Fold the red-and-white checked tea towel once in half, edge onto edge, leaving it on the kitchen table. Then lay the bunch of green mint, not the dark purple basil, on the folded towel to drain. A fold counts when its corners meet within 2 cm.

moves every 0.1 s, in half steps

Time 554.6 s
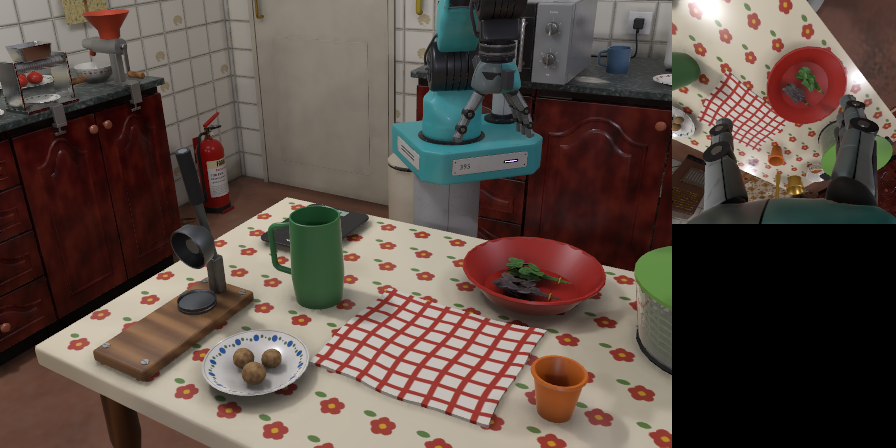C525 R568586529500600500597500523106t500436622i519562623m500562623r481562623

hold
R503502493500504500500t500503500i500496500m500496500r500496500
R507506483500510500500t500507500i500493500m500493500r500493500
R511514472500516500500t500510500i500491500m500491500r500491500
R514518460500520500500t500510499i500490499m500490499r500490499
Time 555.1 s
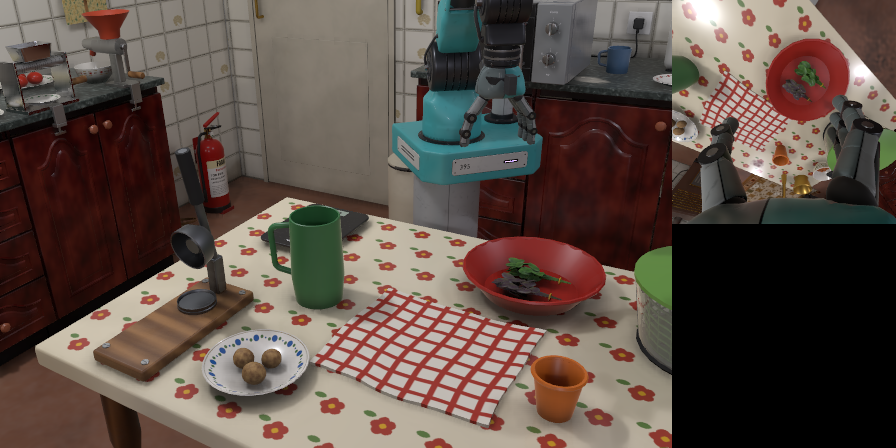C525 R570588525500600501599500514095t500444622i519554624m500554624r481554624

R519522447500526500500t500509499i500490499m500490499r500490499
R523528438500532500500t500508500i500489500m500489500r500489500
R523536432500536500500t500506500i500489500m500489500r500489500
R523544427498538499500t500506500i500489500m500489500r500489500
R521554426499536502500t500507500i500489500m500489500r500489500
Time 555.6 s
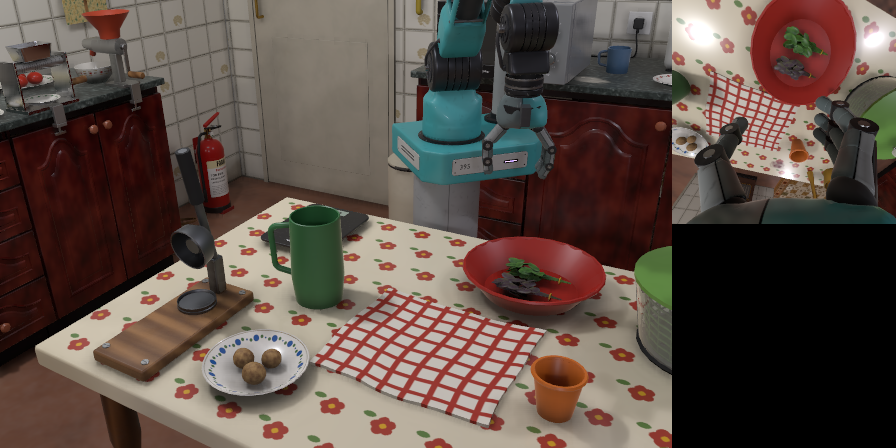C525 R575596509500600501599500487071t500453622i519539623m500539623r481539623

R517566425500532504500t500508499i500489500m500489500r500489500
R514576426500528504500t500509499i500488500m500488500r500488500
R511582429500526504500t500510500i500489500m500489500r500489500
R510586433501524507500t500510500i500495500m500495500r500495500
R507588434501522507500t500510500i500496500m500496500r500496500
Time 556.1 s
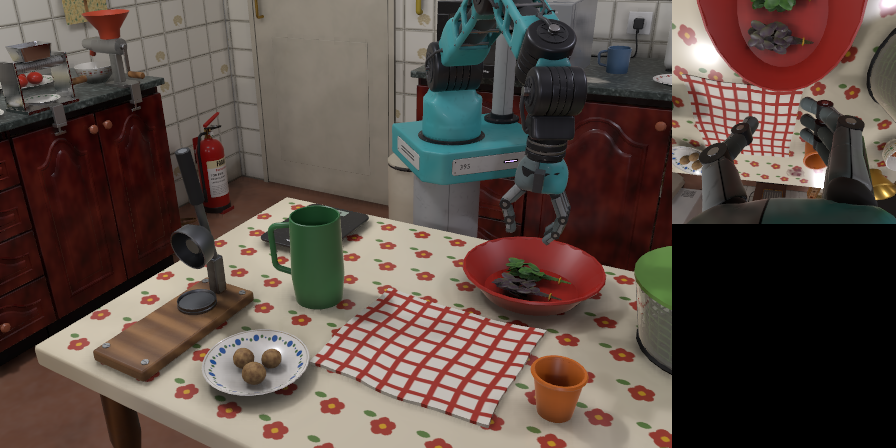C525 R578618489495600503591506460043t500466622i519524623m500524623r481524623

R506586436500522504500t500511500
R505582438500522504500t500502500
R505574448500518504500t500510498i500494499m500494499r500494499
R505564465500512504500t500502500i500499500m500499500r500499500
R500550483
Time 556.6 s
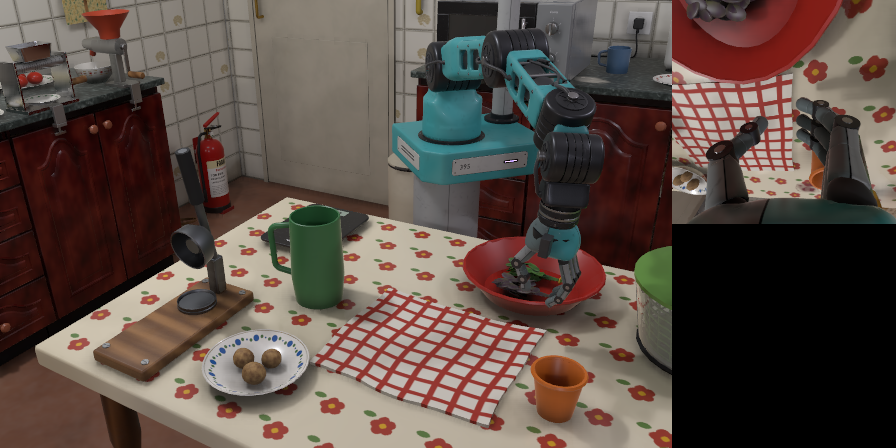C525 R580638476492599506584510446030t500475621i519520623m500520623r481520623

R499540493t500502500i500502500m500502500r500502500
R496524499t500502500
Ri500501500m500501500r500501500
R500502500
hold
hold
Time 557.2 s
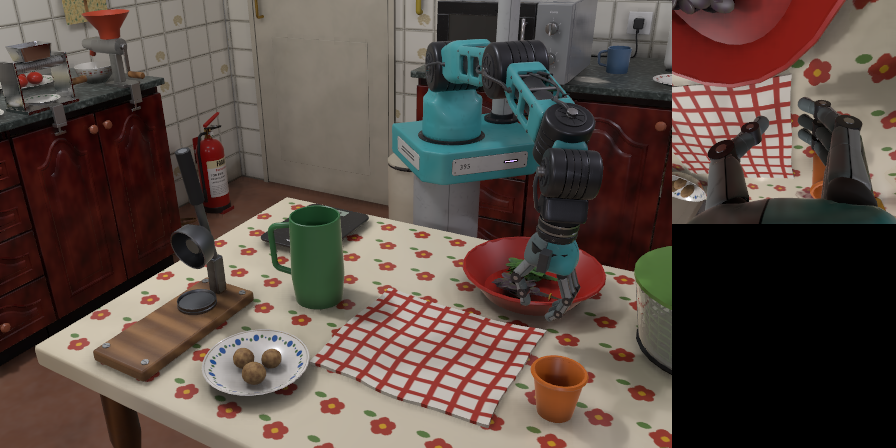C525 R579642476492600505584510446030t500476621i519521623m500521623r481521623

R497512501500502500500
R497532501500504500500
R497548503500504500500
R497552503500504500500
R497544503500504500500
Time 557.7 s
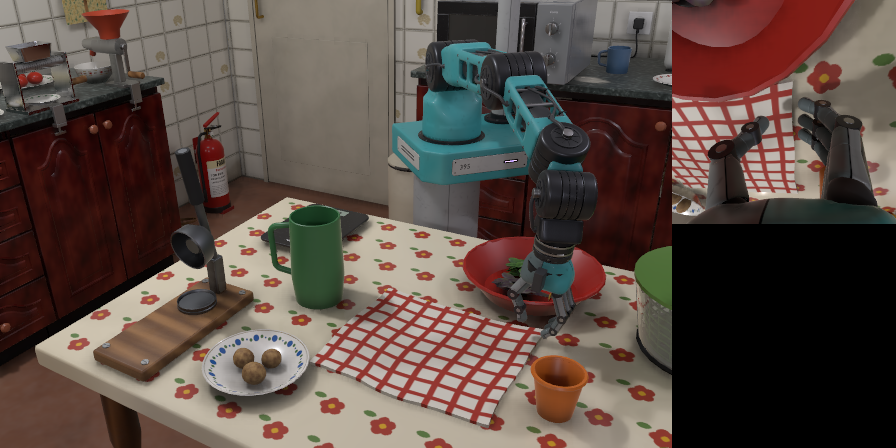C525 R579650476492599506582510444030t500476621i519521623m500521623r481521623

R497534501
R497526501
R497524501
R499516502
hold
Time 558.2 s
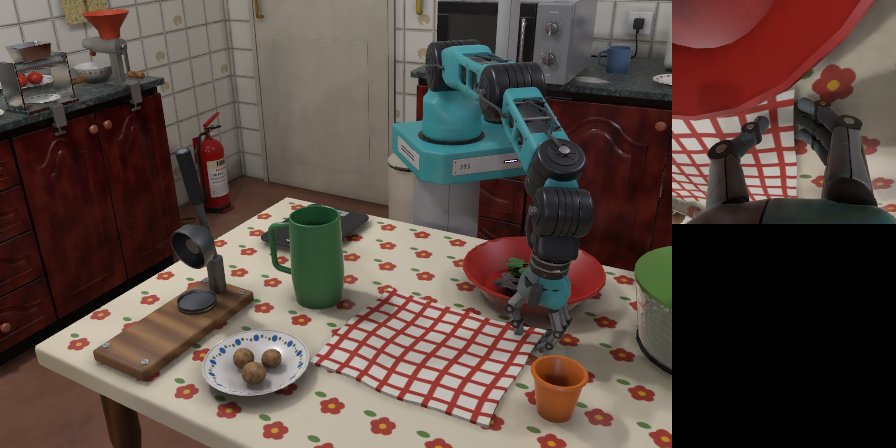C525 R578657476492600506582510443030t500476621i519521623m500521623r481521623

hold
R500502500
R499504502t500503500i500497500m500497500r500497500
R497506501t500507500i500493500m500493500r500493500
R497506503t500510500i500490500m500490500r500490500
R496506505t500511500i500490500m500490500r500490500
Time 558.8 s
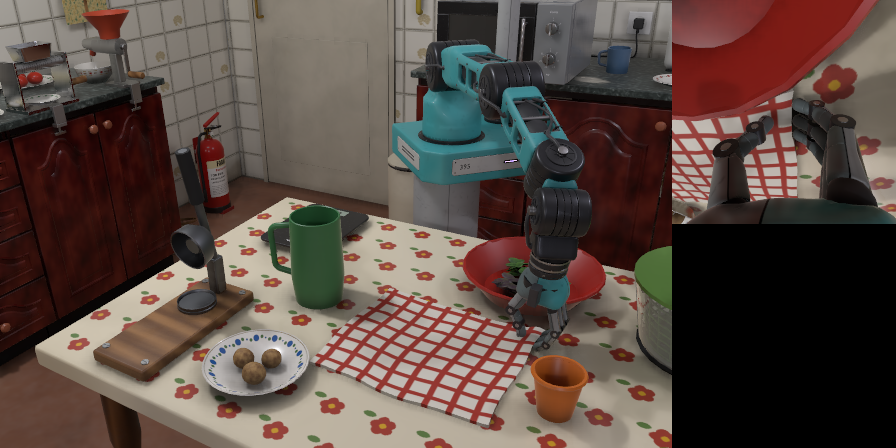C525 R578658477492600505582510443017t500483622i519514623m500514623r481514623

R496506505t500509497i500496499m500496499r500496499
R495504502t500517492i500492497m500492497r500491497
R497504503t500523488i500489495m500488495r500488495
R497502503t500519490
Rt500514493i500494498
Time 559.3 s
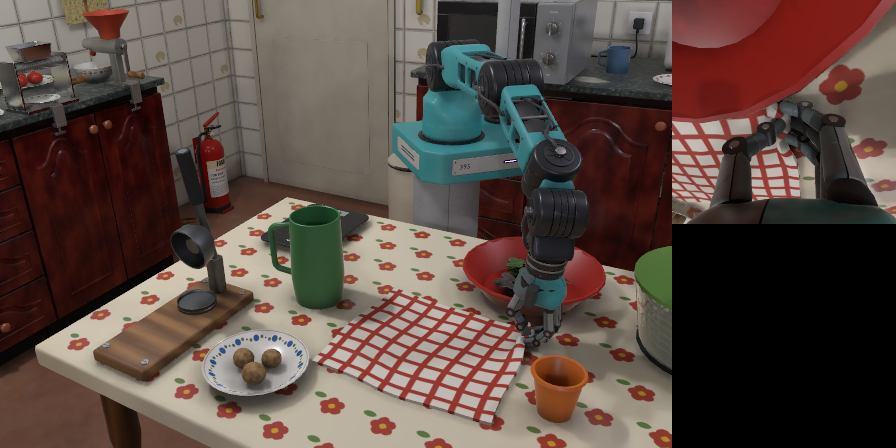C525 R577658477492600506582510443001t500495618i519503619m500510622r481503620

R497502503m500489497r500496499
Rt500512494i500498500m500490497r500497499
R497500501t500511494i500499500
R496494500t500509496m500490498r500498500
R493484501t500508496i500500501m500491498r500499500
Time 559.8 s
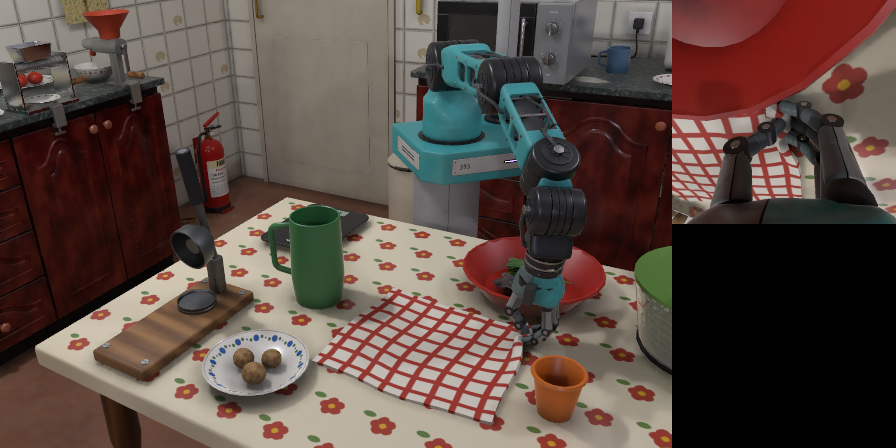C525 R576657478492599506582510443001t500494619i519503620m500511623r481503621

R491472501t500507497
R488464502t500507497m500492498r500499500
R487462501t500505498i500500501m500493498
R488466502t500504498i500501500r500500501
R493480501t500503499i500501501m500494499r500501501
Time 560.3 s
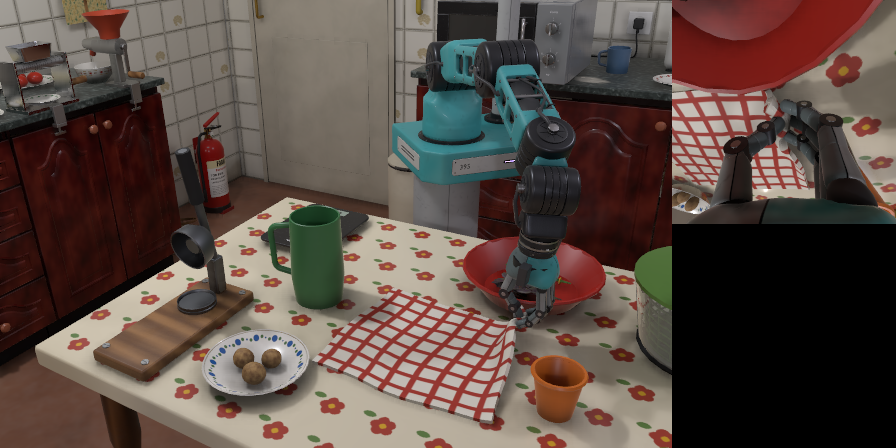C525 R573649478492600505582510443002t500494620i519504621m500510623r481504622

R497492501t500501500i500502501m500495499
Rt500501500r500501500
Rt500501500m500496499
Rt500500501i500501501r500501501
R499498502t500499501i500502501m500497499r500501501
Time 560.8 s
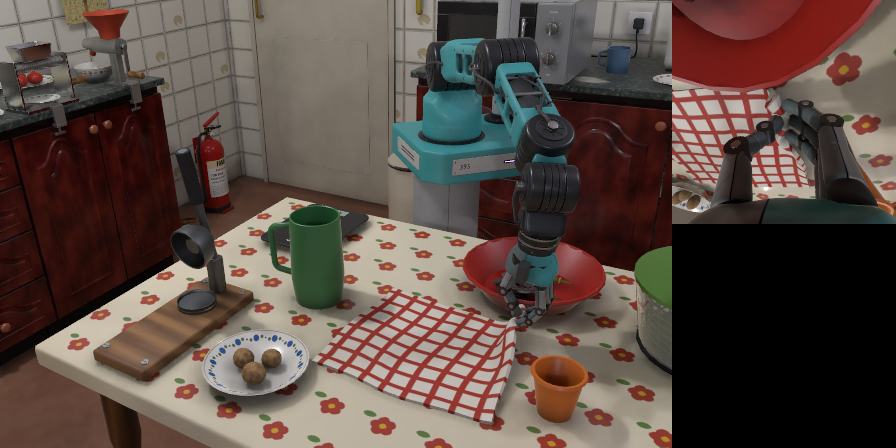C525 R573648478492599506582510443003t500492621i519506623m500510624r481506623

R490486509499500497500
R479468515m500497499
R466452525497500497500
R457444532498500495500
R443440542496500494500
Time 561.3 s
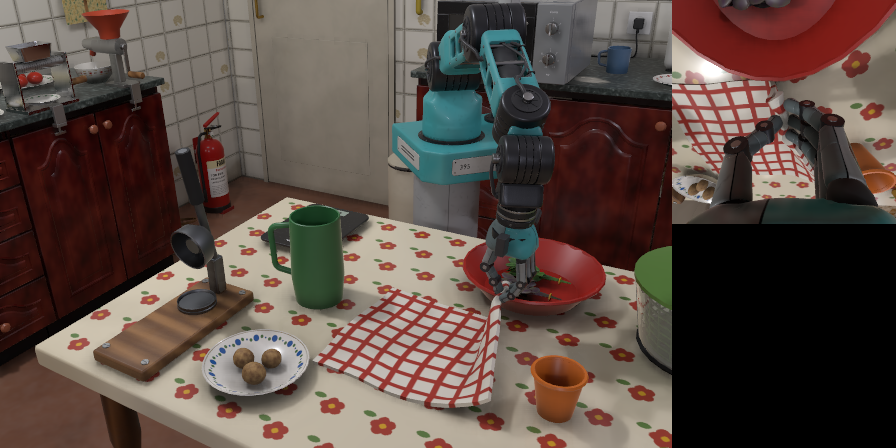C525 R565638484495600504582506443003t500491622i519507623m500509624r481506623

R434446547497498492500
R425460552495498491500
R422476555495498491500
R421494557495498491500
R421514557497498492500
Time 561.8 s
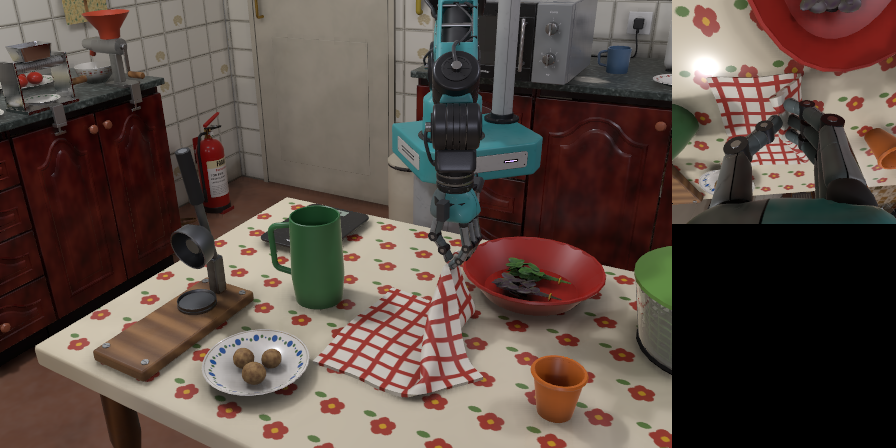C525 R545631498502600498583497444003t500491622i519507623m500509624r481506623

R426534557496498494500
R432546552496500494500
R438558547
R447566541499500497500
R458564535
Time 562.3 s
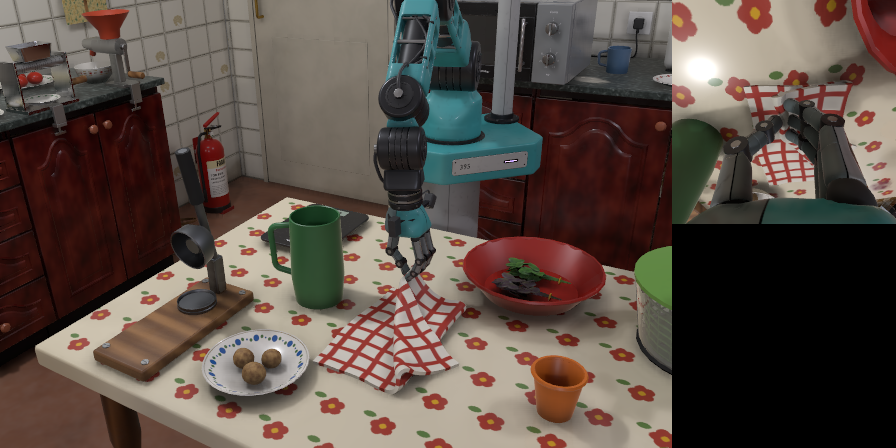C525 R529645511506600496583493445003t500491622i519507623m500509624r481506623

R467558528
R477546519
R482532512500500500500
R491518507
hold
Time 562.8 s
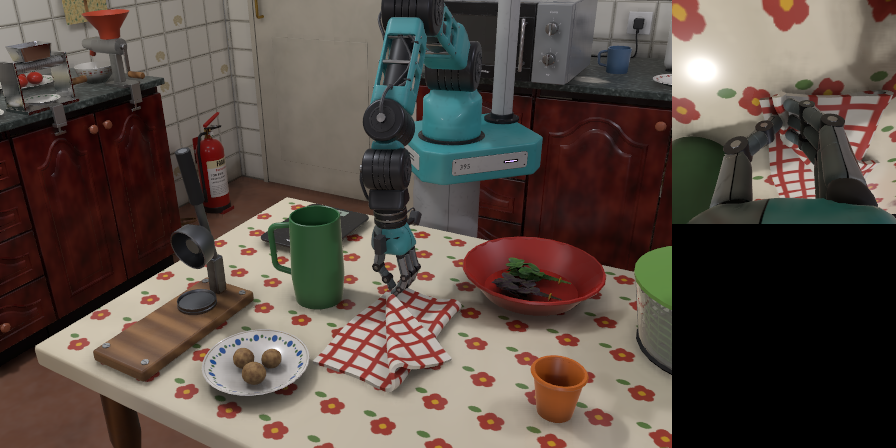C525 R524654515506600496583492445003t500491622i519507623m500509624r481507623

hold
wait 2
R500500500498500499500t500499500i500501500m500499499r500501500
Rt500493501i500507501m500505500r500507501
Rt500488500i500512500m500511500r500513500
Rt500487500i500513500m500512500r500513500
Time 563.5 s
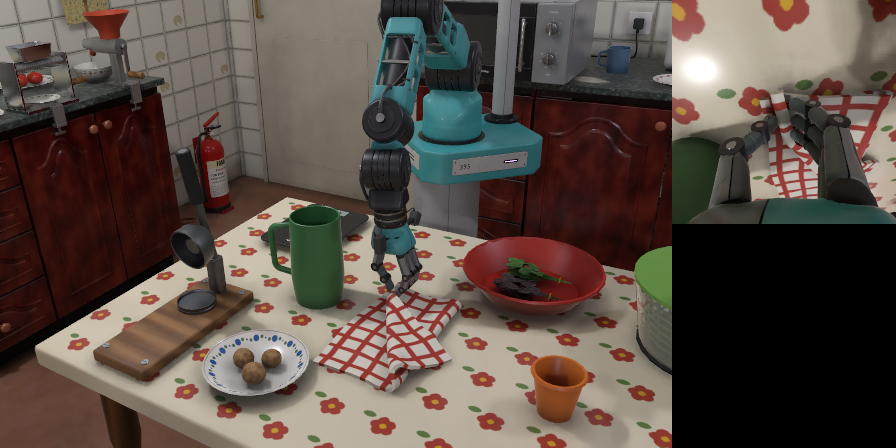C525 R524654515507600495583492445012t500486622i519513623m500513624r481512623

hold
Rr500505500
hold
hold
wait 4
R500490500
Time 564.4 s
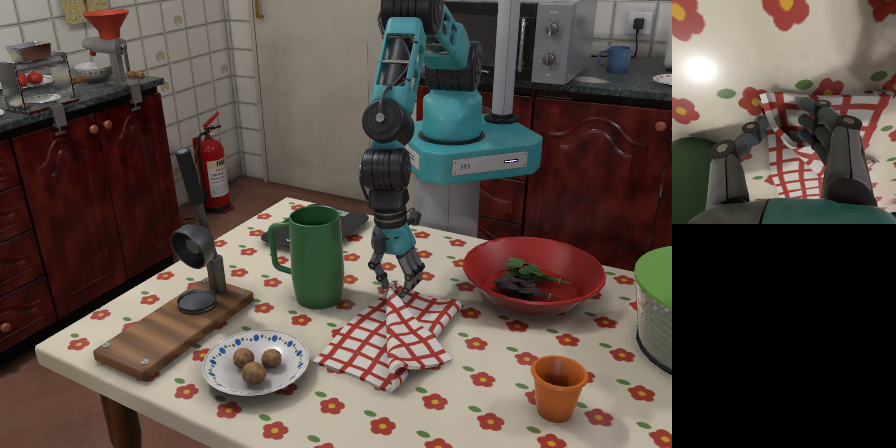C525 R524654515507600495583492445030t500477622i519522623m500522623r481521623

R501472498
R503456493
R507446481502498501500
R509450471502490501500
R512466470499478502500
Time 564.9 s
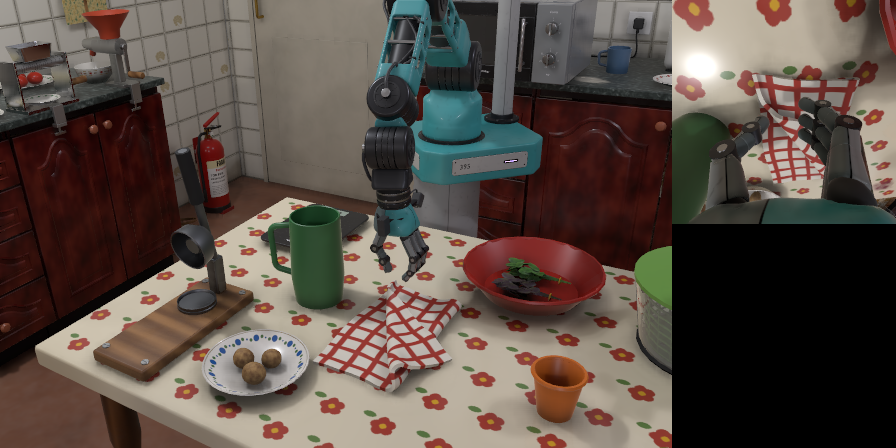C525 R526643511506600496586492449030t500477622i519522623m500522623r481521623

R515478463499468502500
R518480449501464503500
R522482440501462503500
R523484436500460504500
R523486438499460504500
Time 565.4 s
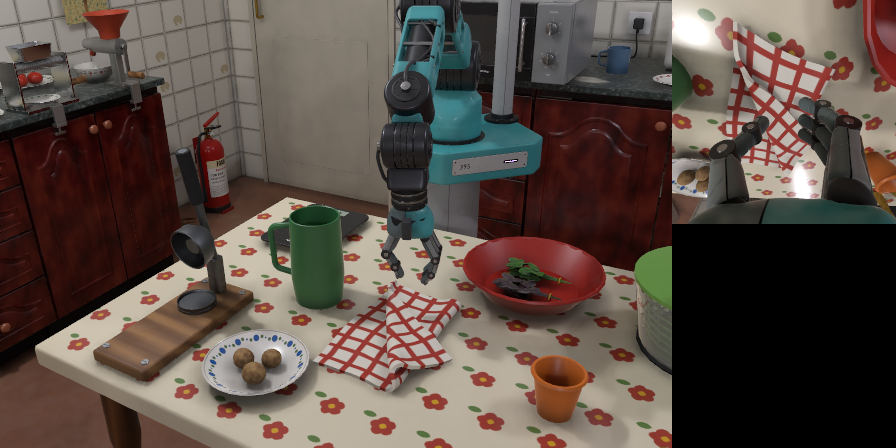C525 R531638496505600498598495481030t500477622i519522623m500522623r481521623

R522488440499462504500
R518492443500462506500
R517496446498462510500
R516498448496462511500
R516500450496462511500
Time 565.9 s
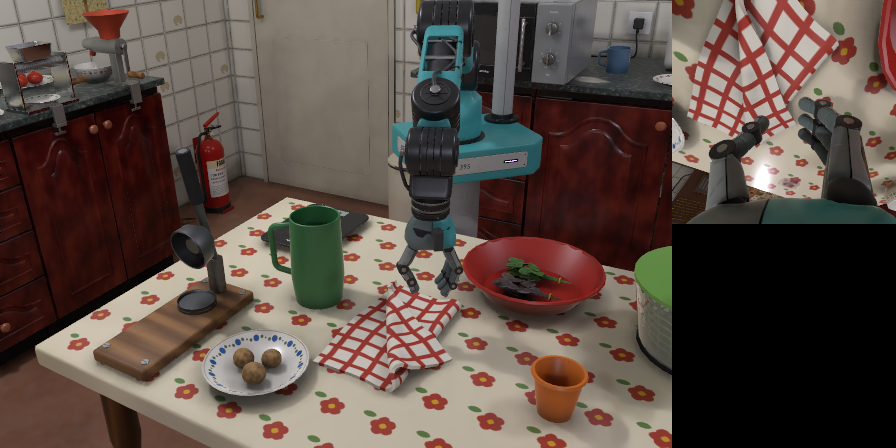C525 R536636482498600497599502516030t500477622i519522623m500522623r481521623

R515502452498462510500
R513504458498464510500
R512510464496468509500
R508518469497476507500
R505524476498486506500
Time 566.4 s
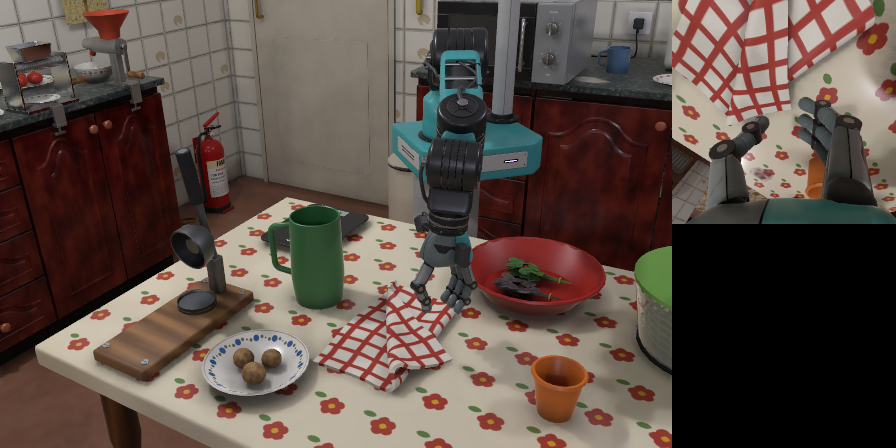C525 R538639472492600494590510543030t500477622i519522623m500522623r481521623

R501530487
R498524495
R499514497500500500500
hold
R500500500
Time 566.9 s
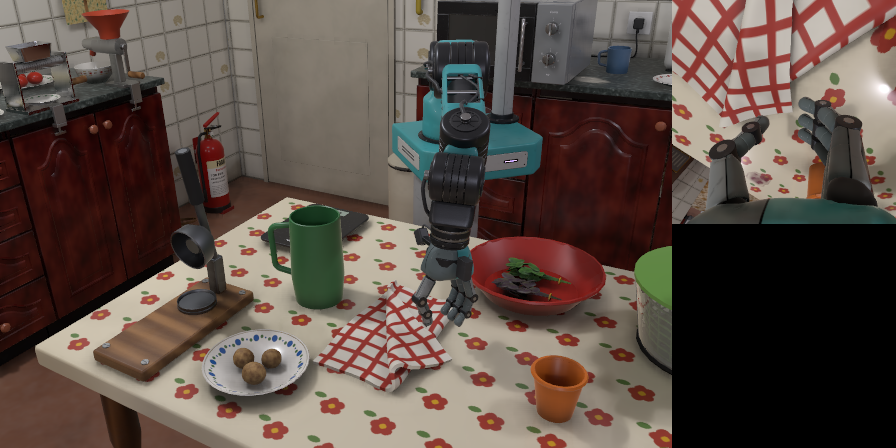C525 R538643471491599494589511544030t500477622i519522623m500522623r481521623

hold
R498510499
R497530497499496497500
R498546495497494497500
R496548494497494497500
R498542495
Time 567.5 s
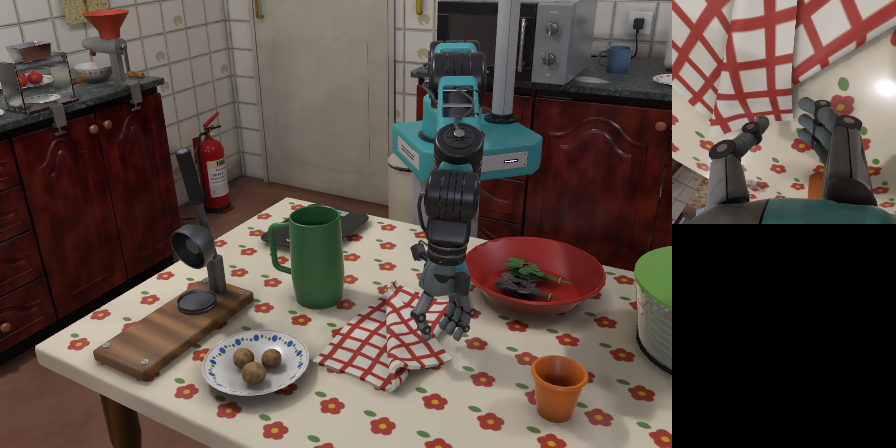C525 R538650470493599492588510546030t500477622i519522623m500522623r481521623

R497534497
R500526496498498499500
R499524497
R498518499
R500508500
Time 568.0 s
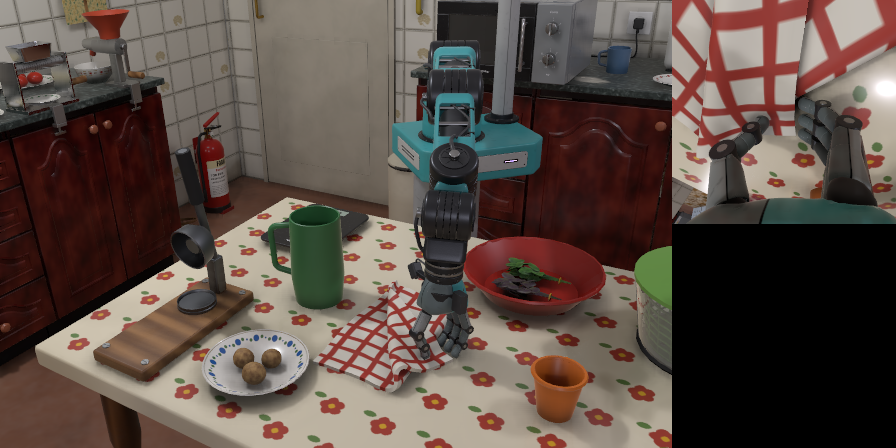C525 R537657469494599491587509548030t500477622i519522623m500522623r481521623

R500506500
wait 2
R498506499t500504500i500498501m500496500r500496500
Rt500508500i500494501m500493500r500493500
Rt500511500i500490501m500490500r500490500
R498508499i500488500m500494500r500494500
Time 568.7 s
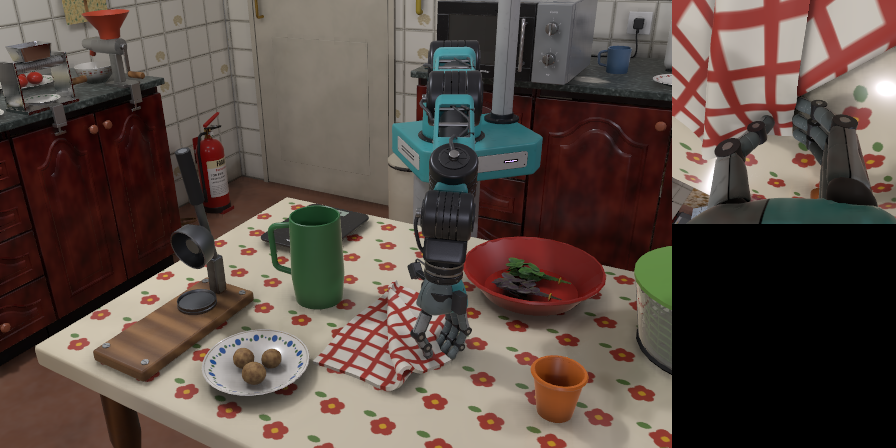C525 R537657469494599491588509548016t500484622i519516623m500514624r481514623

R496508499i500495500m500494500r500494500
R496506499t500505500i500495500m500495500r500495500
R498506499502500501500t500506498i500498500m500497499r500497499
R498506499t500514494i500493498m500493497r500493497
R498504499500500500500t500518491i500491497m500490496r500491496
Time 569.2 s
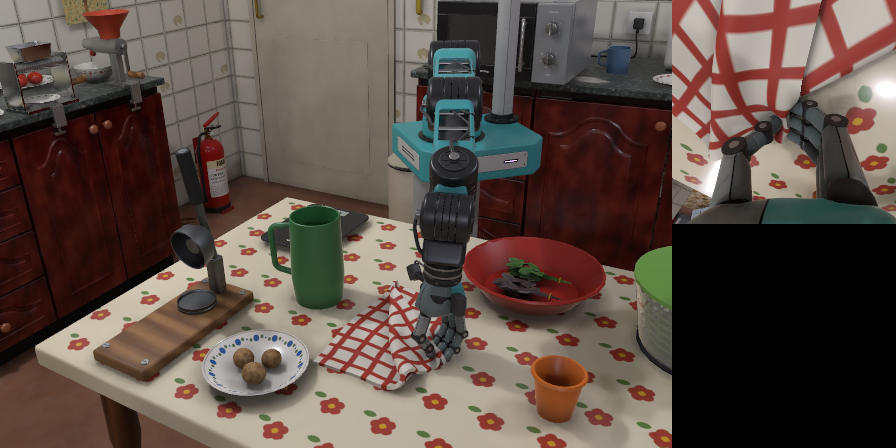C525 R537658468494599492587509548003t500492621i519508622m500509623r481507622

Rt500513494i500494498m500492497r500494498
Rt500509496i500497499m500493498r500497499
Rt500507497i500499500m500494498r500500501
R497494501t500506498i500501501m500495499r500501501
R494484500t500504499
R489472500498500499500t500503499i500501500m500496499r500501500
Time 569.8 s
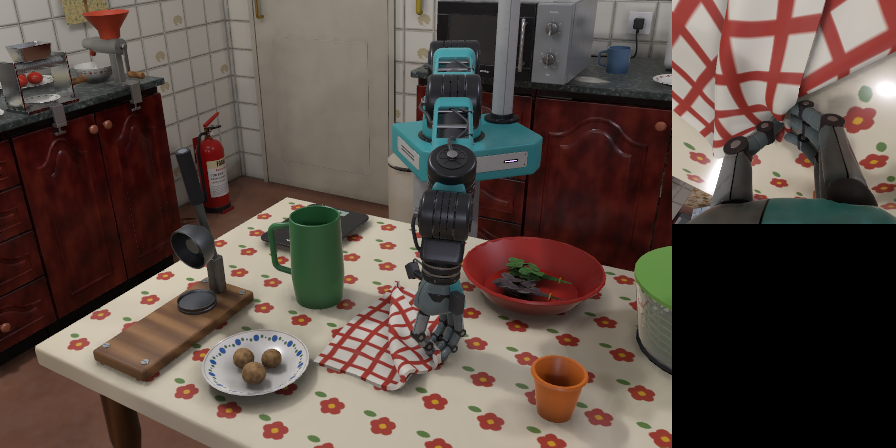C525 R536656468494599492587509548003t500492621i519506622m500510623r481505622

R487464499t500502499i500501500
R487462499m500496499r500501500
R489468500t500501500i500501501m500497499r500501501
R494480500t500501500i500501501r500502501
R498492499i500501501
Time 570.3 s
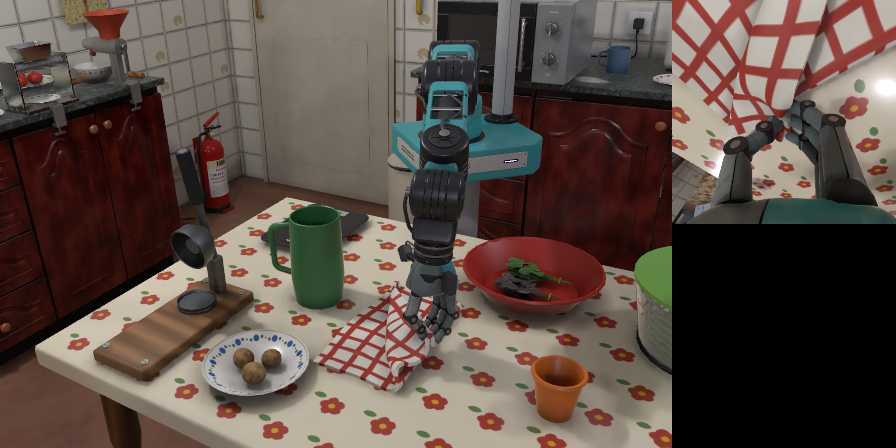C525 R533648468494599491588510547004t500491622i519508623m500510624r481506623

Rt500501500i500501500
hold
Rt500501500
hold
hold
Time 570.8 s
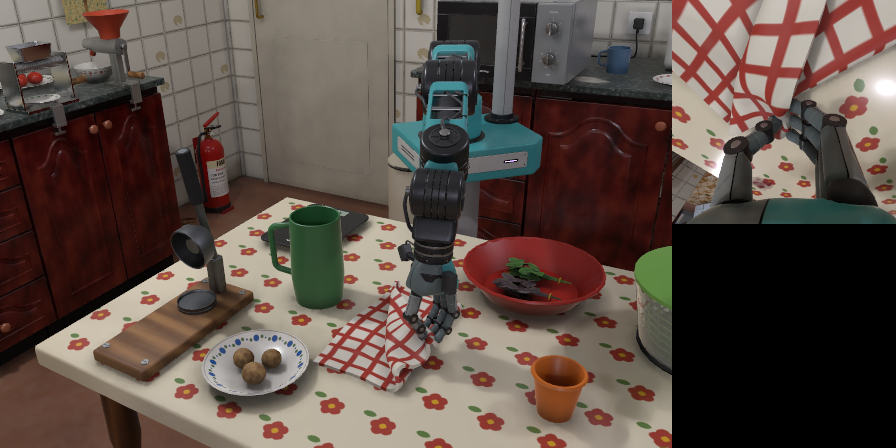C525 R533648468494599491587510547005t500491622i519509623m500510623r481507623

hold
R495494502500508500500
R488488504501516498500
R480484507500524496500
R477482508500530494500
R473478509499534493500t500501499
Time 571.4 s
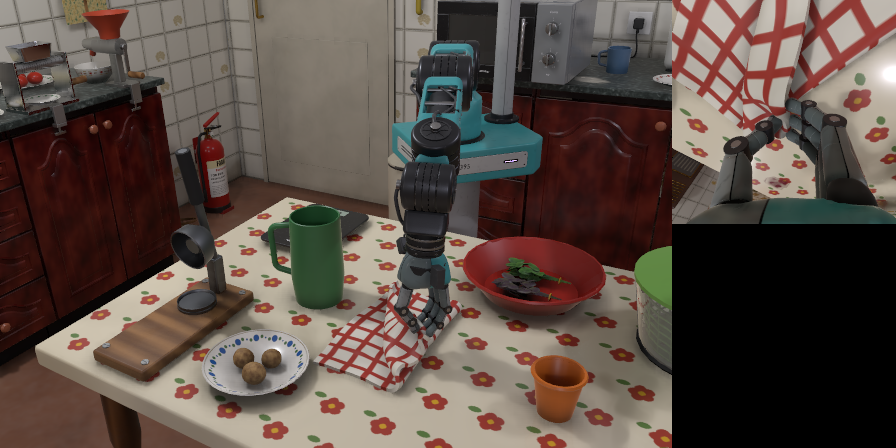C525 R530646469495600492593508536004t500491622i519509623m500510623r481507623

R470480505499536493500
R468482505497536492500
R466486504495538491500m500498500
R462486502494538493500t500501500
R461490502494536493500
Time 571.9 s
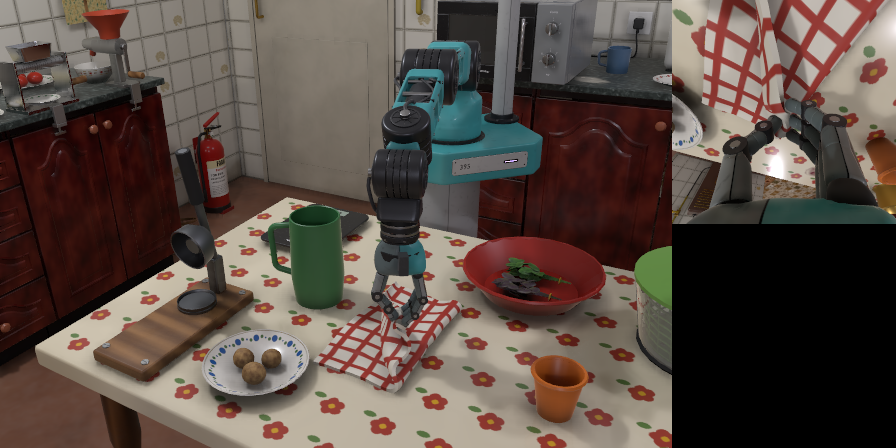C525 R522641471499599490600502503004t500490622i519509623m500510624r481507623

R459496501492534493500
R455502499490536492500
R454512497488536493500
R452518496488534493500
R452524496488532493500
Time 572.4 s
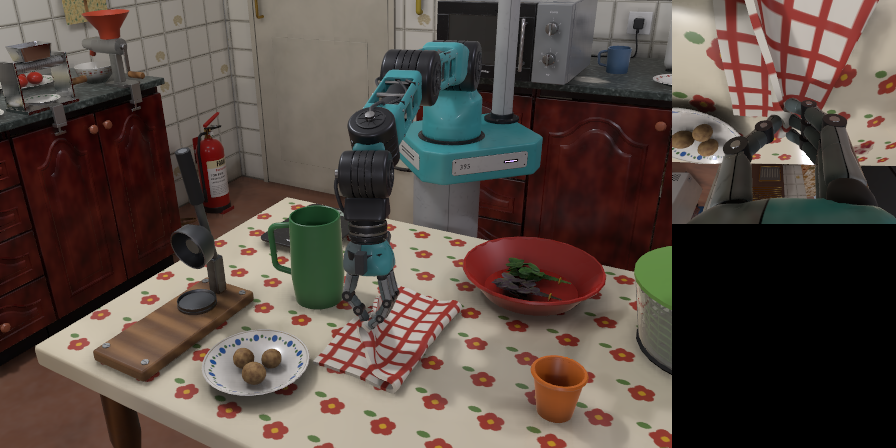C525 R509642470500598480594493468004t500490622i519509623m500509624r481507623

R453530494485530494500
R453538494484524498500
R453544494485516500500
R461542495488510502500
R473530493491508501500
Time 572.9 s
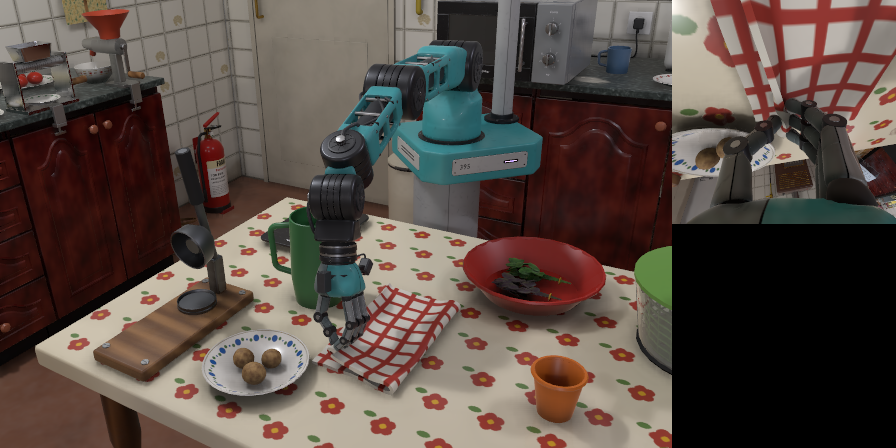C525 R497652468497595469586486452004t500490622i519509623m500509624r481507623

R486514497
R494504500497502501500
hold
hold
hold
hold
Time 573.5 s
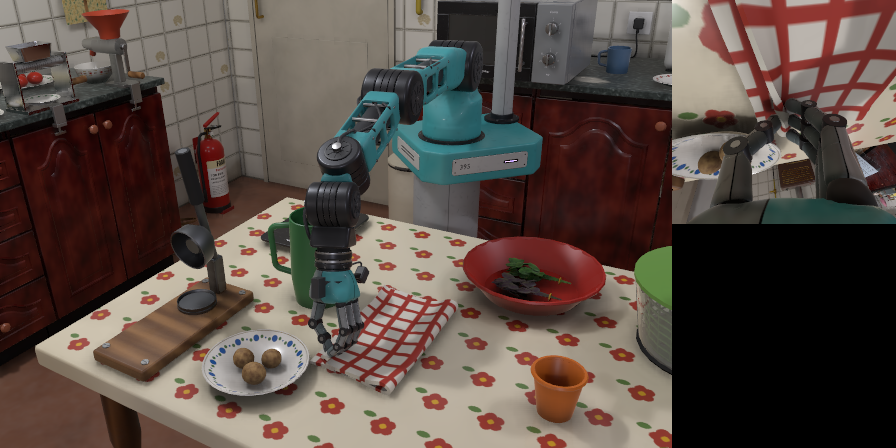C525 R495654468496594466585486450004t500490622i519509623m500509624r481507623

R495500507
R489500511
R490500509
hold
hold
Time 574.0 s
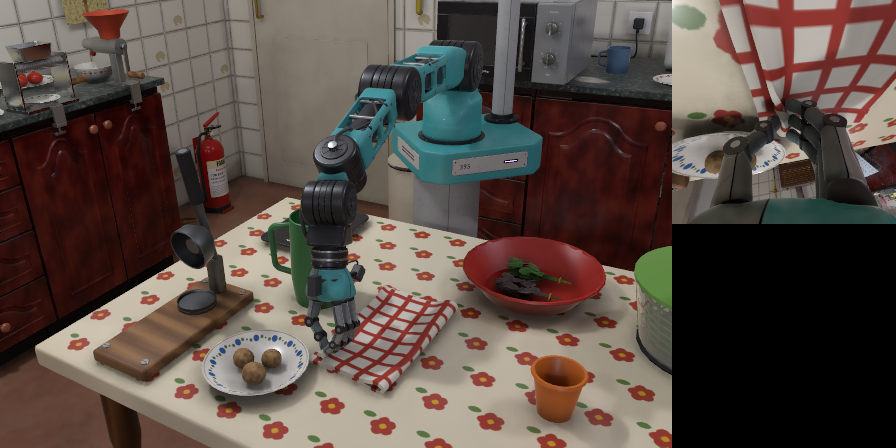C525 R494654470496594466585486450004t500490622i519509623m500509624r481507623

R503488499
R503476499
R499472504
R495478507
R494490510
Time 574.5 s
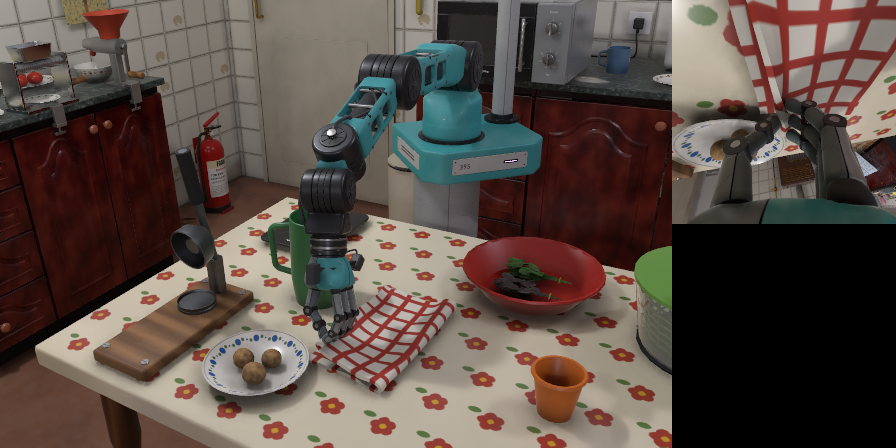C525 R494649470496594466585486450004t500490622i519509623m500509624r481507623

R494504509
R495516507
R497524503
R497516501
hold
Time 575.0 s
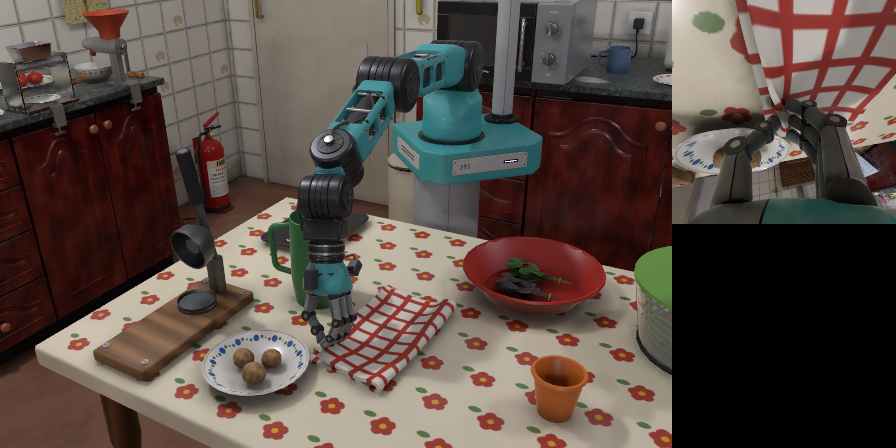C525 R493652471496594466585486450004t500490622i519509623m500509624r481507623

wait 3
Rt500499500i500502501m500501500r500502501
Rt500490500i500510501m500509500r500511501
Rt500481500i500519501m500515500r500519501
Rt500479500i500519500m500519500r500516500
Ri500514499m500515499r500515499
Rt500491499
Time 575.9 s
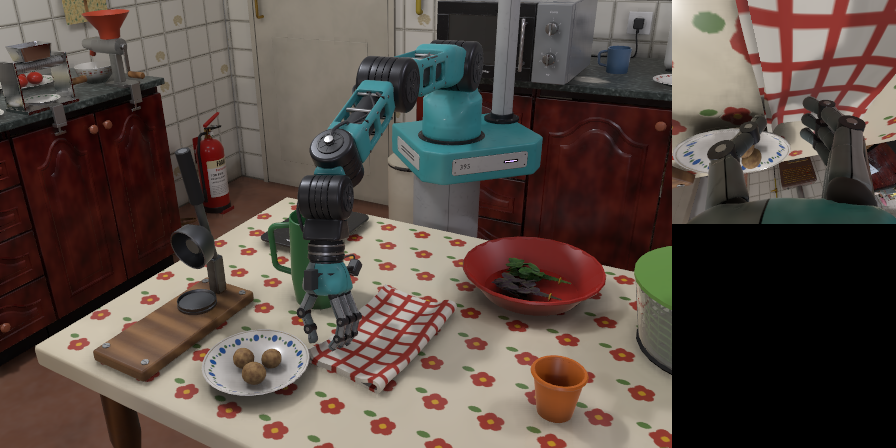C525 R493652471496594466585486450041t500472622i519528624m500527624r481525624

hold
hold
hold
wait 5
R500492500
R502474501
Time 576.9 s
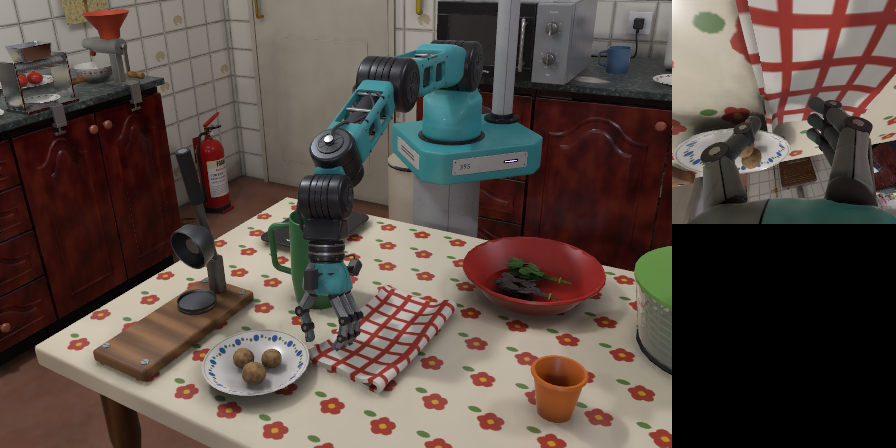C525 R493652472496594466585486450049t500468622i519531623m500531623r481531623

R507456505
R518444509
R526450515502494501500
R530464516504482501500
R540476524507472505500
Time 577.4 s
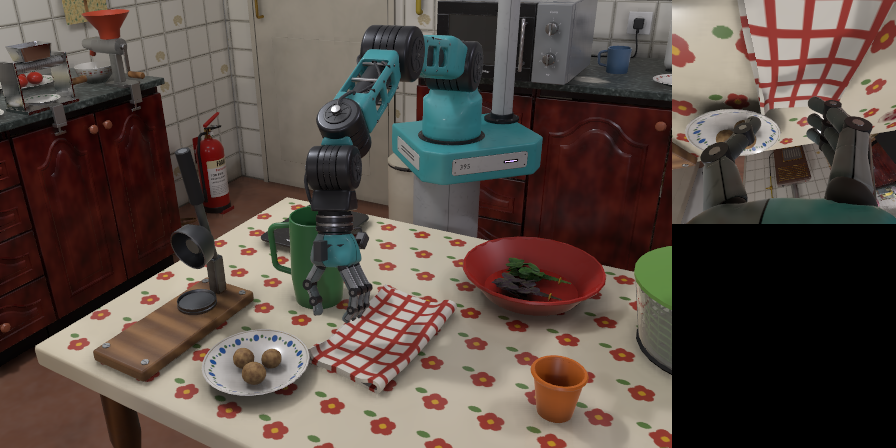C525 R497640474497594467588487455049t500468622i519531623m500531623r481531623

R559478534507466505500
R574476542509462506500
R575478545509462506500
R577478544509462506500
R577478546509464506500
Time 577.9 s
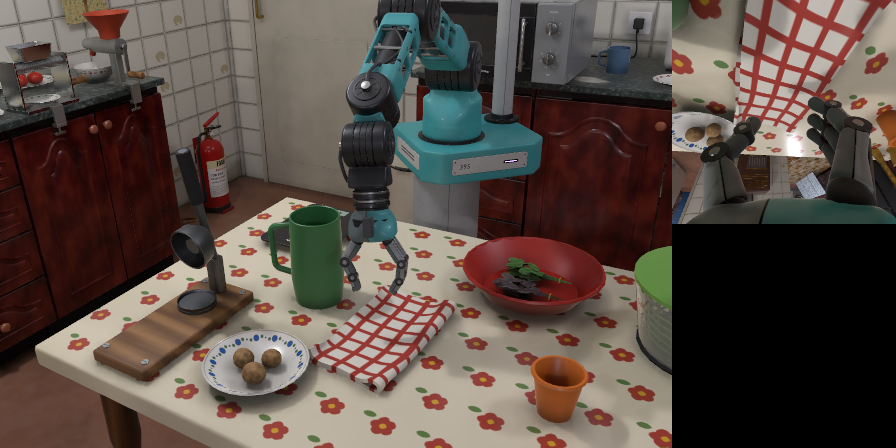C525 R515634485502596473599494486049t500468622i519531623m500531623r481531623

R581478545509464506500
R584480549509462506500
R585484547509462506500
R585488547509462506500
R585492547509462506500
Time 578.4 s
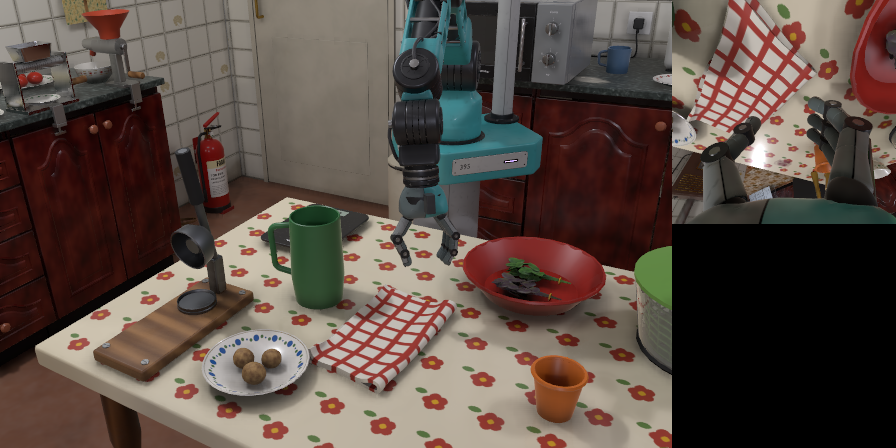C525 R537630497505598482598499520049t500468622i519531623m500531623r481531623

R588494548509462506500
R593496548509464506500
R593498548509464506500
R593498548509462506500
R594498550509462506500
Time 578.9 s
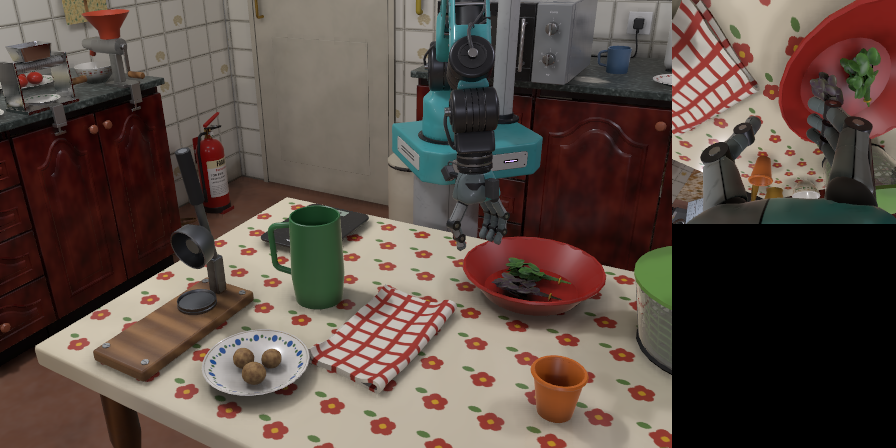C525 R562629510504599490586501552049t500468622i519531623m500531623r481531623

R594498550509464506500
R595498549509464506500
R585500545509462506500
R572500540509464506500
R557512531507472503500
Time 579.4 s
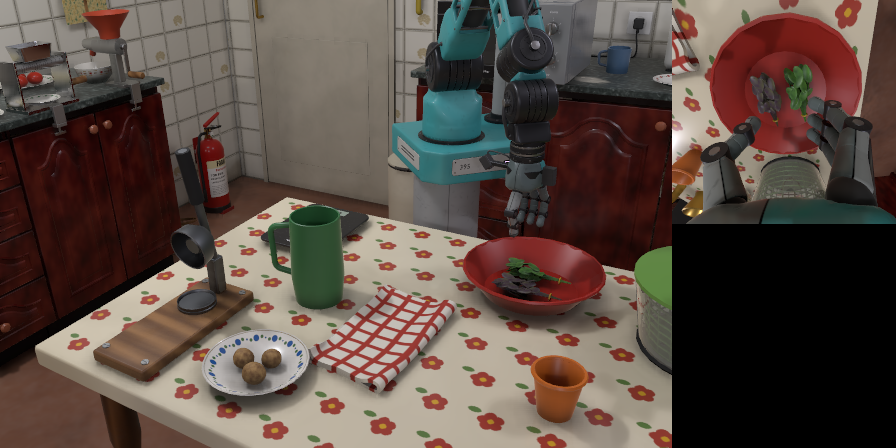C525 R584628523501600498564501577049t500468622i519531623m500531623r481531623

R545530522504486501500
R526540515
R512536507
R504526501500500500500
hold
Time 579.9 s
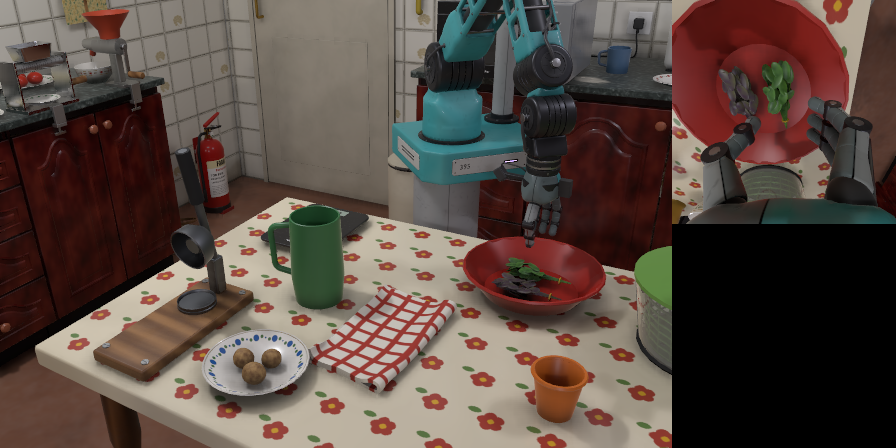C525 R591637526500600500559500581049t500468622i519531623m500531623r481531623

hold
R498500499
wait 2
R500518500500496500500
R501536498500492500500
R500546496500492500500
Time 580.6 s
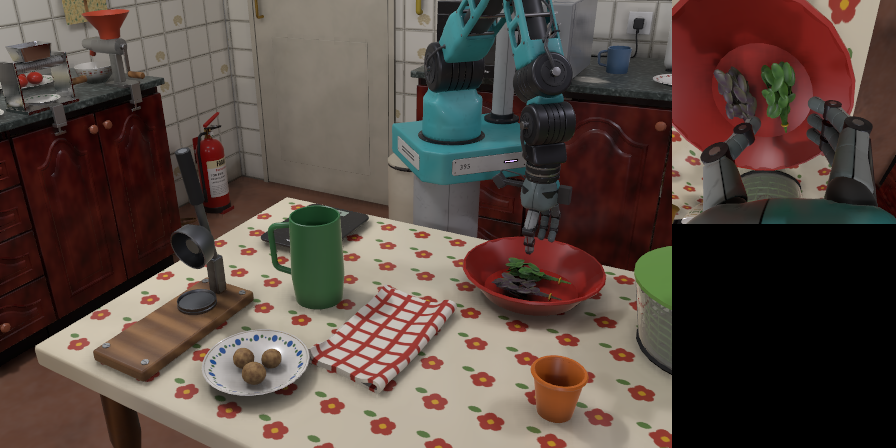C525 R591641526500600500556500583049t500468622i519531623m500531623r481531623

R499544497500492500500
R501540498
R500536500
R500532500
R500530500
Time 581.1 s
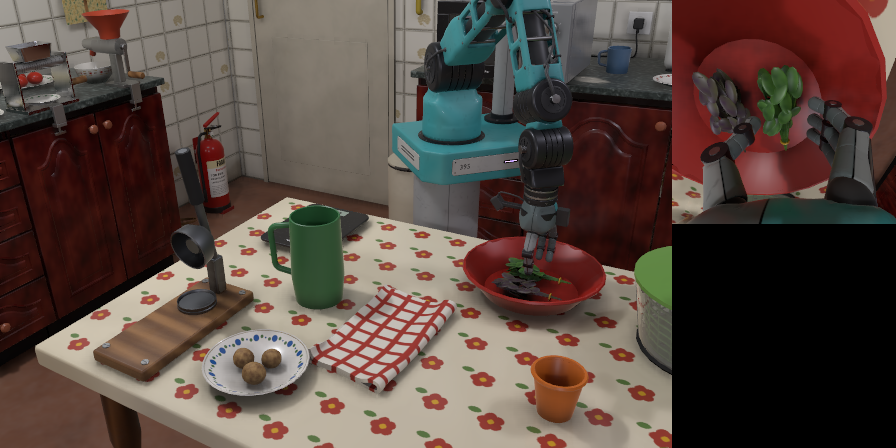C525 R591651525500600500553500585049t500468622i519531623m500531623r481531623

R500528500
R500524500
R500514500
hold
hold
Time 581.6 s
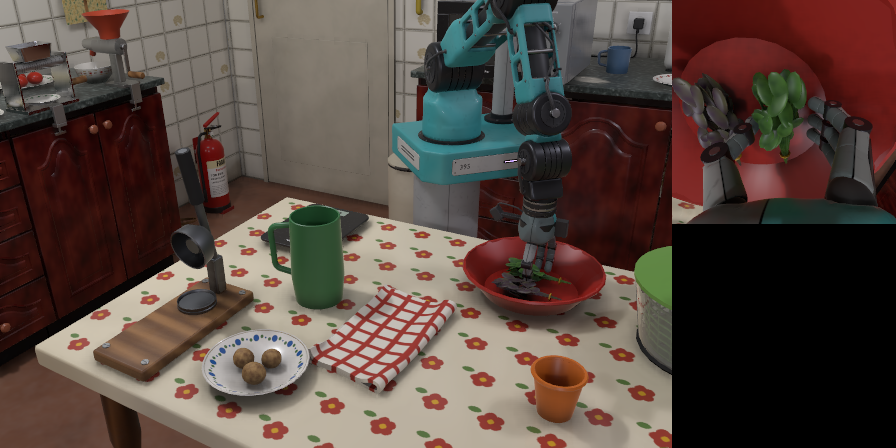C525 R591656525500600500553500585049t500468622i519531623m500531623r481531623

Rt500502500i500498500m500498500r500498500
Rt500505500i500495500m500495500r500495500
Rt500509500i500492500m500492500r500492500
Rt500511500i500489500m500489500r500489500
R500500500500498500500t500512500i500488500m500488500r500488500
Rt500501500i500500499m500501500r500500499
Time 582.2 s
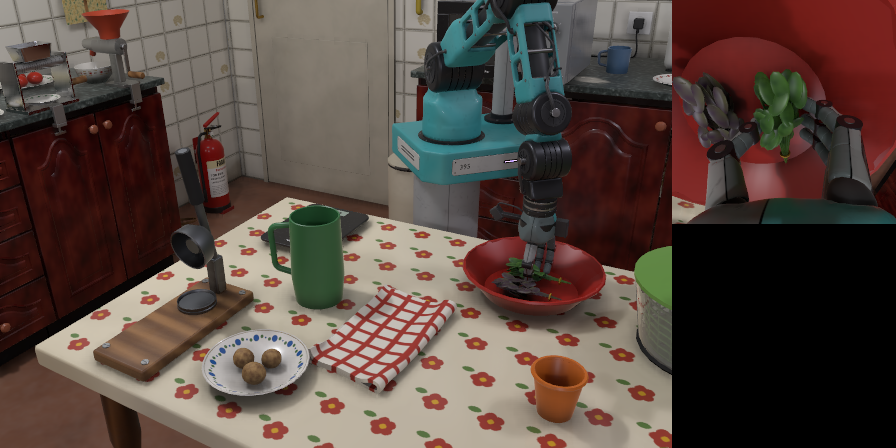C525 R591656525500600500553500585035t500473623i519523624m500523624r481523624

Rt500505498i500500499m500500499r500500499
Rt500510497i500499499m500499499r500499499
Ri500496499m500496499r500497499
Rt500510497i500494499m500494499r500494499
Rt500509498
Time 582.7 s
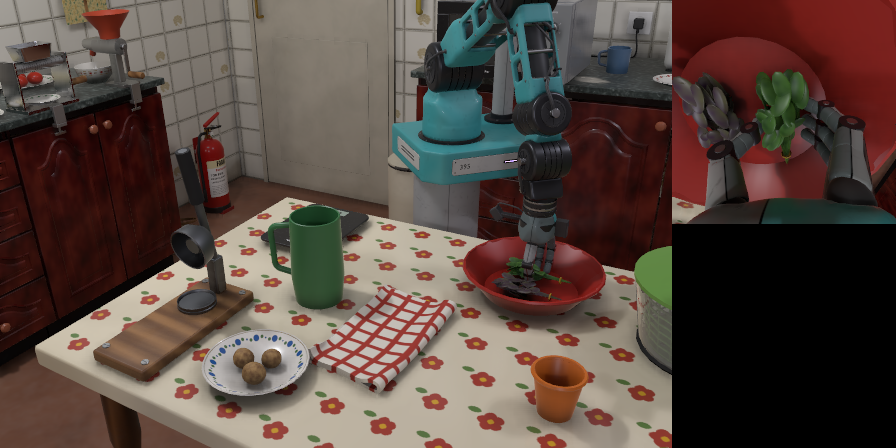C525 R591656525500600500552500585035t500475622i519524623m500524623r481524623

hold
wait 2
R500498500
R500490500
R500480500
R500466500
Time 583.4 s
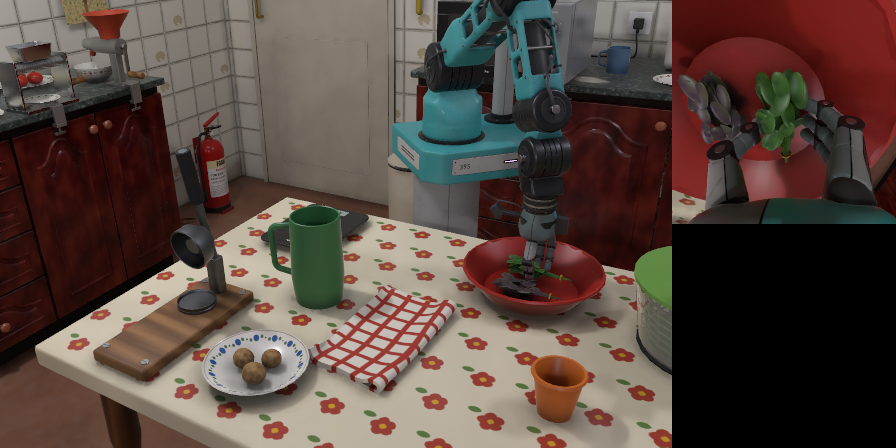C525 R591654525500600500552500585034t500475622i519524623m500524623r481524623

R500456500
R500446500
R500442500
R500446500
R500456500
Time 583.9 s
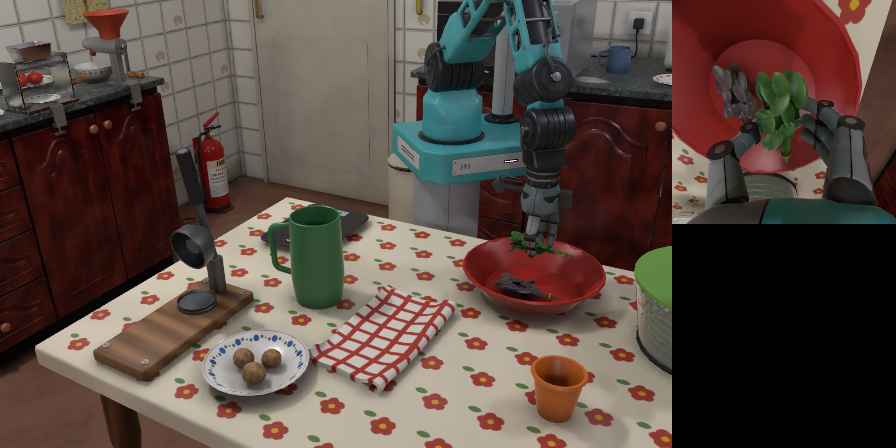C525 R591640525500600500553500585034t500475622i519524623m500524623r481524623

R500474500
hold
hold
hold
R488498493500508500500
R474494485500518500500
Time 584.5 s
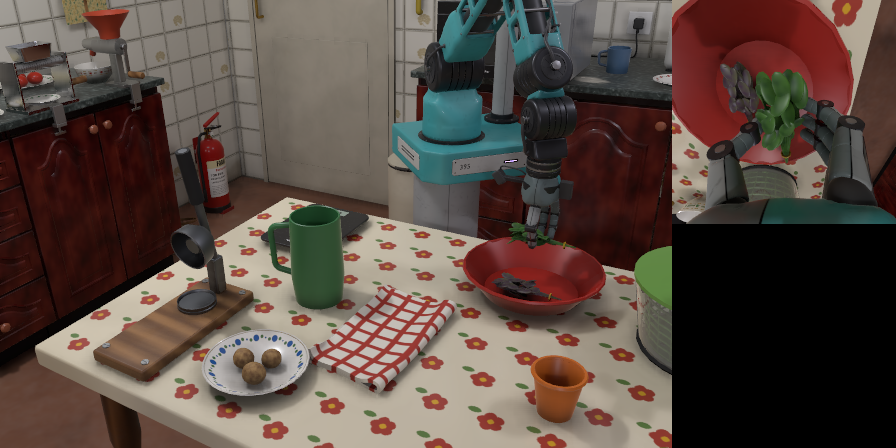C525 R590637525500600500554500584034t500475622i519524623m500524623r481524623

R461490480500524500500
R452490474500528500500
R443490469500534500500
R436490466500536500500
R432492464500536500500
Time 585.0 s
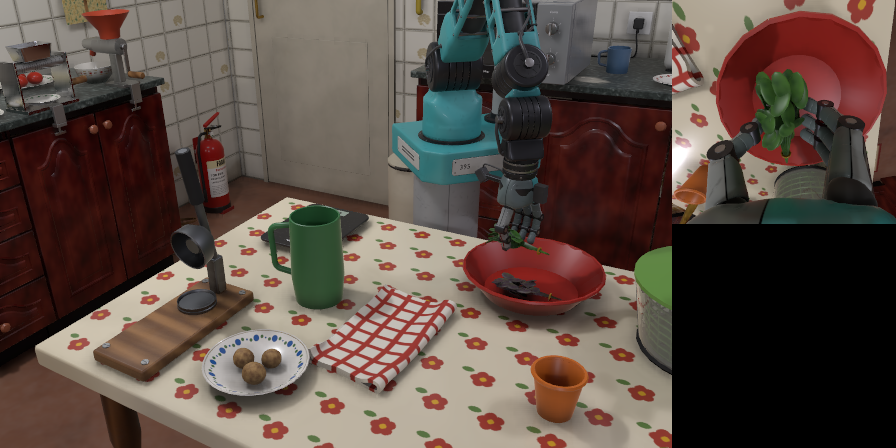C525 R577634518500600500575500566034t500475622i519524623m500524623r481524623

R434496465500536500500
R445498470500536500500
R452500474500536500500
R452504474497536501500
R446506472499538502500
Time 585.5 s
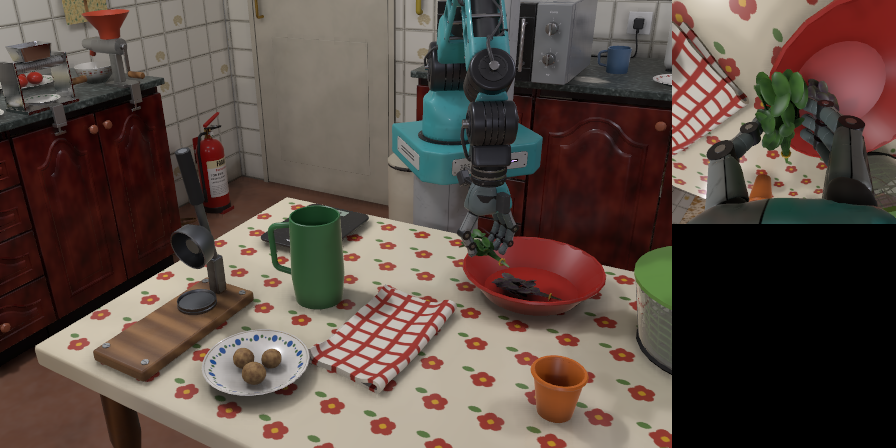C525 R563634511500600500591500541034t500475622i519524623m500524623r481524623

R443506469500538500500
R442506468500536500500
R442508468500536500500
R442508468500538500500
R442508468498538499500
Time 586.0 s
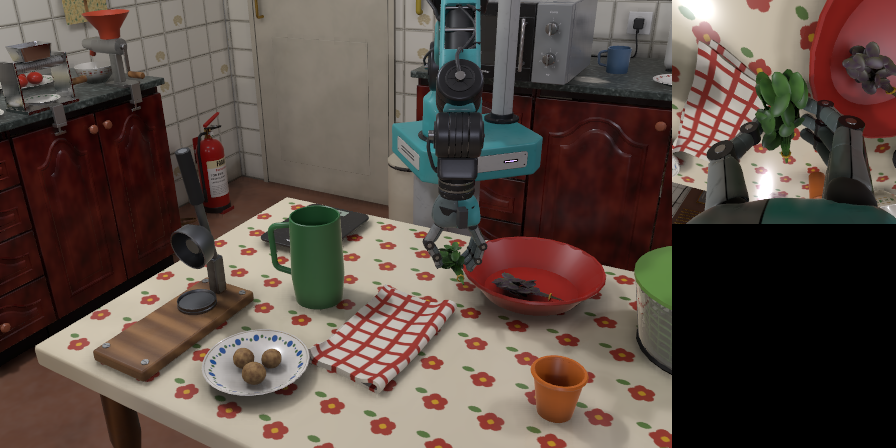C525 R547636502500600500600500504034t500475622i519524623m500524623r481524623

R442506468498536499500
R442506468500536500500
R442506468500538500500
R442506468499538502500
R441508470499536502500
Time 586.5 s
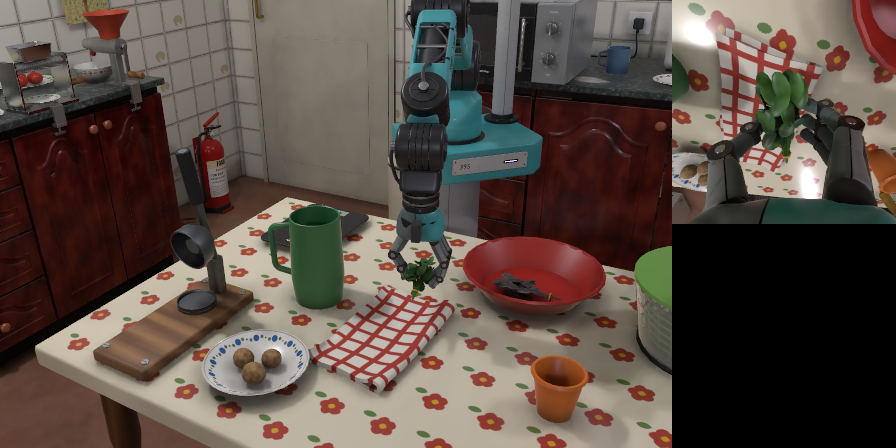C525 R531637493500600500595500470034t500475622i519524623m500524623r481524623

R445508471500536500500
R448510473500536500500
R458518477500528500500
R466530482500520500500
R480542490
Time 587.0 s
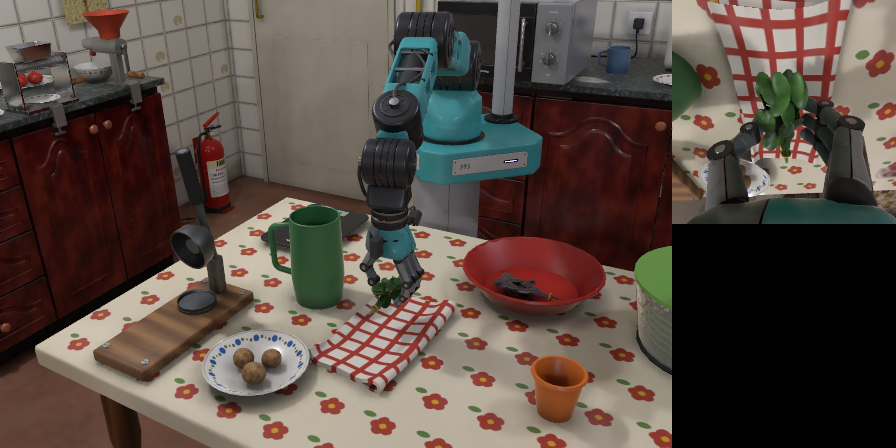C525 R519642487500600500584500445034t500475622i519524623m500524623r481524623

R491550494497504501500
R499544497
R500536500500500500500
R500528500
R500524500
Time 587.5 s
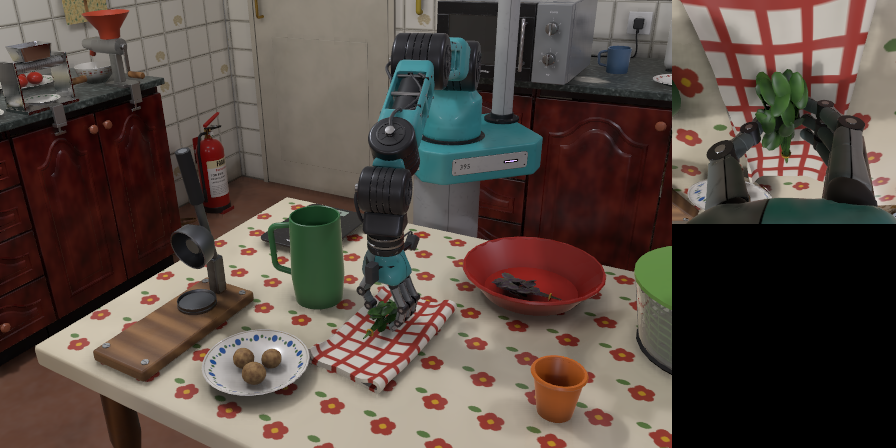C525 R518652486500600500583500444034t500475622i519524623m500524623r481524623

R500512500
hold
R500500500
hold
Rt500507498i500496499m500496499r500497499
Rt500502500i500499500m500499500r500499500
Rt500499500i500501500m500501500r500501500
hold
Ri500501500m500501500r500501500
Rt500499500i500501500m500501500r500501500
Rt500497500i500503500m500503500r500503500
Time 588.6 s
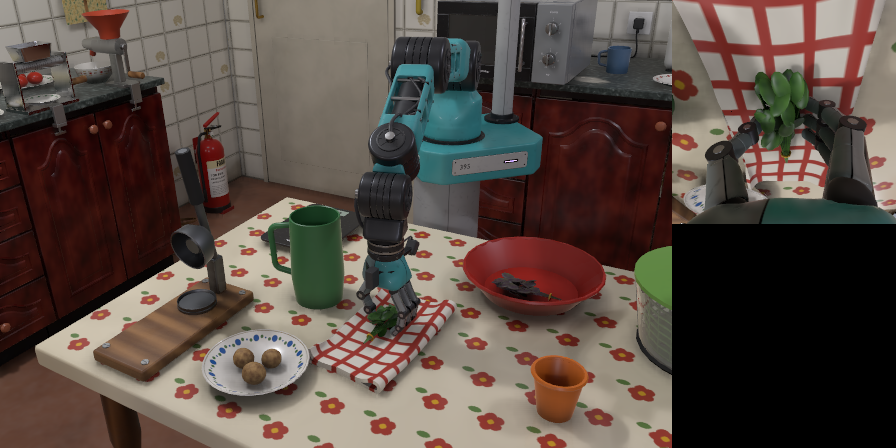C525 R518654486500600500583500444039t500472622i519526623m500526623r481526623

Rt500493500i500506500m500506500r500506500
Rt500490500i500509500m500509500r500509500
Rt500492500i500508500m500508500r500508500
Rt500495500
hold
hold
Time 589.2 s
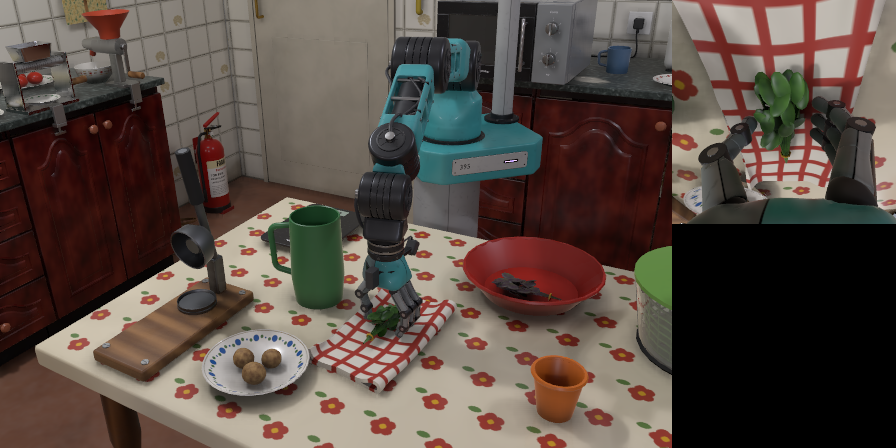C525 R518654486500600500583500444058t500463622i519536623m500535623r481535623

hold
R500498500
R500484500
R500466500
R500446504
R503436510
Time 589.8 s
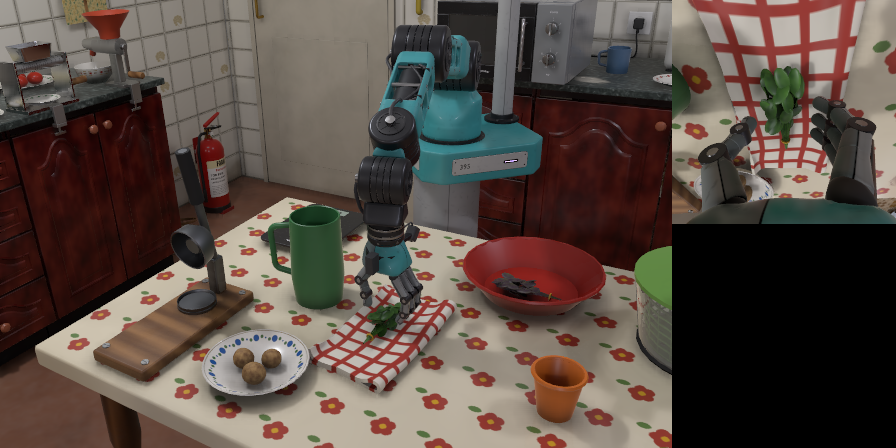C525 R518646487500600500583500444058t500463622i519536623m500536623r481535623

R505428515
R506424522
R509422527
R511426532
R510438530
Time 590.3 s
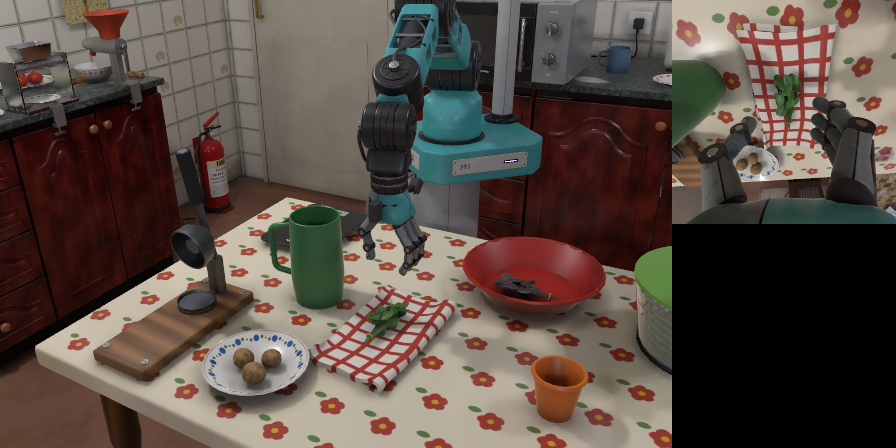C525 R520626493500600499583500444058t500463622i519536623m500536623r481535623

R508452523
R504474512
hold
hold
hold
R508516507
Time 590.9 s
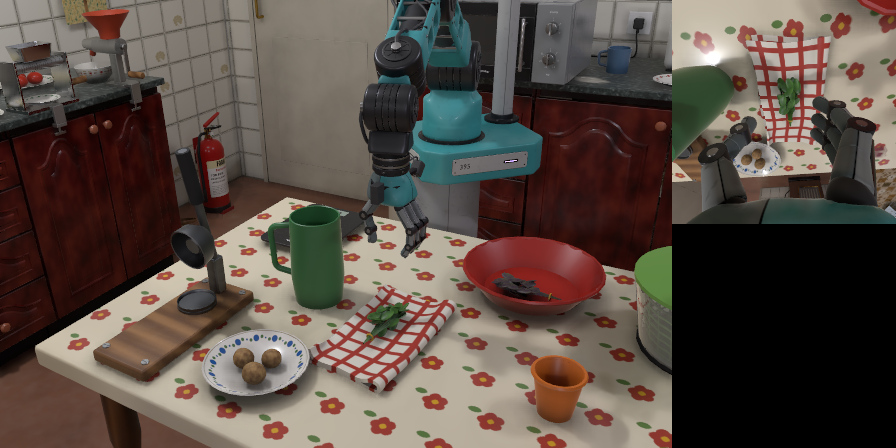C525 R521622496500600500583500444058t500463622i519536623m500536623r481535623

R516532515
R525548525
R528558528
R531570530
R528576528
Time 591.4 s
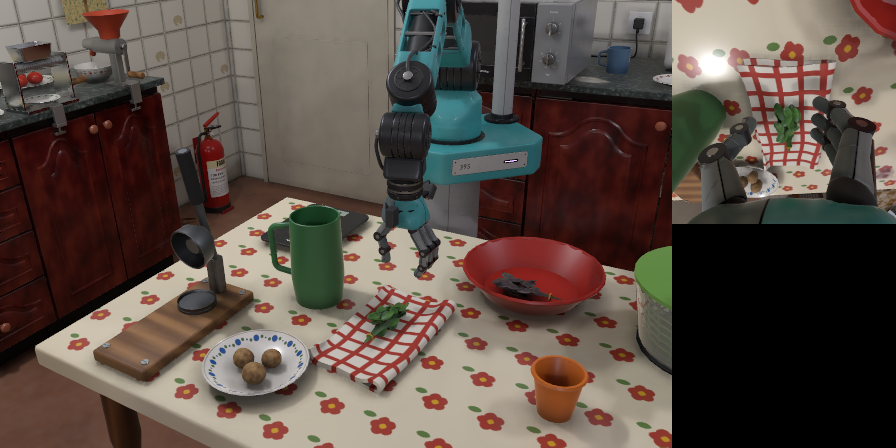C525 R528637502500600500583500444058t500463622i519536623m500536623r481535623

R518574520
R509568510
R504554501
R500542500
R500532500
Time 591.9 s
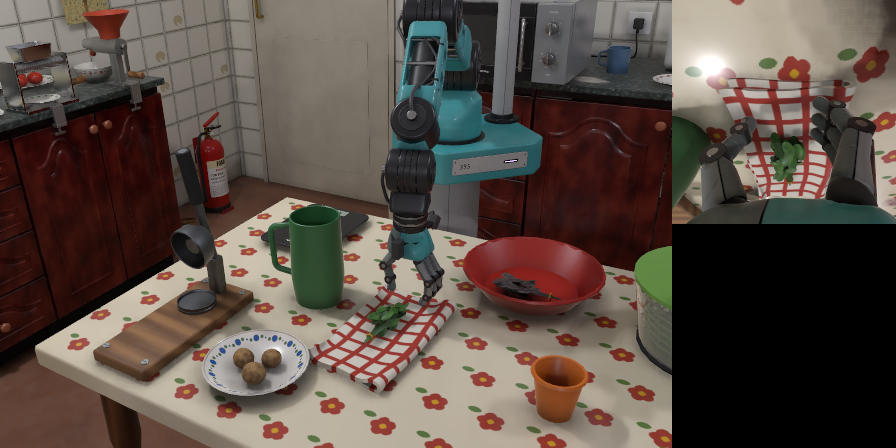C525 R529652504500600500583500444058t500463622i519536623m500536623r481535623

R500526500
R500522500
R500520500
R500512500
hold
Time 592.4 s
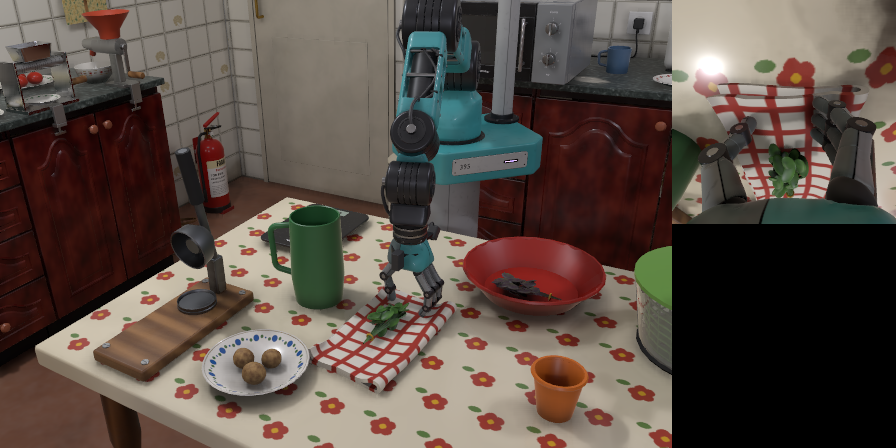C525 R529656504500600500583500444058t500463622i519536623m500536623r481536623

hold
R500506500
R500508500
R500508500
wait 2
R505506509
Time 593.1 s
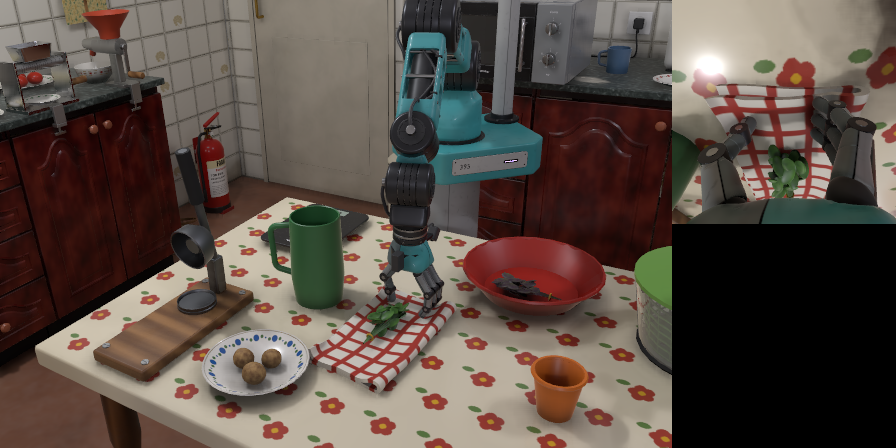C525 R530657504500600500583500444058t500463622i519536623m500535623r481535623

R510506517
R515506521t500500499
R513504520
R509504514
Rm500501500
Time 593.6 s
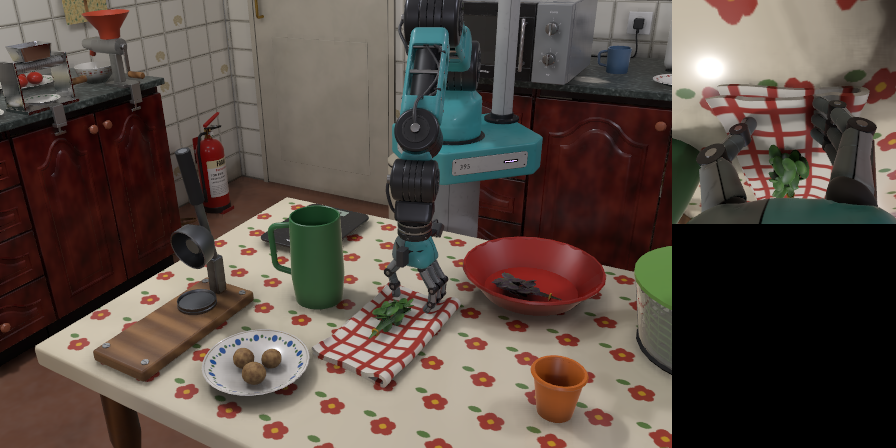C525 R532657508500600499583500444058t500463621i519536623m500536623r481536623

hold
hold
R502490501t500500501
R502472501r500501500
R499454497
R494442493
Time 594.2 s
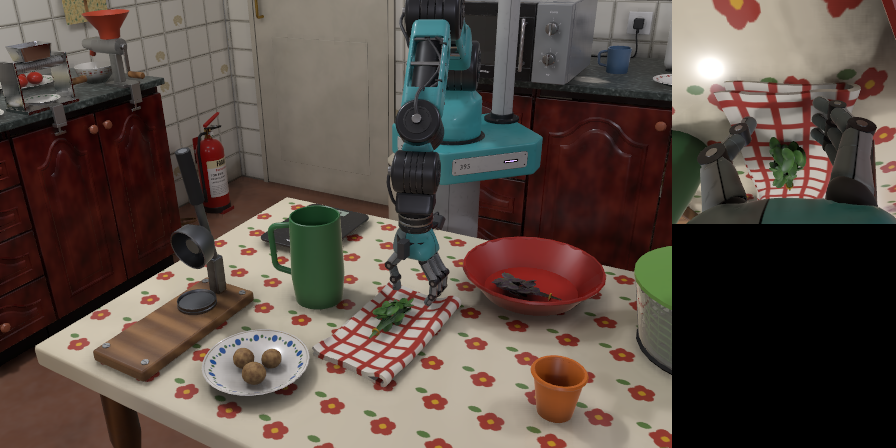C525 R532652508500600500583500444058t500463622i519536623m500536623r481536623

R487440484r500499500
R481446473496500499500r500499500
R469456458490500498500m500499500
R458464443484500498500
R449476428479500498500
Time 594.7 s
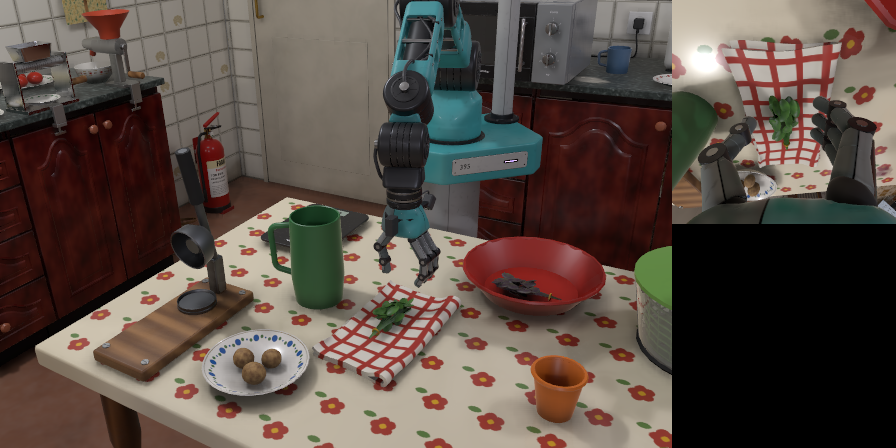C525 R526638499501600493583495444058t500463622i519536623m500536623r481536623

R443486421477498497500
R440494418479498498500
R439500415481500499500
R442506419481500499500
R447510427482498497500
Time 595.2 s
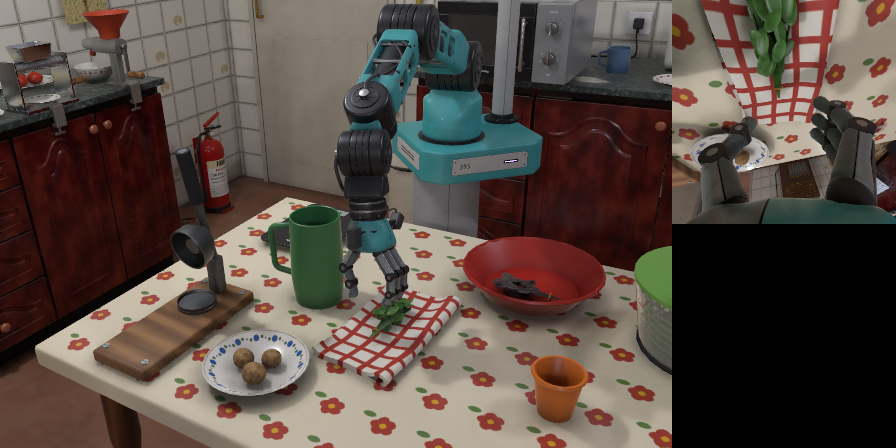C525 R510637477503597476583484447058t500463622i519536623m500535623r481535623

R457520440486498499500
R468530455489500500500
R481532471
R489526485
R496516494
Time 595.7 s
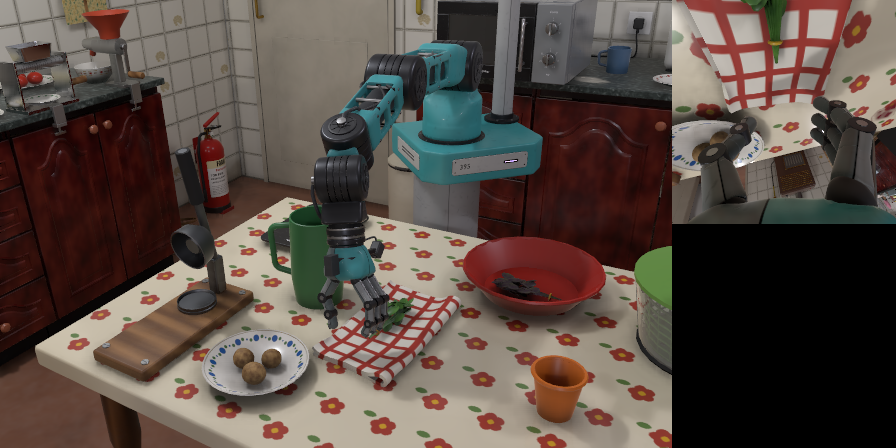C525 R503643467503595469583480448058t500463622i519536623m500535623r481535623

hold
hold
hold
R500514500
R499528502
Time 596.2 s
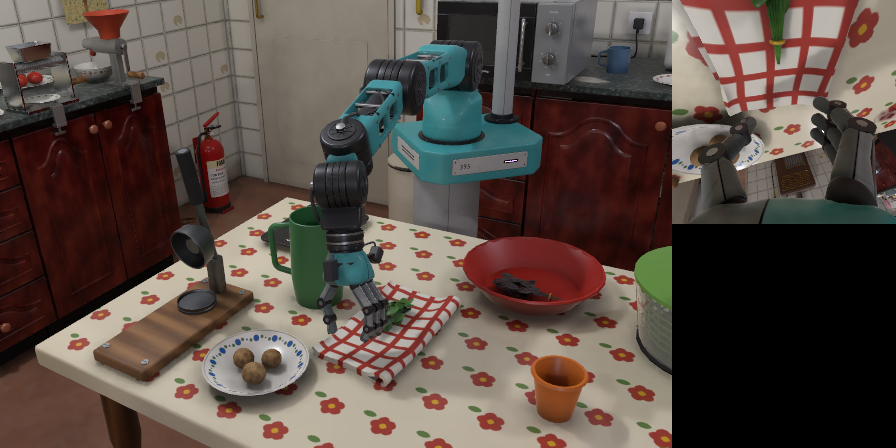C525 R503646467503595468583480448058t500463622i519536623m500535623r481535623

R497534503
R492528503
R489526506
R486520509
R483514510
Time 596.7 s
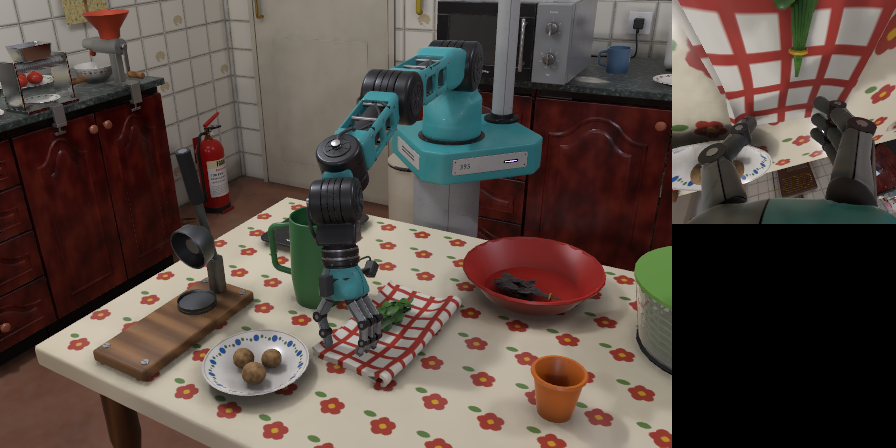C525 R501652468503595468583480448058t500463622i519536623m500535623r481535623

R484512509499500502500
R484512507
R488510504499500502500
R492508503
hold
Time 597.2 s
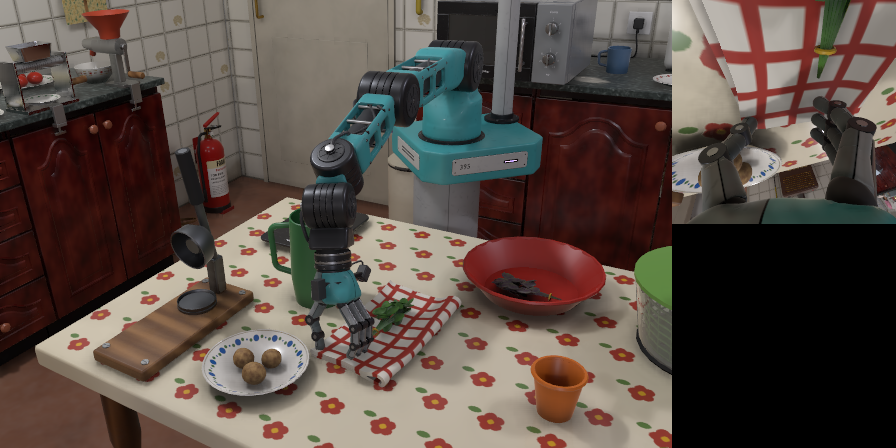C525 R497655470502595468584481449057t500464622i519536623m500535623r481535623

hold
R500502500
Rt500498500
hold
R500500500
R500486500t500497500
R500470500
R502452501498500499500
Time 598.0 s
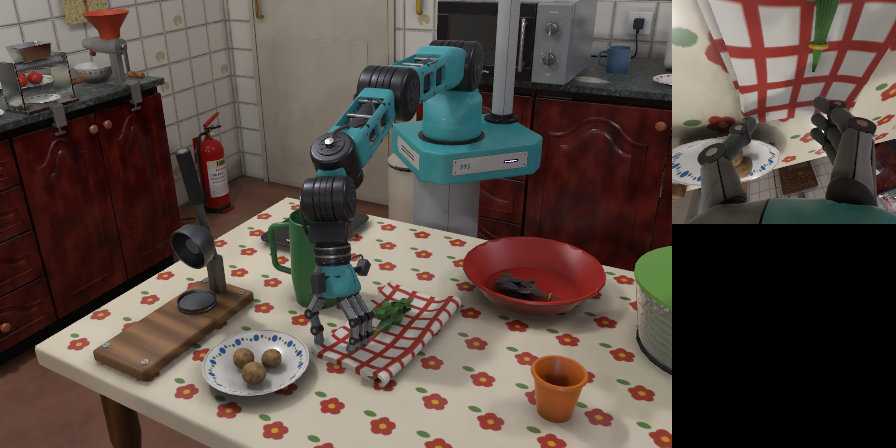C525 R497652470502595468584481449058t500462622i519536623m500535623r481535623

R505440504t500500499
R511436511t500501500
R517440516502500501500
R527444524513500501500
R537448532522502500500
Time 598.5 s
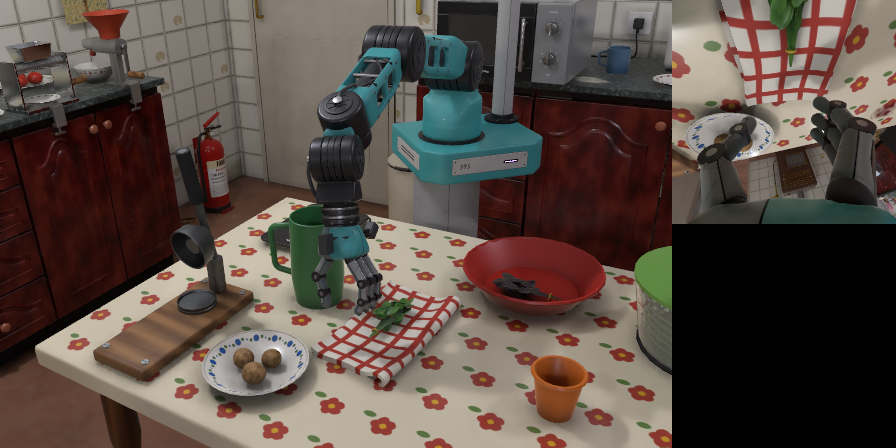C525 R502636474502596472584483448058t500463622i519536623m500535623r481535623

R549450545527502502500
R558454555529502503500
R560456554527500502500
R552462549525500501500
R543470539522502500500
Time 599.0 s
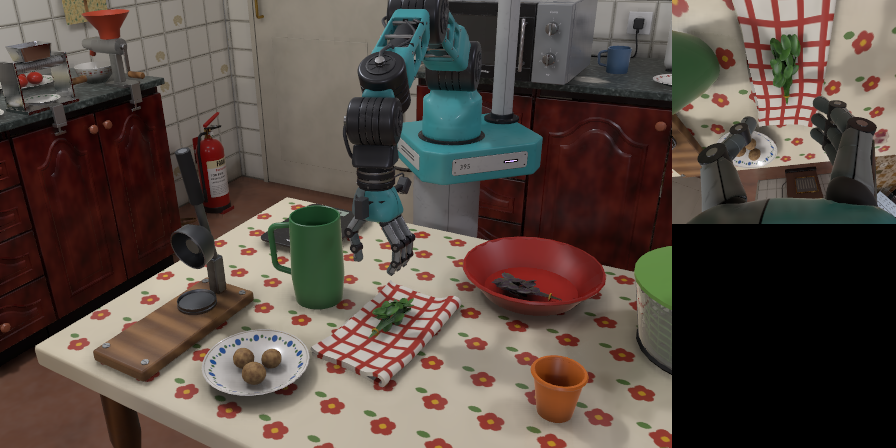C525 R516624487500600495583497444058t500463622i519536623m500535623r481535623

R531478530515502500500
R517488516
R506496507
R500500500502500501500
hold
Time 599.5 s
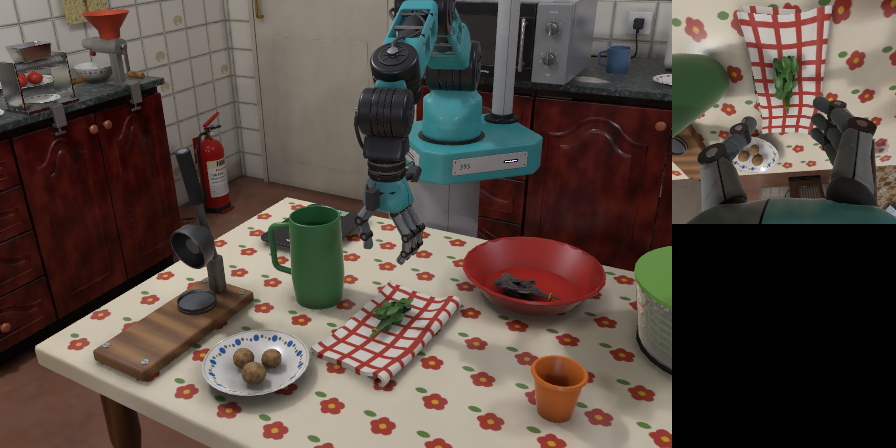C525 R519622490500600500583500444058t500463622i519536623m500535623r481535623

hold
hold
hold
hold
hold
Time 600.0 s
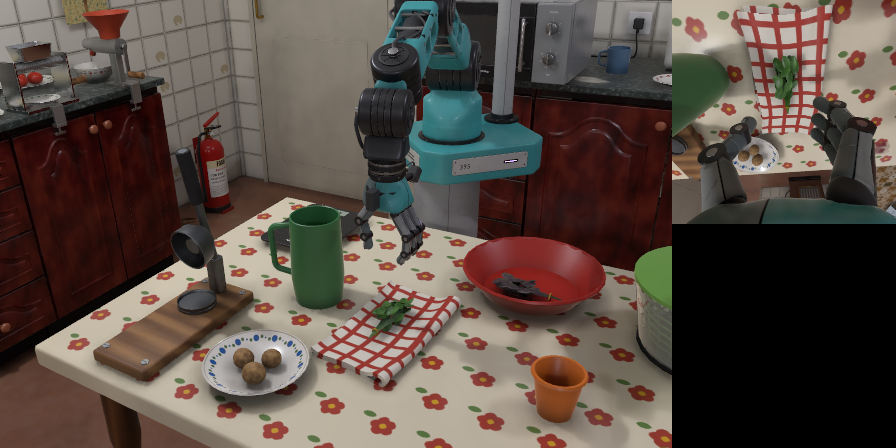C525 R519622490500600500583500444058t500463622i519536623m500535623r481535623

hold
hold
hold
hold
hold
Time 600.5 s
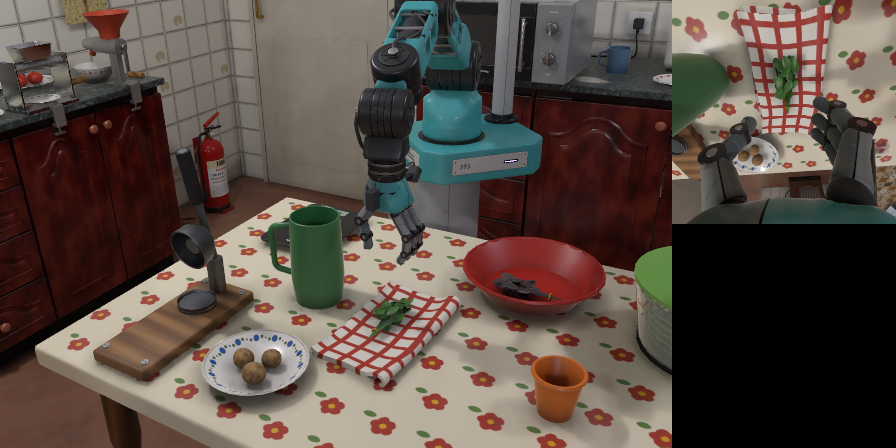C525 R519622490500600500583500444058t500463622i519536623m500535623r481535623

done
